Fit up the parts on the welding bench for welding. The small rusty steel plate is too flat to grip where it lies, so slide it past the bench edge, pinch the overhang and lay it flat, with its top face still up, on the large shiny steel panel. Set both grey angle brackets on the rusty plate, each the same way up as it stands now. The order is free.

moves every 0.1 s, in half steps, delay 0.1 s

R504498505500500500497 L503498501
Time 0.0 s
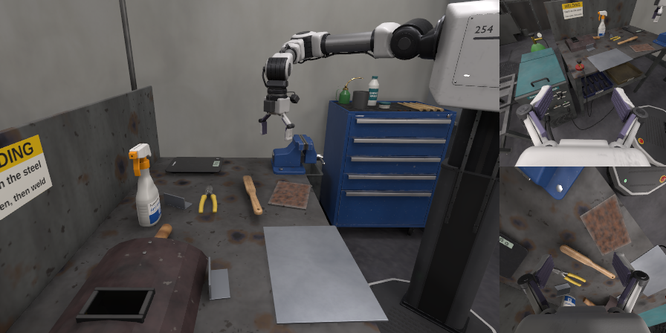C521 R526564481500600500570500429096e558490551 L636540282413533536541509591096e708464310

R504504500496500500500e497484497
R502516495490502497491e490458491
R501536485481504494500e479428474
R498552473471506492493e467416452
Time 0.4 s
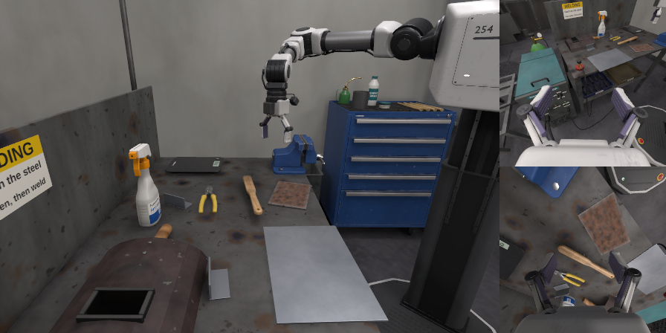C521 R526567480502600496570496429087e558487550 L636540283413533536541509591096e708464310

R498566460465508492500e453412421
R499576451463510492492e442428396
R499574451467512497500e444462391
R500564455473514502500
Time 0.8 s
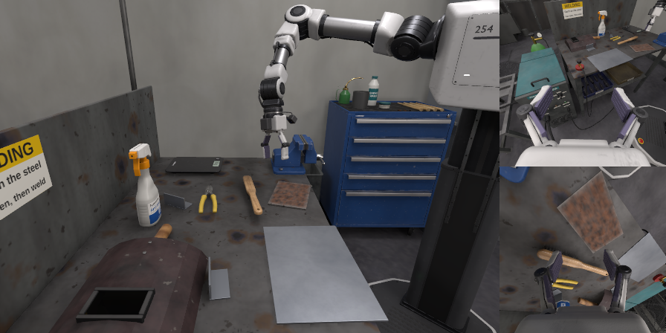C521 R526578474507597477566479428071e550472537 L636540283413533536541509591096e708464310

R504556460479514506495
R510550469485514510500
R515544471488516513495
R519530476493516515500
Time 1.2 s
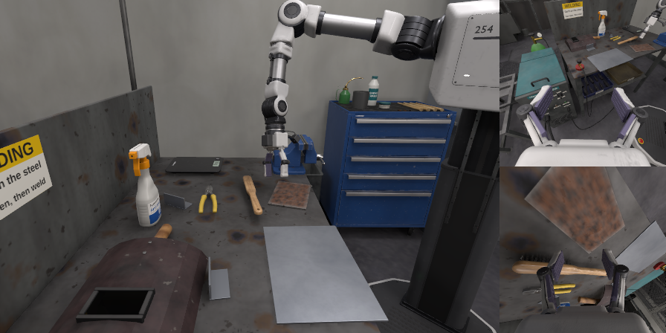C521 R526592465500593463559470425063e542471519 L636540282413533536541509591096e708464310

R522518485500516517500e487506454 Le494506500
R523508493506516517495
R529502504515518518500
R532488511523520521496
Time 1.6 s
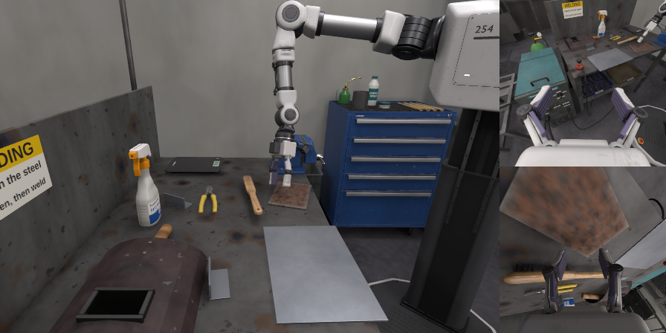C521 R529597461489592462555474421055e539473510 L636541282413533536541509591096e708464310

R532484516525518521500
R527482515523516517500
R519482512518512513500
R512486510514508508500
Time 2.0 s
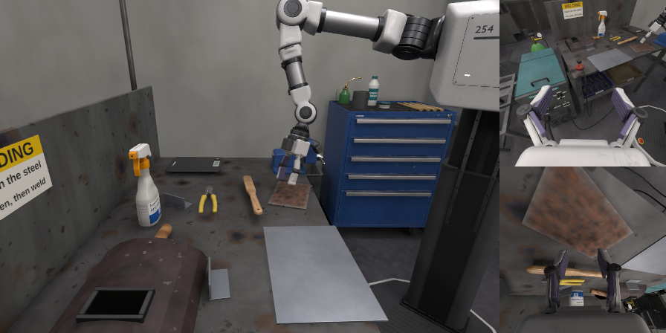C521 R535594464472594480546495411051e538470502 L636540282413533536541509591096e708464310

R507492508
R504496505503502501503
hold
R503500501500500500497
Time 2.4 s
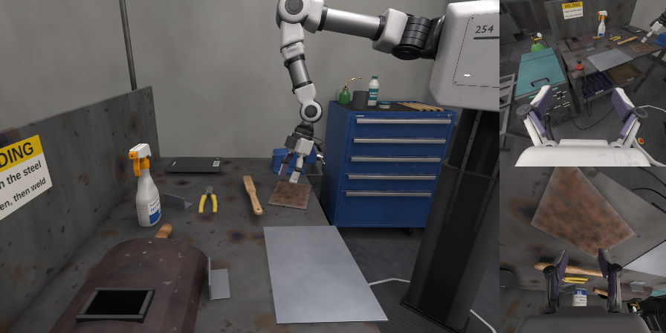C521 R536592465469594485544500410054e538468499 L636540282413533536541509591096e708464310

hold
hold
R501498502
hold
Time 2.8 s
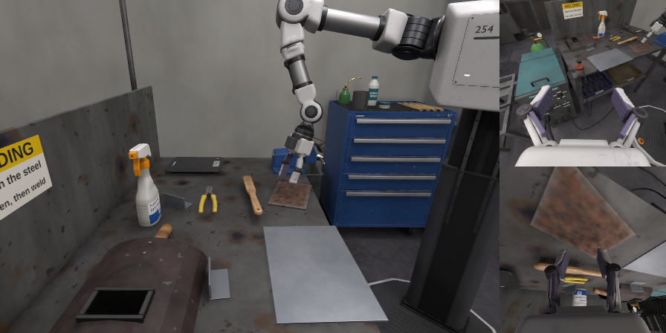C521 R536592465469594485544500410050e537469498 L636540282413533536541509591096e708464310

hold
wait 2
R503496503
hold
hold
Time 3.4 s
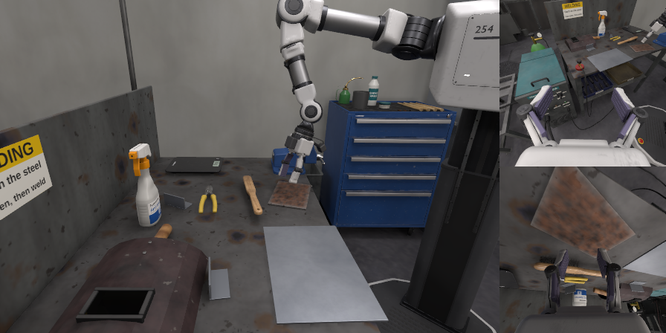C521 R536592465469594485544500410050e538469499 L636540282413533536541509591096e708464310

hold
R493514498
R485532493
R479546491
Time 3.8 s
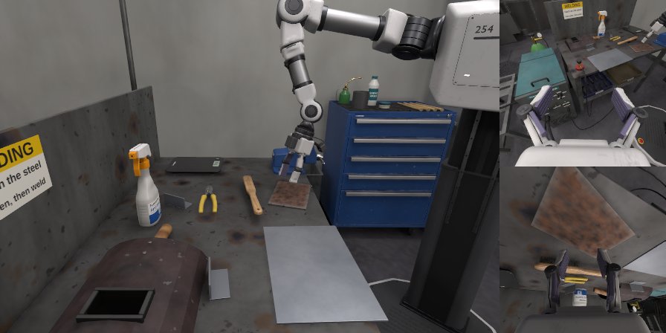C521 R536593465469594485544500410050e537469498 L636540282413533536541509591096e708464310

R479548491
R487540494
R495532498
R503526501
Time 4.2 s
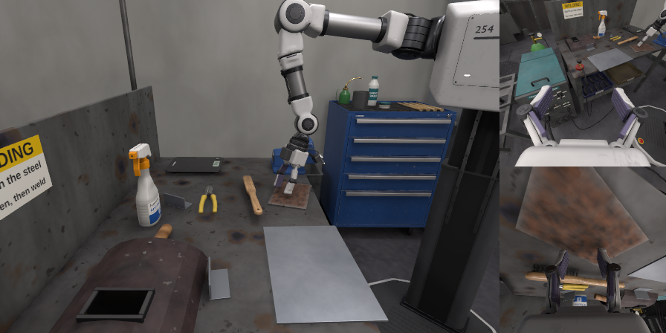C521 R532602463469594485544500410050e536475486 L636540282413533536541509591096e708464310

R508524504
R525520510
R544522515
R559522521
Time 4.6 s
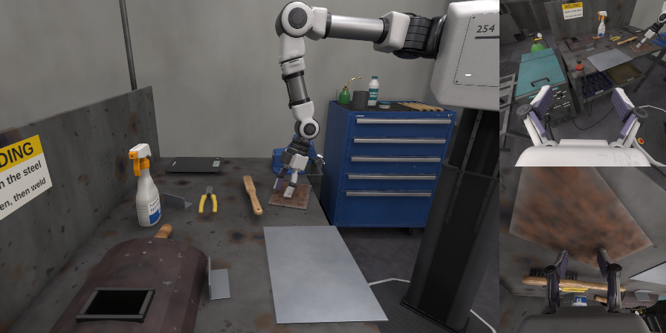C521 R533604463467593485544501410052e536477482 L637540282413532536541509591096e708464310

R560522523
R562522524
R560522523
R553522521
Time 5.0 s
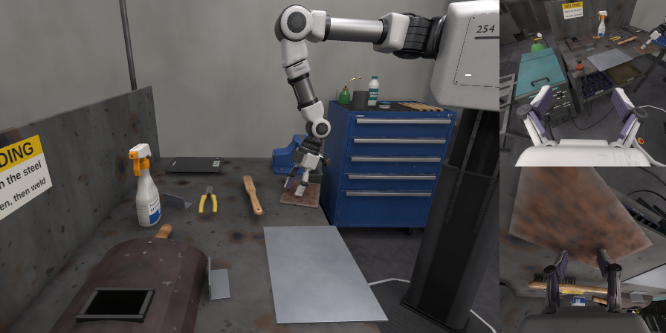C521 R543604465467593485544501410051e536480482 L636541282413532536541509591096e708464310

R543522518
R528522513
hold
hold
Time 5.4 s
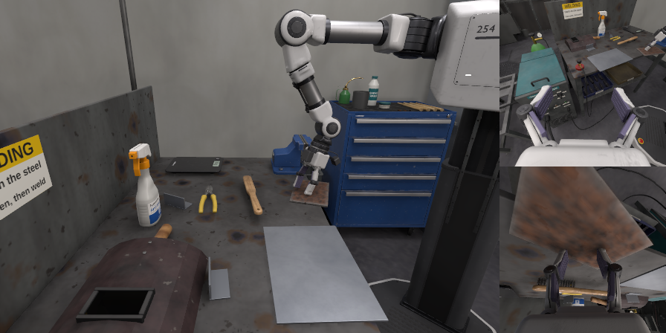C521 R550604467467593485544501410052e536483481 L637541282413532536541509591096e708464310

R510502509500500496500
R512482508504498499496
R516470509514494508500
R524466506523488515500
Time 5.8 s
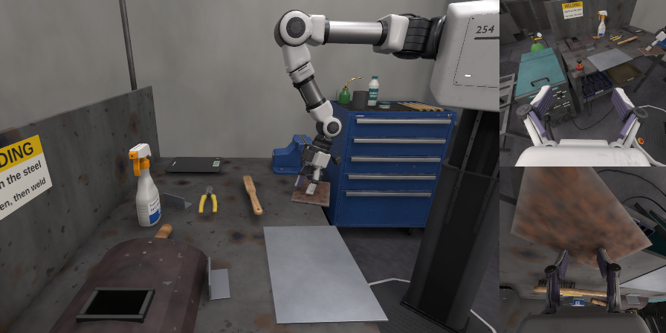C521 R551604468468594486544501410049e536482482 L636541282413533536541509591096e708464310

R533474507529486519500
R534482506529484521500
R533488507530484523500
R533492509530484523497
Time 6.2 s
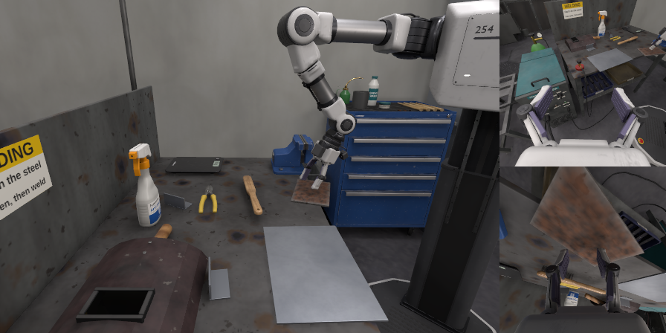C521 R556598469458591497550521416049e538483466 L636540282413533536541509591096e708464310

R534494511530484523507
R535494513531484525500
R535494513531484525500
R535494513529484526500
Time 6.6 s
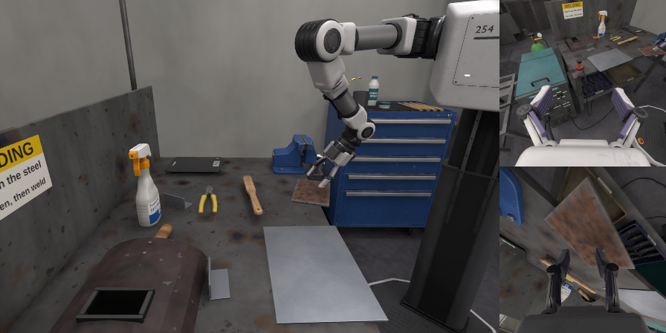C521 R562597471445583509554544428046e549493440 L636540282413533536541509591096e708464310

R534494511528484524500
R534494511526484524497
R534496511527484526500
R534500511527484526497
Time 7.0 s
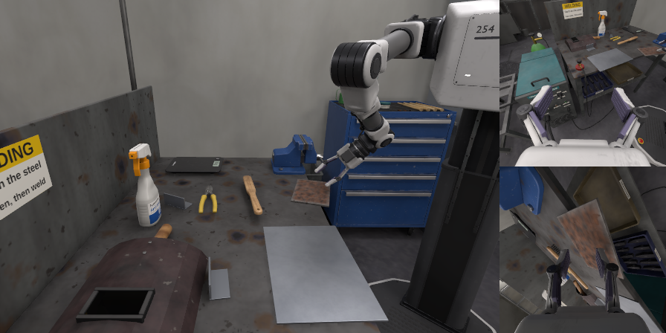C521 R569596472431570516553564444044e567506421 L636540282413533536541509591096e708464310

R533506509527484526500
R533514509527484526500
R533524507527484526500
R529532508529486526500
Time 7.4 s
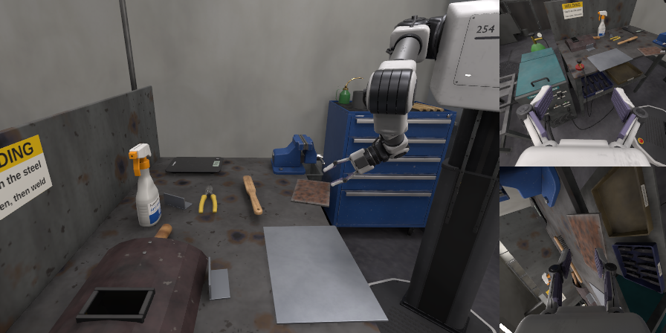C521 R575597474418554519545581463041e585520413 L636540282413533536541509591096e708464310

R521536509527488526500
R517538511527490526497
R511536511524490525500
R507532508521492522500
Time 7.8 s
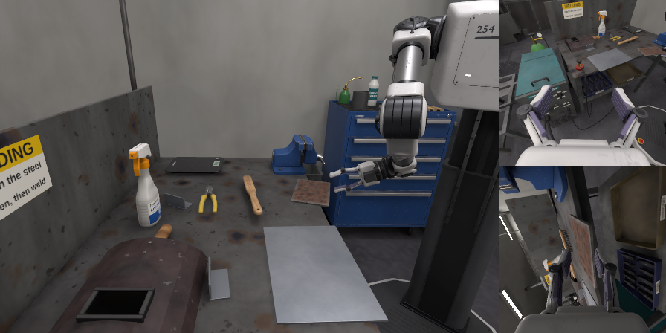C521 R580603475408535520532593483041e594535416 L636540282413533536541509591096e708464310

R503524507516494515500
R502514506510496509500
R502506506
R501502504501498502500
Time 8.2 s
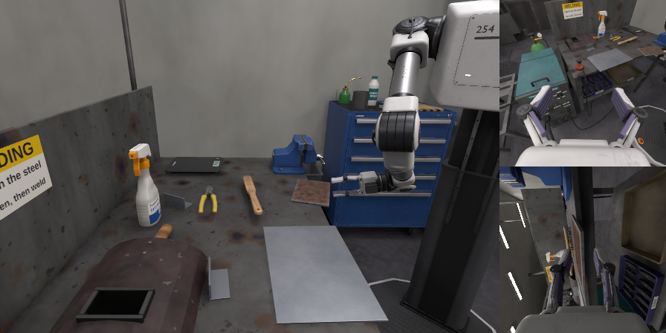C521 R581608476404521519521598495038e596544422 L636540282413533536541509591096e708464310

hold
R499500503500500500500
hold
R495502498501502502500
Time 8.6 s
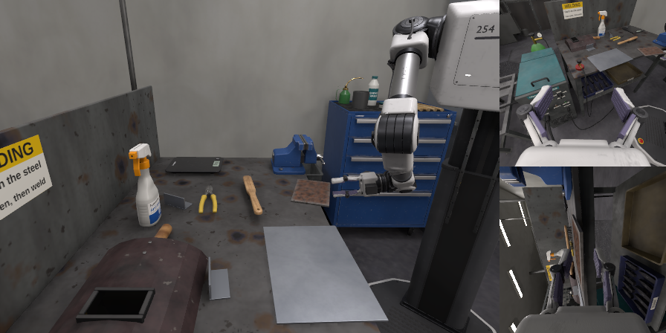C521 R581608476404520519520598496038e596545423 L636540282413532536541509591096e708464310

R484502491502504510500
R470502483504506516500
R461502476504508516500
R455502472504506516500
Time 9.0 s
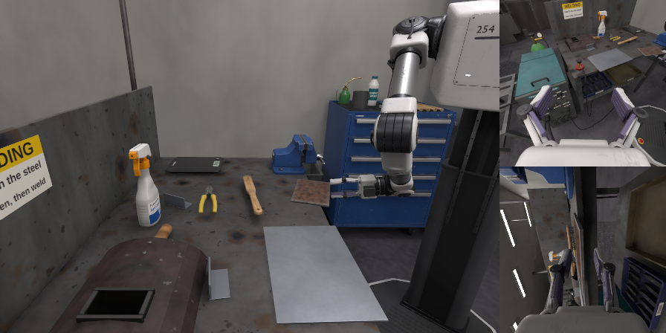C521 R578609474403515521514599497038e595544423 L636540282413532536541509591096e708464310

R455502470504506516500
R456502474503506514500
R463502475502506512500
R473500485501504508500
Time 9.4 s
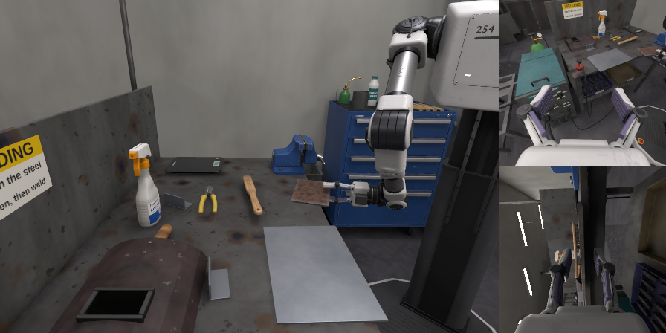C521 R570609468404504526504600499038e592542423 L636540282413533536541509591096e708464310

R486500492
hold
R501500502500498500500
R501498502500498500461
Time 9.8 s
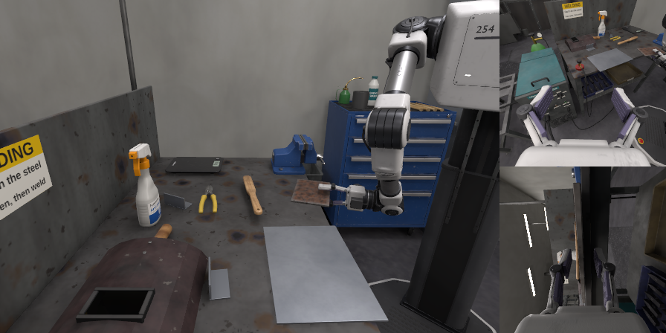C521 R566609466404500528500600500038e590542423 L636540282413533536541509591096e708464310

hold
hold
hold
hold
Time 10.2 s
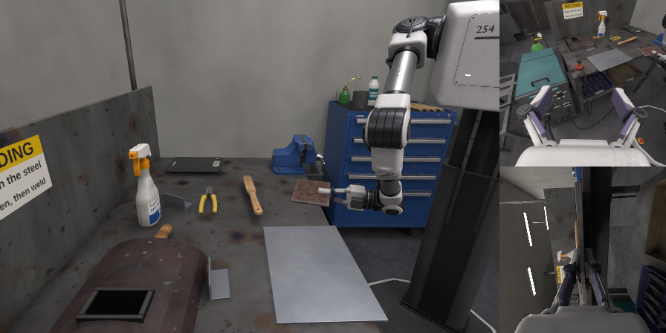C521 R566609465404500527500600500006e590542423 L636540282413532536541509591096e708464310

hold
R500494504
R500478504
R500464504
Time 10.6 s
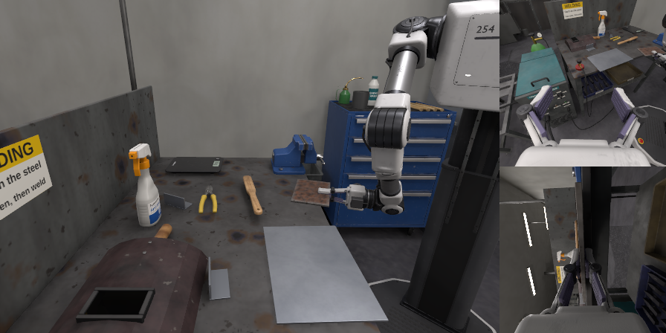C521 R566609466404501527501600500005e590542423 L636540282413533536541509591096e708464310

R501456502
R503464501
R503476501
hold
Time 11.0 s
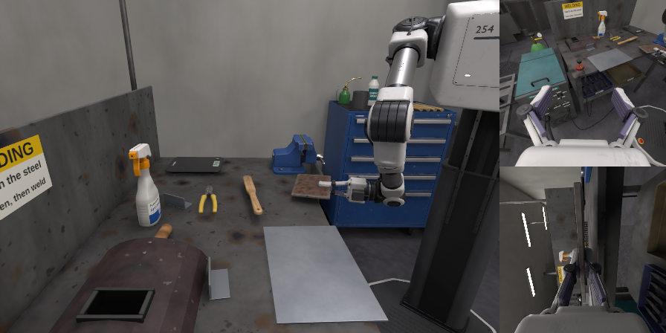C521 R566602466404502527502600500006e590537420 L636540282413532536541509591096e708464310

R499494503
hold
R501496502502500506500
hold
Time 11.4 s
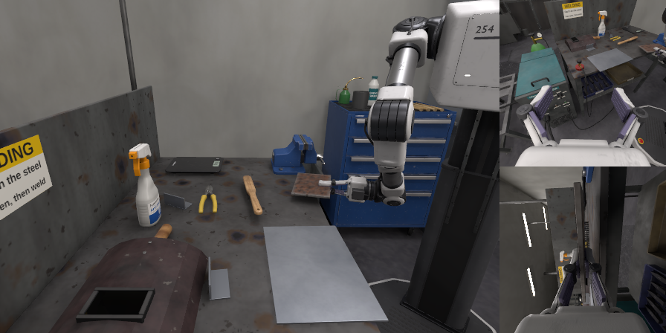C521 R566602466404502527502600500006e590536419 L636540282413533536541509591096e708464310

R497494493501496504500
R491492476501490502500
R483488449500480500500
R476486426502470499500
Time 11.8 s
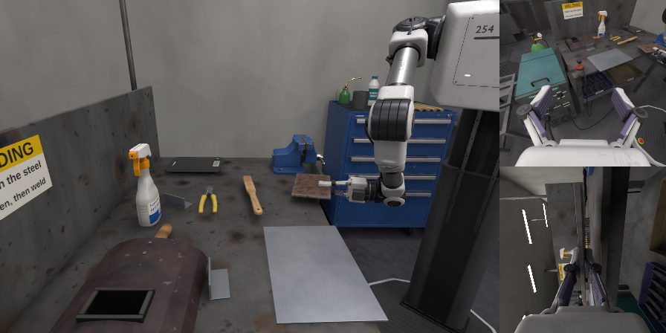C521 R565601462403501523501600500006e590536419 L636540282413533536541509591096e708464310

R472484408501462497500
R470486402500460496500
R471488404500460494500
R471490406502460495500
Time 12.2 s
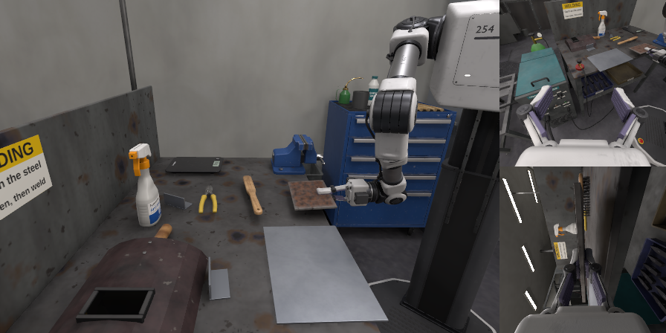C521 R560600444400506498506600501006e588530416 L636540282413533536541509591096e708464310

R475492409502460495500
R475492411500460496500
R478490419500460496500
R480490424499460498500
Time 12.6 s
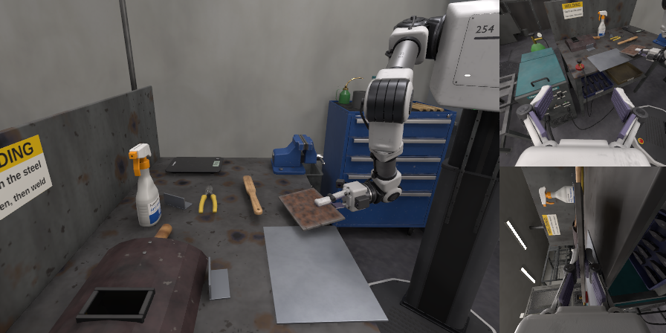C521 R554599426405512471511599505006e584524415 L636540282413533536541509591096e708464310

R481490432499460498500
R481488439498460501500
R482488445499458503500
R483486449497458503500
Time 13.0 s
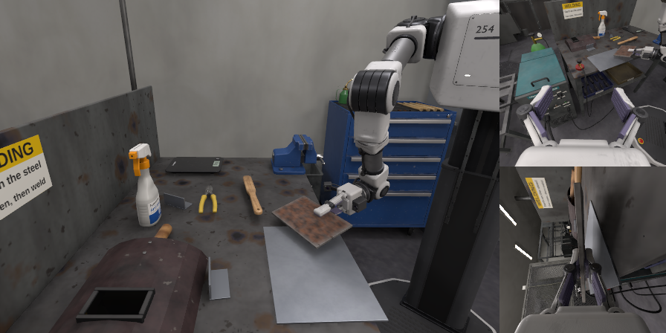C521 R551598413417515446512599509006e576519418 L636540282413533536541509591096e708464310

R482486453497460503500
R481484456497460503500
R480484458499460503500
R482484462501460502500
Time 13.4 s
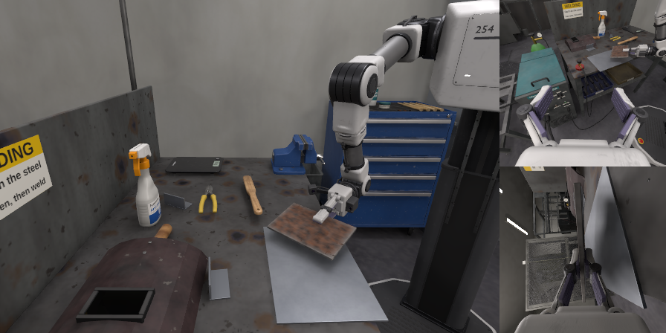C521 R548597404433515427510599512006e566515425 L636540282413533536541509591096e708464310

R482486464503460501500
R483484466503460501500
R484484468504460500500
R484484470508460499500
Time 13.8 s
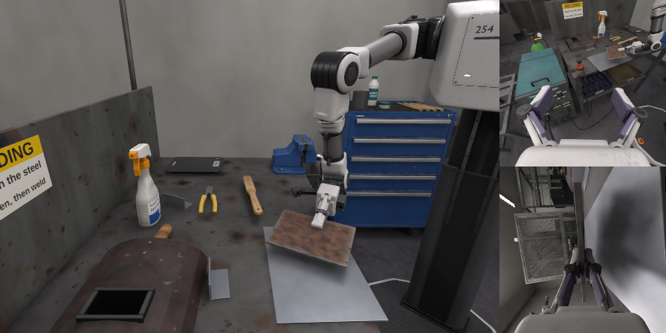C521 R544595395459519411506598518006e557509433 L636540282413533536541509591096e708464310

R483484472510462498500
R485484471512464498500
R486486473515464499500
R486488475516466498500
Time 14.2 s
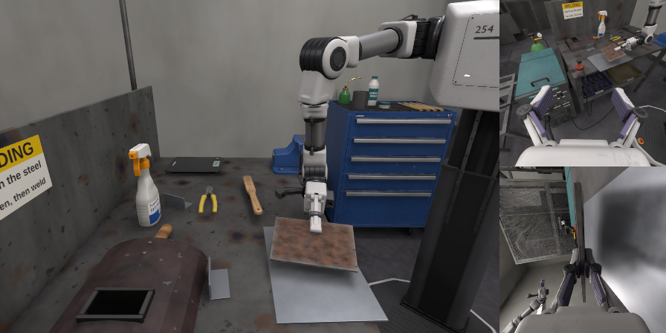C521 R541594389485528405503596528006e551501439 L636540282413533536541509591096e708464310

R489498483515472499500
R492514490509482501500
R496524495503490503500
R498526501
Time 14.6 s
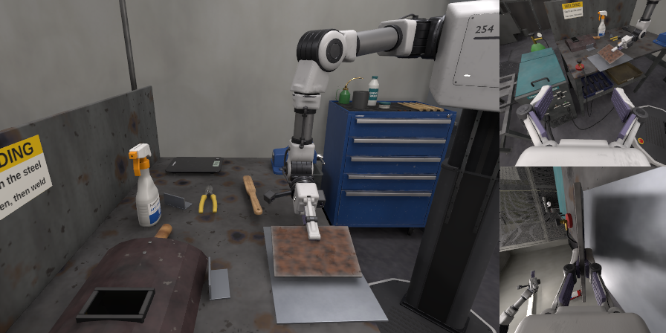C521 R539596385502538408498592538006e549496441 L636540282413533536541509591096e708464310

R501522502497500499514
R501510504497500497513
hold
hold
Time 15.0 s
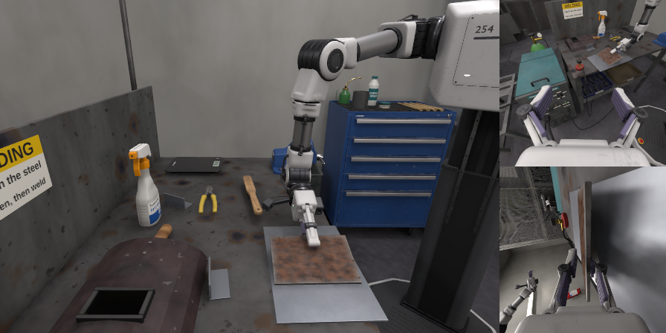C521 R539600385503538407499593538020e550502441 L636540282413533536541509591096e708464310

R501496502504500500504
R501496502511500502500
R500496500520500501509
R500496500529500502500
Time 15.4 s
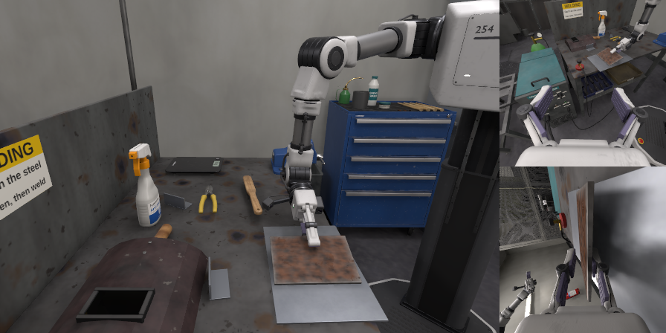C521 R539600384503541409498591541028e550500441 L636540282413533536541509591096e708464310

R503496501537500501508
R503494501541500502500
R501494504539500500505
R500496506533500503500
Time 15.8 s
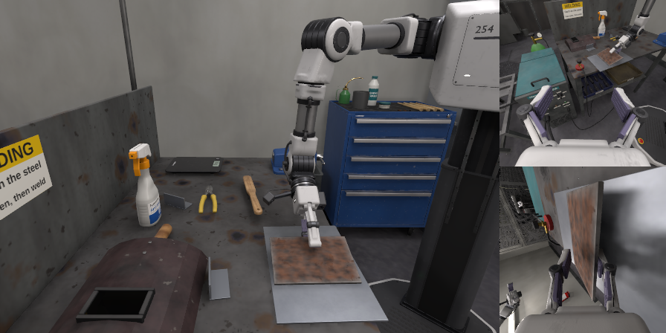C521 R539600384503561421498579561045e551491438 L636540282413533536541509591096e708464310

R502498510529500502500
R501500515524500502500
R501502519522500500500
R501500519520500501500
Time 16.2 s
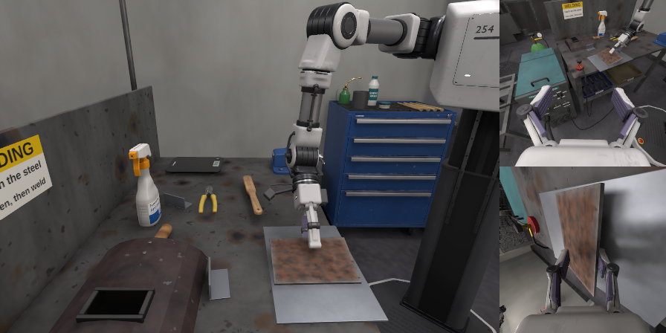C521 R539600386502574433498567574047e553484435 L636540282413532536541509591096e708464310

R501500521520500501500
R501498525517500500500
R501498532513500501500
R501496538
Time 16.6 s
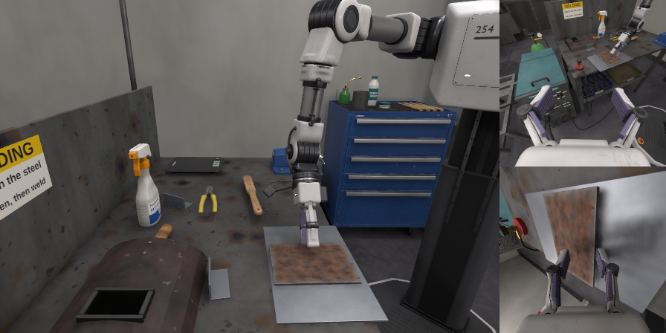C521 R539601389502582442497558582046e553481434 L636540282413532536541509591096e708464310

R503500535
hold
hold
hold
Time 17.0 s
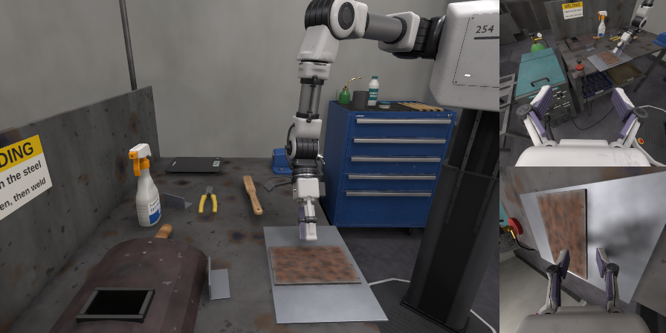C521 R539601394501583444497556583046e551479437 L636540282413532536541509591096e708464310

hold
R496478500503500501500
R487456494505502507507
R467436480510504515500
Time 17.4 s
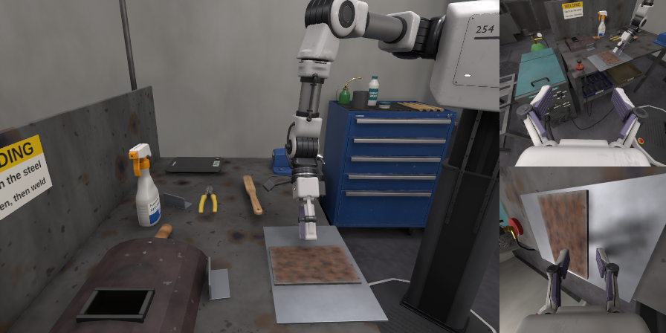C521 R538599394501583445497555583047e552478437 L636540282413533536541509591096e708464310

R450430470518506525510
R436426460522506530500
R433424459523508532504
R437428462522508530500
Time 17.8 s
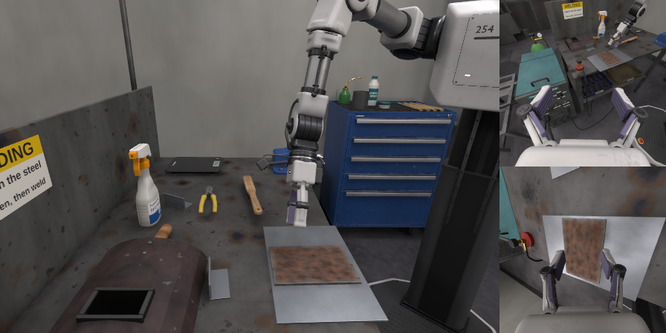C521 R530587389488587453492547588061e557466434 L636540282413532536541509591096e708464310

R442432466521506526505
R451440471517506522500
R453444473515504518504
R456442474515504516500
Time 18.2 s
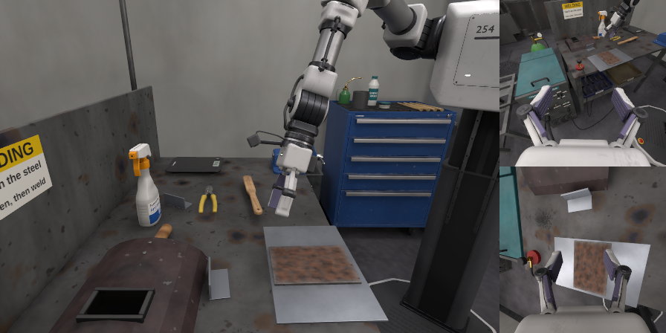C521 R517573380469589467489532594073e564458429 L636540282413532536541509591096e708464310

R455440472516502515507
R449428468519502512500
R444416463521502511506
R440408460521500511500
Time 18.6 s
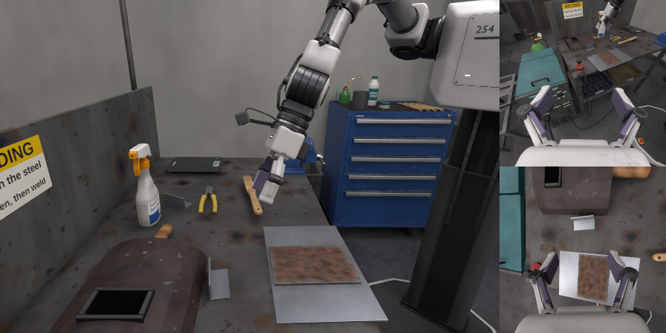C521 R508561374461589478488519597085e568455426 L636540282413533536541509591096e708464310

R441406462521500511505
R447410466519500510500
R451418471516498509500
R463436480511498507500
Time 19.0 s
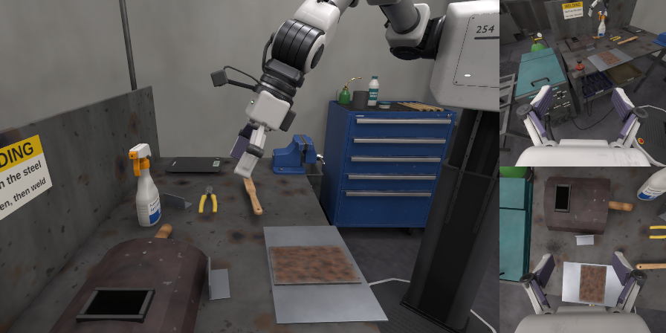C521 R497543366455589490487505599093e569457423 L636540282413533536541509591096e708464310

R474456488507498506500
R489476498
R496490501
hold
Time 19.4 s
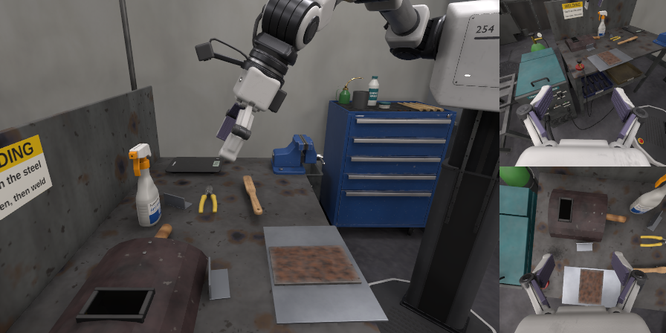C521 R492535363453588493486500599093e569460422 L636540282413533536541509591096e708463310

hold
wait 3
R501498508
hold
hold
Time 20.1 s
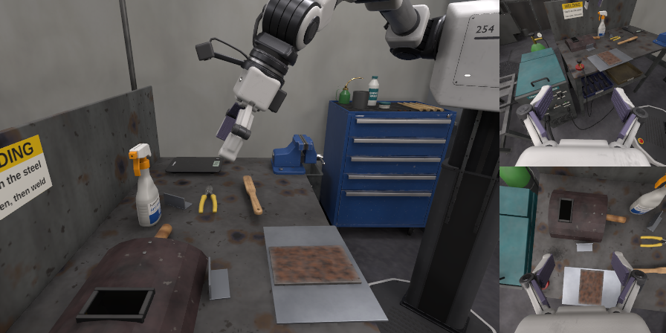C521 R492535363453588493486500599093e569460422 L636540282413532536541509591096e708464310

hold
R501500504
R501506504e497526497 L501504504e491512499
R502514506e497534497 L501512504e491522499
R502526506e497544497 L501524504e491534499
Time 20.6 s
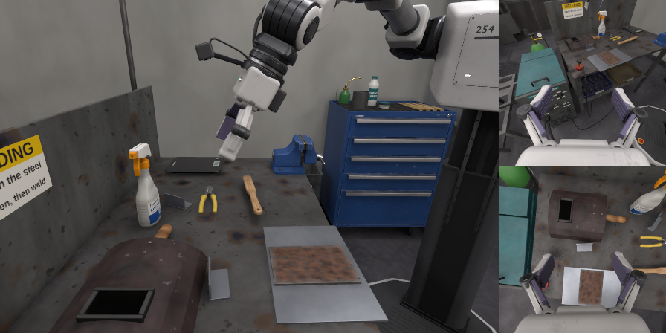C521 R492536363452588493486500599093e569461422 L636541282413532536541509591096e708464310

R502534506e497554497 L500534504e491544499
R501546504e497564497 L500544504e489554500
R501554504e496570495 L500554504e489562498
R500560504e496574495 L501558502e486566497
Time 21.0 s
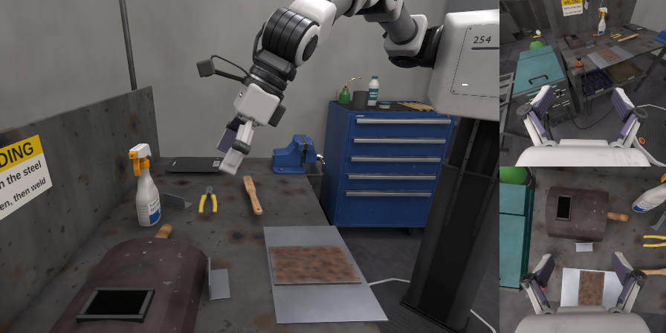C521 R492541363453588493486500599093e569467422 L636546282413533536541509591096e708471310

R500558506e496572495 L501558504e487564499
R502552506e497568497 L501550504e489560500
R502550506e497566497 L500548504e491558499
R502548506500500500500e497566497 L501548504e491558499
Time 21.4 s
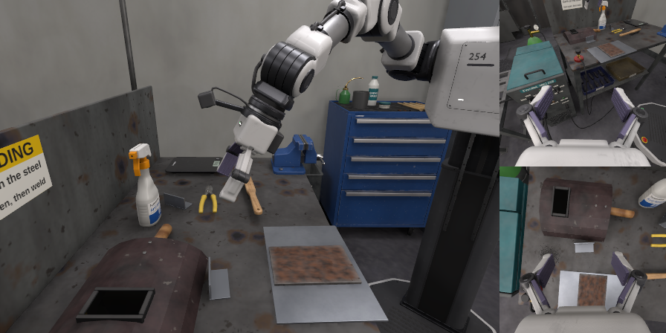C521 R492554363453588493486500599093e569478422 L636559282413532536541509591096e708482310

R501548504e497568497 L501548504e489558500
R501544504e497562497 L501544502e491554499
R501546504e497562497 L499544503e491554499
R502546506e497562497 L500544504e491554499
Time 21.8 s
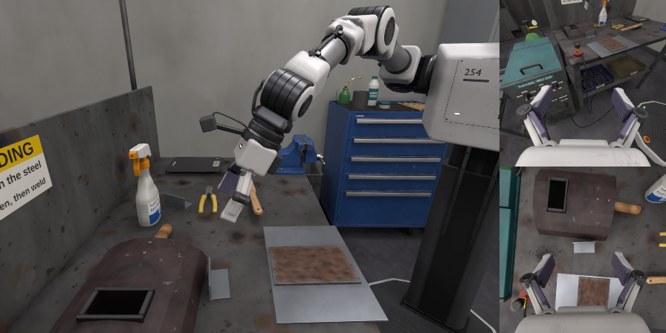C521 R492563363453588493486500599093e569488422 L636569282413532536541509591096e708491310

R501546504e497564497 L500544504e491554499
R501544504e497562497 L501544504e491554499
R501544504e497560497 L501544502e491554499
R501542504e497558497 L501542502e493552498
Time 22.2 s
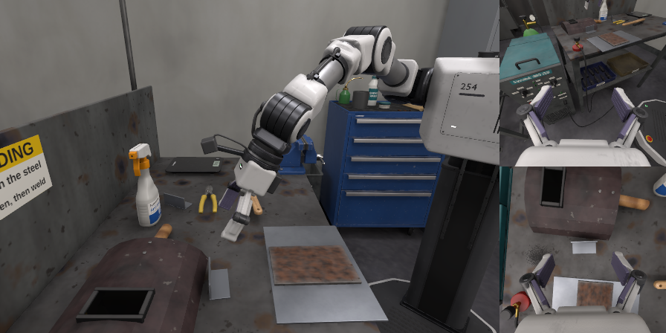C521 R492573363453588493486500599093e569497422 L636578282413532536541509591096e707501310

R502544506e497560497 L501540504e494550500
R502544506e497560497 L500542504e494552500
R502546506e497564497 L500546504e491556499
R501544504e497562497 L499544503e494556500
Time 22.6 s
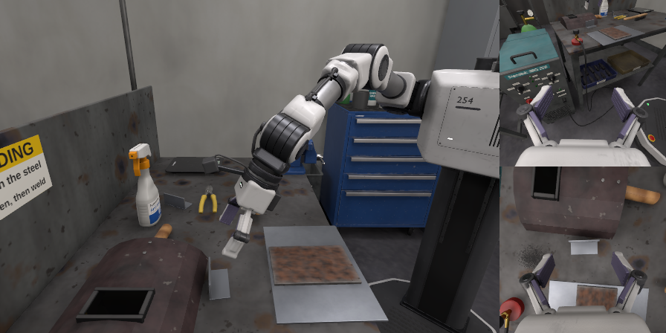C521 R492582363453588493486500599093e569506422 L636586282413532536541509591096e708509310

R501538504e497560499 L501536502e496548501
R501526504e497546499 L501524502e498536501
R501514504 L501514504
hold
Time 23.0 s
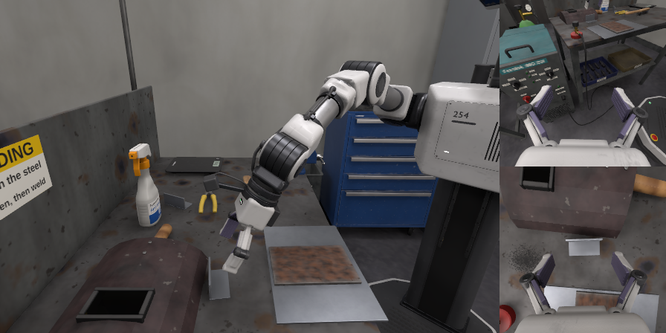C521 R492589363453588493486500599093e569514422 L636594282413533536541509591096e708518310

hold
hold
hold
hold
R495512504
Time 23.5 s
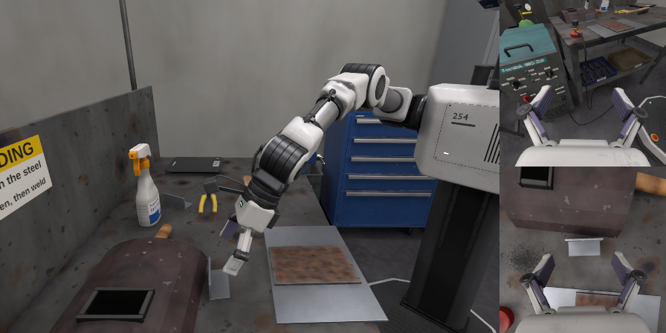C521 R492590363453588493486500599093e569515422 L636595282413532536541509591096e708518310

R487526505
R478544504
R473554502
R473552502
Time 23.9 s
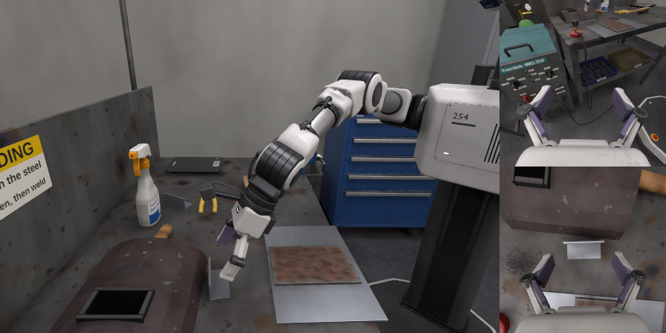C521 R490594363453588494486500599093e567521422 L636595282413532536541509591096e708518310

R477546502
R483536500498502501500 L501496504
R488528502
R493516505
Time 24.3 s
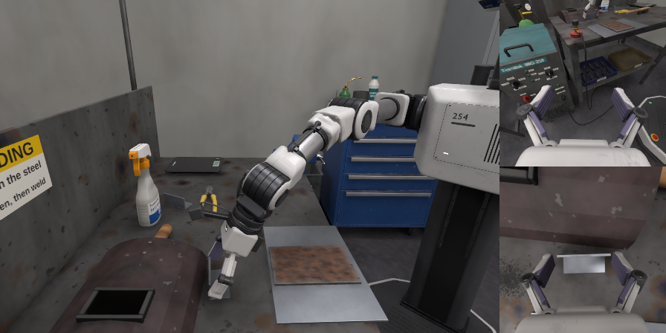C521 R485604363453588494487500599093e564537422 L636595282413533536541509591096e708518310

hold
hold
R507496508500498500460
R507498508500498500460
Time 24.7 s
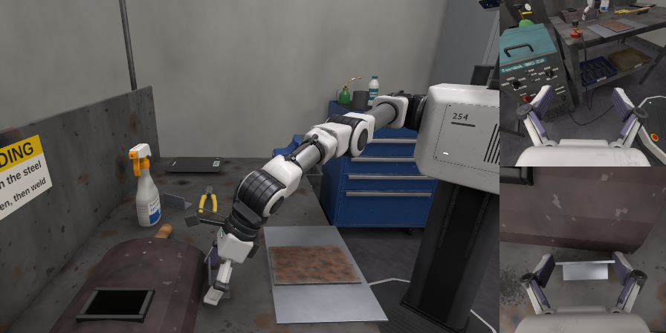C521 R483606362453588494487500599093e564546422 L636595282413533536541509591096e708518310

R505498509500500500460
R505498507498500501460
R505498507498500501490
R505498509500500500490
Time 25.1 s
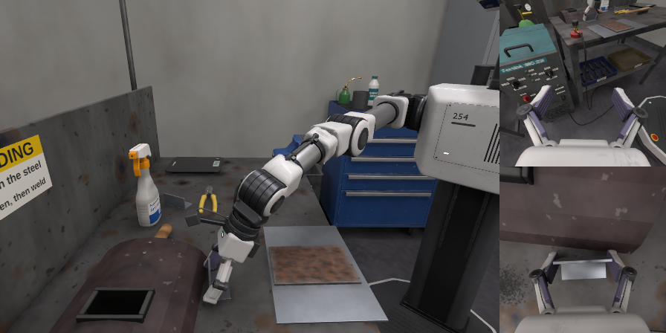C521 R483606362453588494487500599079e564545422 L636595282413532536541509591096e708518310

R505498509500500500490
R505486507
R505474507
R505456507
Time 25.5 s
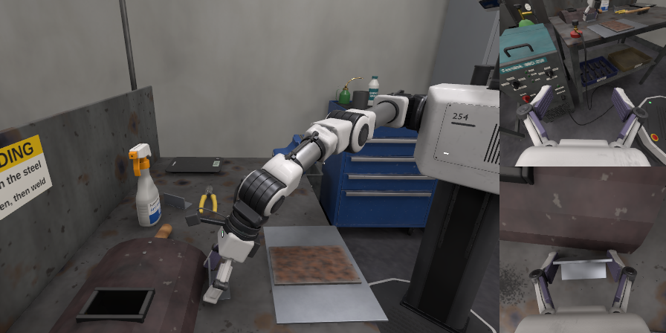C521 R483605362453588494486500599079e564542422 L636595282413533536541509591096e708518310

R505448509
R505454509
R505466509
R505482507
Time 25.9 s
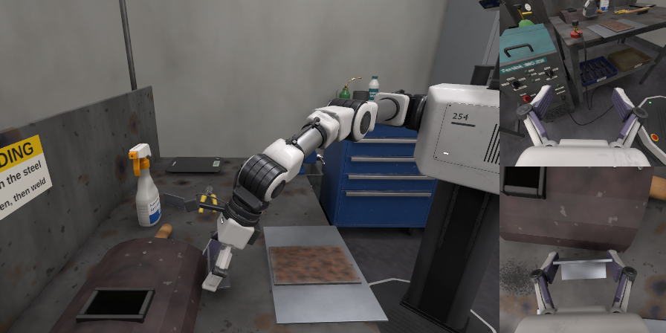C521 R483597362453588493486500599079e564535422 L636595282413532536541509591096e708518310

hold
hold
R505496507
hold
hold
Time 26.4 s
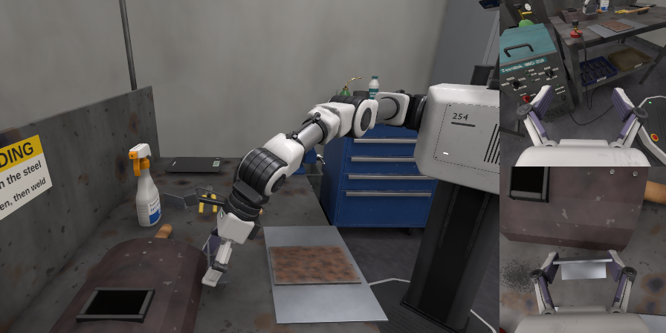C521 R483595362453588493486500599079e564533422 L636595282413533536541509591096e708518310

R527496509500504500500
R554494514502508499500
R588490525500510500500
R609488534500512500500
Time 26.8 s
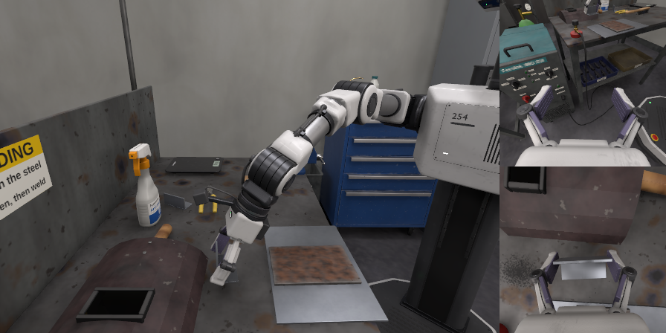C521 R489595363452588495490500599079e566525422 L636595282413533536541509591096e708518310

R619490543501512497500
R617492546501510497500
R610498549501508497500
R598506545501508497500
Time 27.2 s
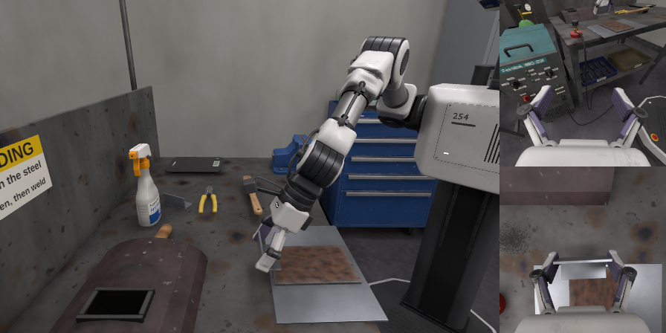C521 R512594371451587497496501600079e579501421 L636595282413532536541509591096e708518310

R568526534
R539544519
R514548508
R503538503500500500517
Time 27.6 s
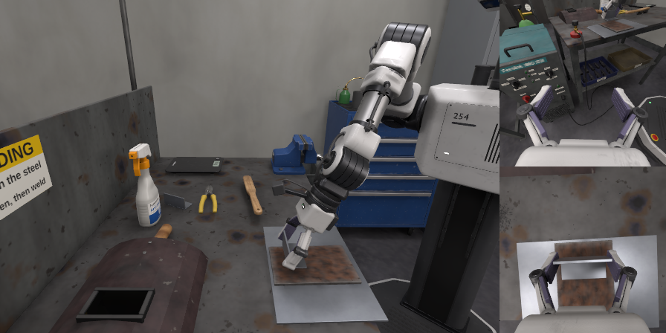C521 R524599376452588499499500600079e587495419 L636595282413532536541509591096e708518310

R501520502
hold
hold
hold
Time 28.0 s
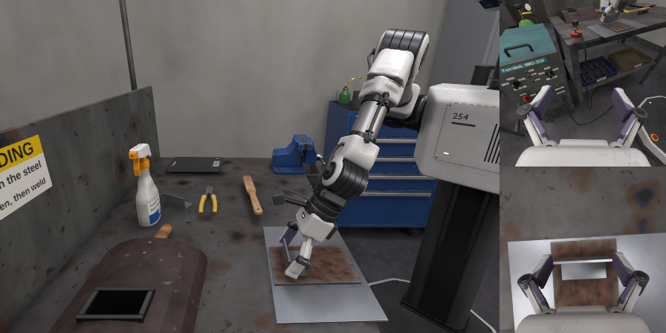C521 R524603376452588499499500600096e587498418 L636595282413532536541509591096e708518310

R500500504
hold
hold
hold
hold
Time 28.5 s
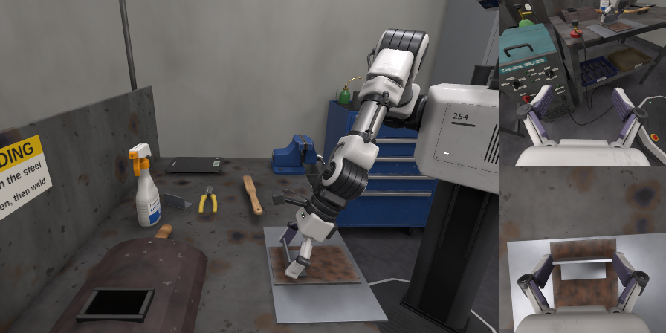C521 R524603376452588499499500600096e586498418 L636595282413532536541509591096e708518310

hold
R500498500
hold
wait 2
R510482505
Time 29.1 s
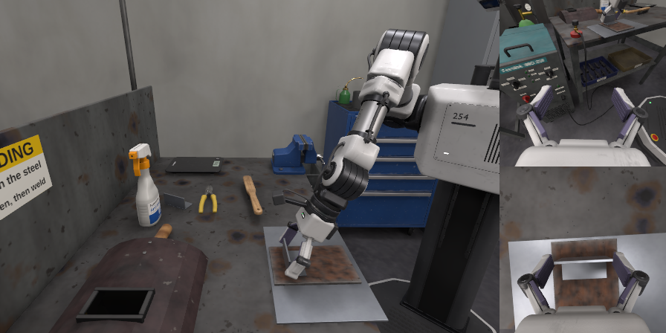C521 R524603376452588499499500600096e586498417 L636595282413532536541509591096e708518310

R515462507499502498496
R500442517499504498500
R476438533499510498490
R442448550499514498500
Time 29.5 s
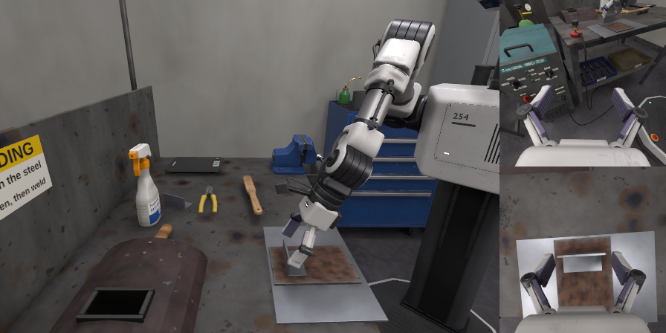C521 R525595377452588500501500600089e589494419 L636595282413532536541509591096e708518310

R418466561501516497493
R406480567501516497500
R405486572501516497494
R408488573502516499500
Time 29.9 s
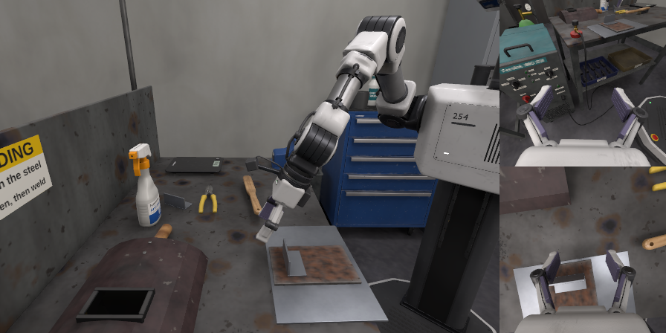C521 R509589388455589505511500599075e579490429 L636595282413533536541509591096e708518310

R408490575502518499493
R411494576503518501500
R410496579503516501493
R410498579503516501500
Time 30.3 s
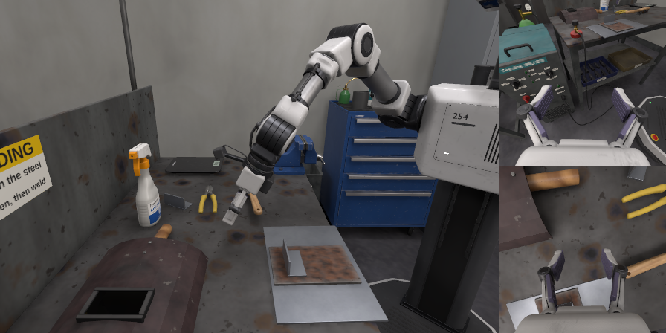C521 R492588402457590511522499598061e565494439 L636595282413532536541509591096e708518310

R411498580503516501493
R413498582501516502500
R414498583501516504494
R415498587501516504500
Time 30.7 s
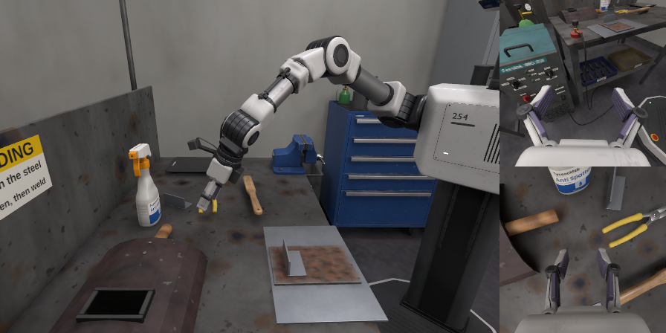C521 R474588417459590515532498595046e555501449 L636595282413533536541509591096e708518310

R419500586502516506494
R426498581500514506500
R434498574500512506500
R450498559500510504500
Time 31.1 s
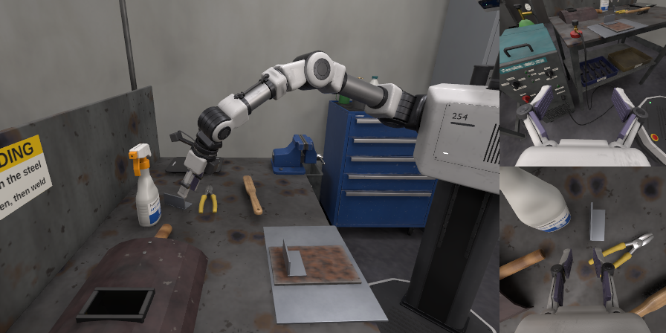C521 R459588433459589520541499591036e547509457 L636595282413533536541509591096e708518310

R467498542500508504500
R485498523
R495498508501502504503
R501498502501500502500
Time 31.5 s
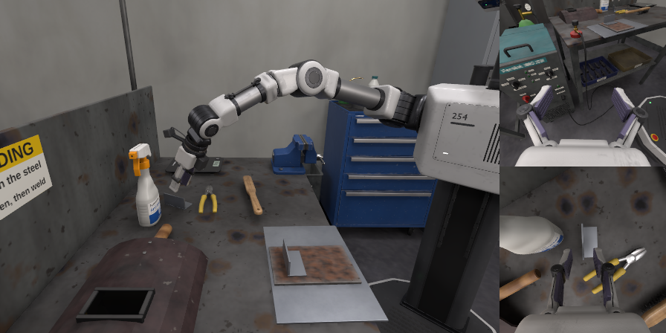C521 R453588440459589521545500589037e544515460 L636595282413533536541509591096e708518310

R503498501501500502494
hold
hold
R503498501500500500504
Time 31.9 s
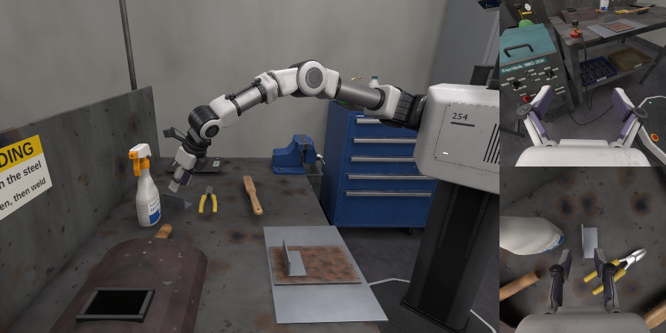C521 R452588440458588521545500589039e544515460 L636595282413533536541509591096e708518310

hold
hold
hold
R503498503
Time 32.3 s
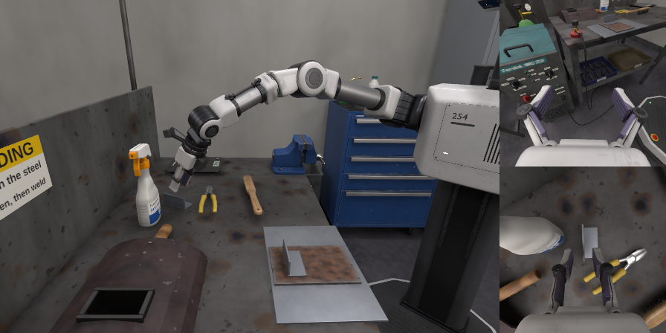C521 R452588440458588522545500589033e544515460 L636595282413533536541509591096e708518310

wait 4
R505498502
hold
R505498502
hold
hold
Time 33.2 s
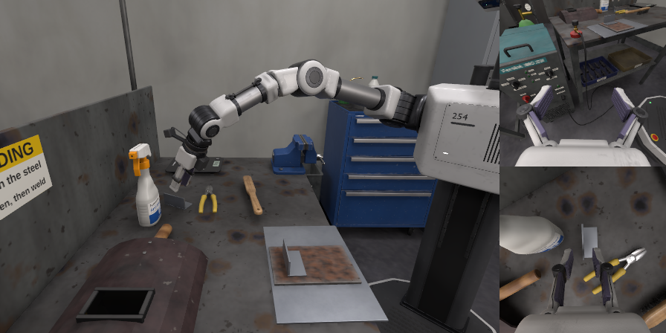C521 R453588440458588522545500589033e544515460 L636595282413533536541509591096e708518310

hold
R498512505
R491526510
R482544515
R478552517
R478552517
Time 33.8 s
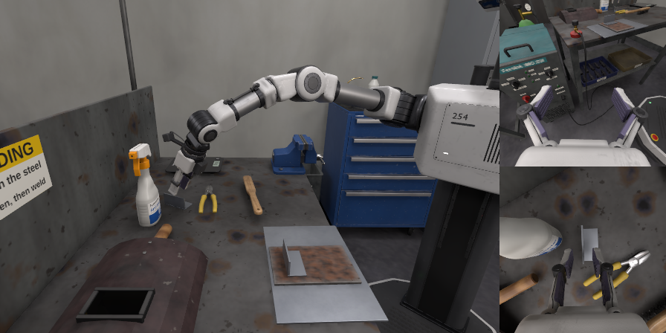C521 R451592441458588522545500589033e543520460 L636595282413533536541509591096e708518310

R481546513
R485536512
R490526508
R496514506
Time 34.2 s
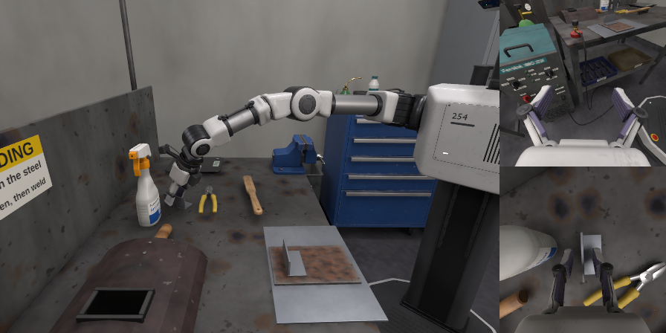C521 R446602443458588522546500589033e541533459 L636595282413533536541509591096e708518310

hold
hold
R505496502498500501466
hold
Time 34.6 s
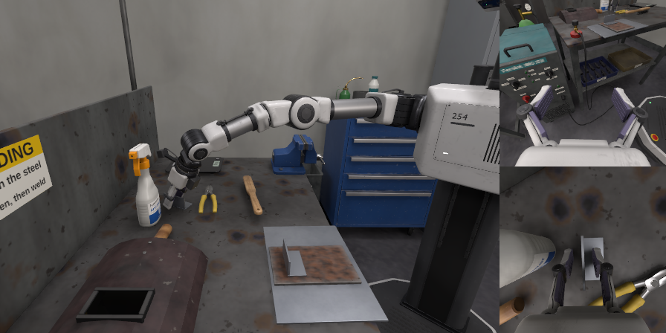C521 R445604444458588522545500589033e540537459 L636595282413533536541509591096e708518310

R506498504500500500500
R506498504
hold
hold
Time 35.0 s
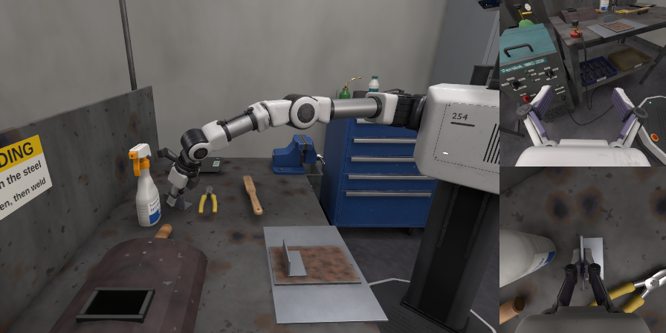C521 R445604444458588521545500589003e540537459 L636595282413533536541509591096e708518310

R505496502
R505486502
R505472502
R506456504
R508448504
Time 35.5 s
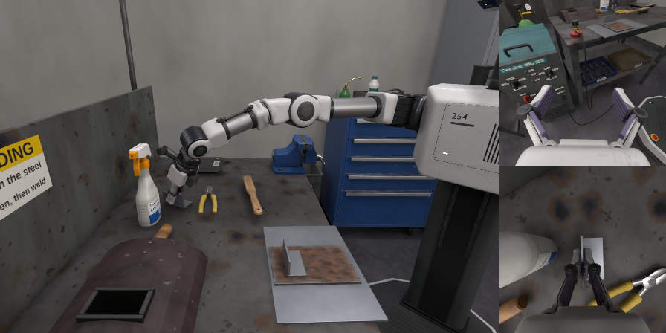C521 R445601444458588521545500589003e540536459 L636595282413533536541509591096e708518310

R508454504
R507466502
R505482502
hold
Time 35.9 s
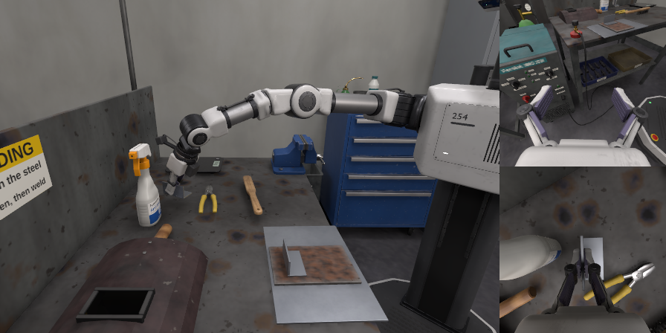C521 R445593444458588521545500589003e541530460 L636595282413533536541509591096e708518310

hold
hold
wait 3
R508496504
hold
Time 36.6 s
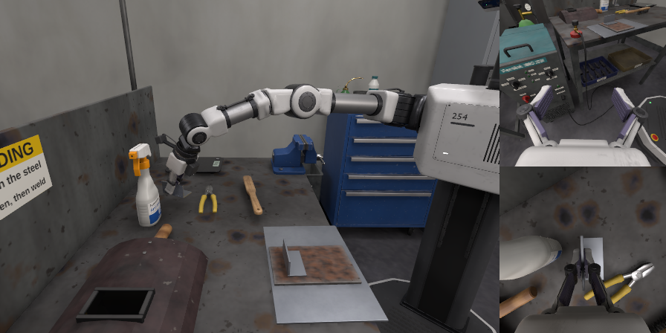C521 R445593444458588521545500589003e541530460 L636595282413533536541509591096e708518310

R508494504
hold
hold
hold
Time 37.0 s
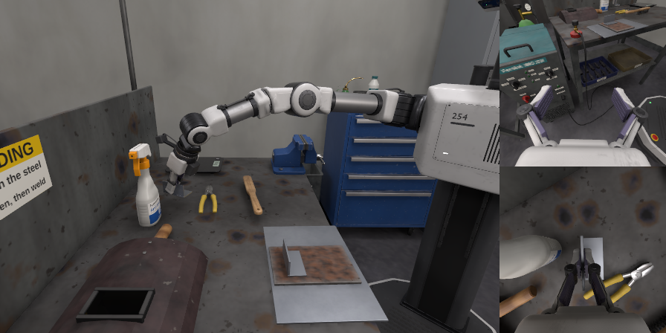C521 R445593444458588521545500589003e541529460 L636595282413533536541509591096e708518310

R522496490500494500500
R541494474501486497500
R568490453501476497500
R585486441499468498500
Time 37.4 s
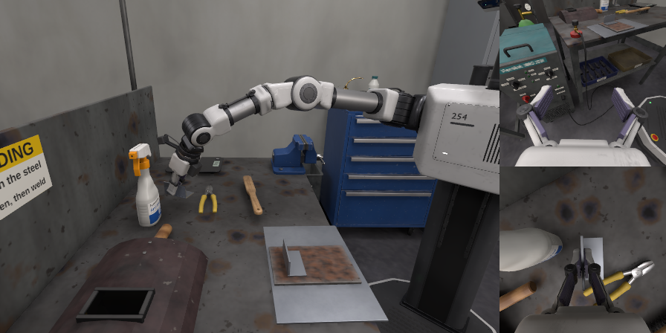C521 R447593442458588520543500590003e542522460 L636595282413533536541509591096e708518310

R596486432499464498500
R599486433499462498500
R600490435499460498500
R600490437499460498500
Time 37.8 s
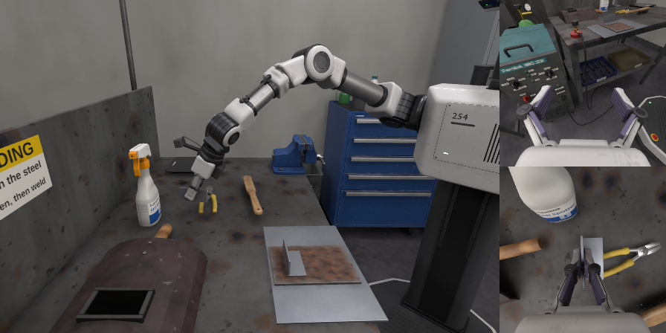C521 R465591429454588510520499598003e548504460 L636595282413532536541509591096e708518310

R602490441500460500500
R602488442500460500500
R602490442498460501500
R602492442497460499500
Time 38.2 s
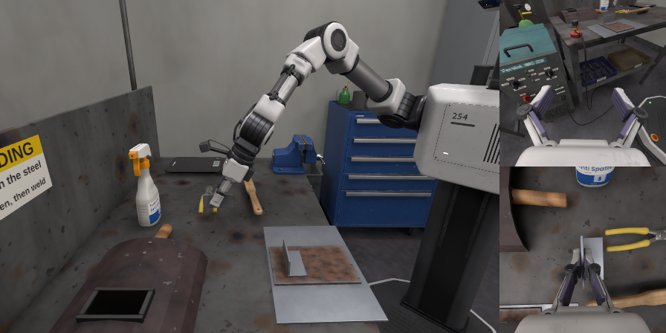C521 R482590418452588499497499600003e557491458 L636595282413533536541509591096e708518310

R600494443497460499500
R599494446500458500500
R597494446498458501500
R594494448498460501500
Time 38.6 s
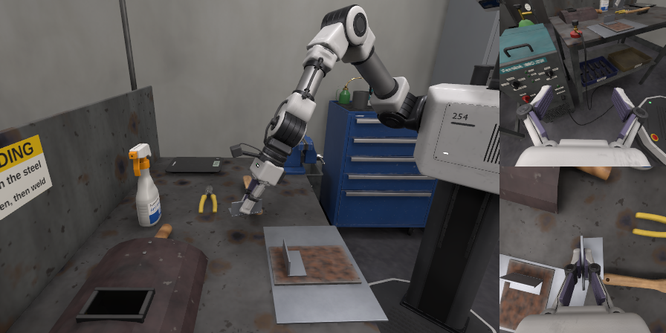C521 R501588406453587486470500596003e567482452 L636595282413532536541509591096e708518310

R585496453498464501500
R576498457498468501500
R567500462497472499500
R559500465497474499500
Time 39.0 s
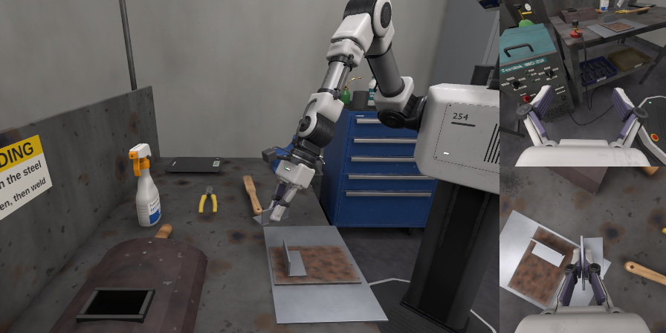C521 R520587395458587473445499584003e577477445 L636595282413532536541509591096e708518310

R556502466500474500500
R554504467500474500500
R553506465500474500500
R552508463499474498500
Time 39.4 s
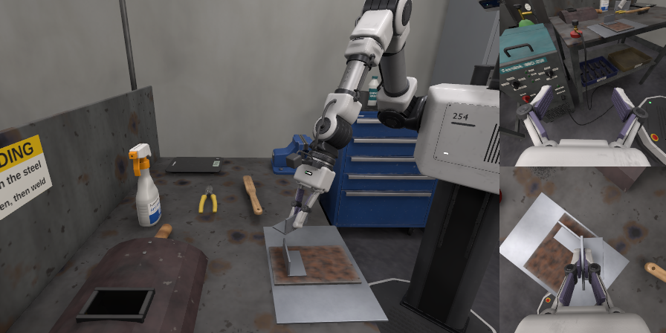C521 R531587387463587467432499573003e585476438 L636595282413533536541509591096e708518310

R554510463501474497500
R557514459501472497500
R560520454501470497500
R558530455500470496500
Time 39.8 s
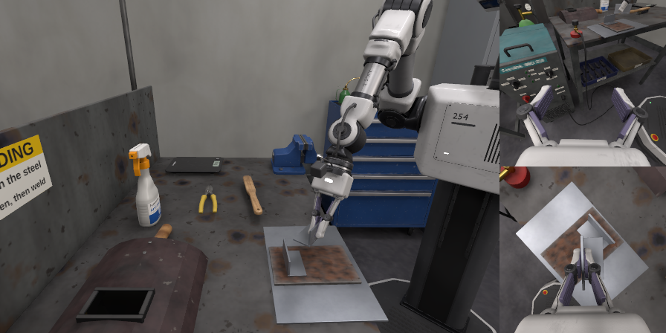C521 R542589380470587462420499560003e593477431 L636595282413533536541509591096e708518310

R541542467501478497500
R520550484
R505546496
R501534502498498501518
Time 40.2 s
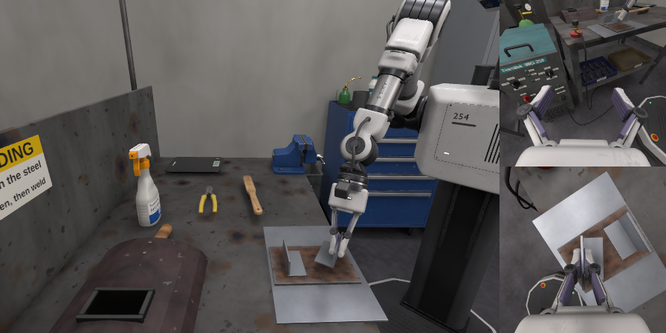C521 R550596373477588459412500548003e597482424 L636595282413532536541509591096e708518310

R501518502
R501508504500500500500
hold
hold
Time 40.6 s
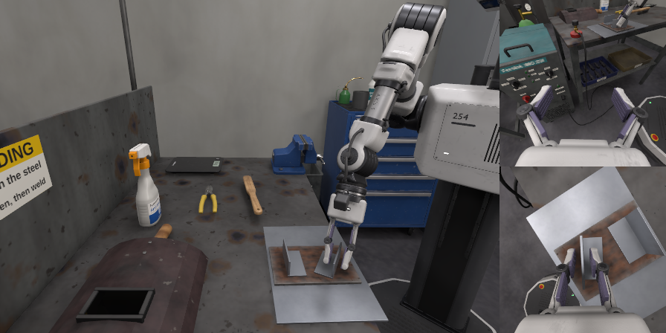C521 R550601373477588458412500547024e595486422 L636595282413533536541509591096e708518310

hold
R501498504
R502496506
R506484511
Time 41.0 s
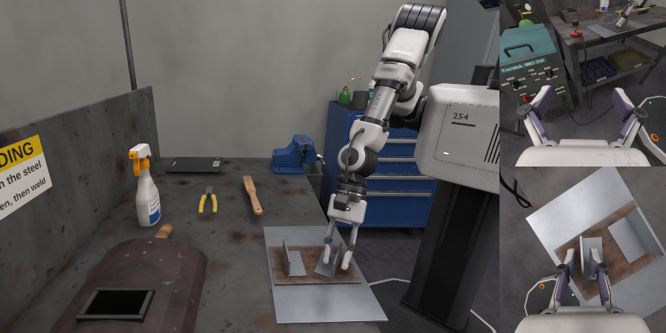C521 R550601372477588459412500548024e595486422 L636595282413532536541509591096e708518310

R509470518500500500506
R514452525
R515440529500500500526
R517434528
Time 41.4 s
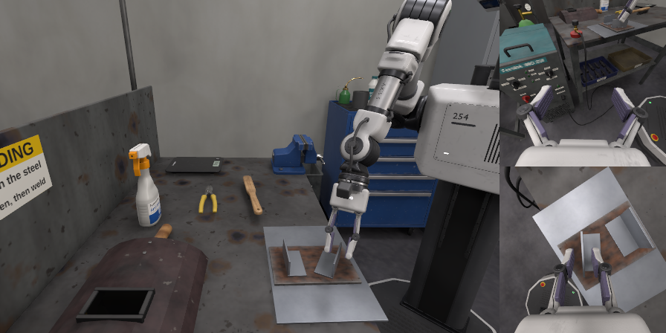C521 R552594375477588459412500548033e598481424 L636595282413532536541509591096e708518310

R516434526499500498527
R515434524
R513436523500500500526
R512436521
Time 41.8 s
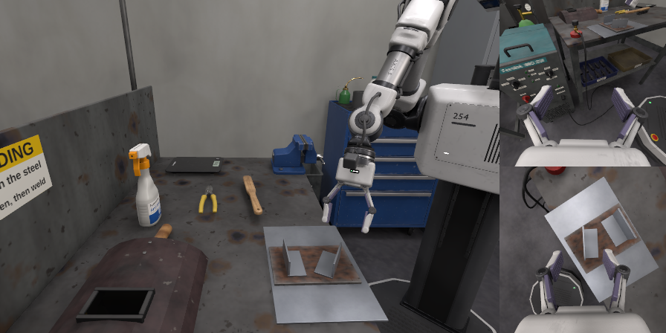C521 R555582379478588458412500548068e605472431 L636595282413532536541509591096e708518310

R514440520500500500517
R513450517
R507462514
R504480509
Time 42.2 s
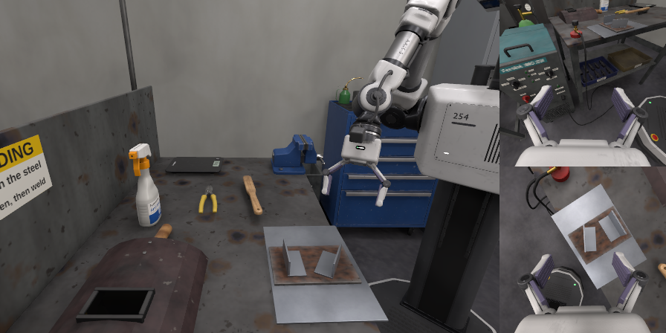C521 R557571382477588458412500548096e612465438 L636595282413532536541509591096e708518310

hold
hold
hold
hold
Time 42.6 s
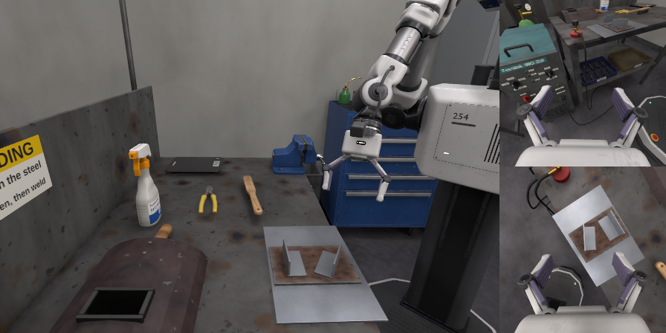C521 R557568383477588458412500548096e613463439 L636595282413533536541509591096e708518310

R499500503
R497500503
hold
hold
hold
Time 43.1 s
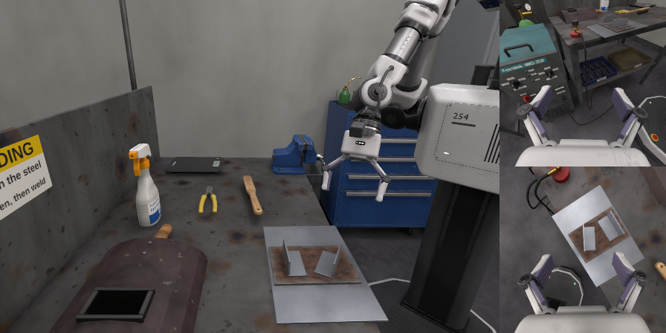C521 R557568383478588458412500548096e613463439 L636595282413532536541509591096e708518310

hold
hold
hold
hold
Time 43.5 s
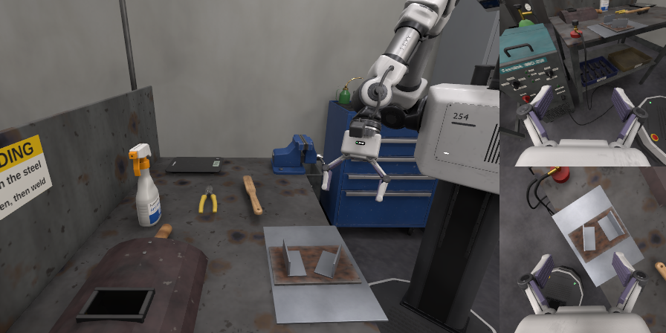C521 R557568383477588458412500548096e613464439 L636595282413532536541509591096e708518310

hold
hold
hold
hold
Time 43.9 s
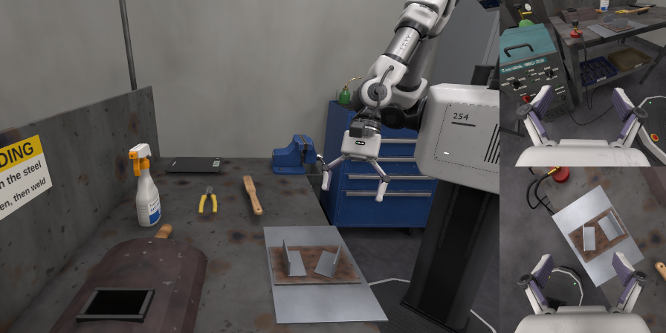C521 R557568383477588458412500548096e613464439 L636595282413532536541509591096e708518310

done
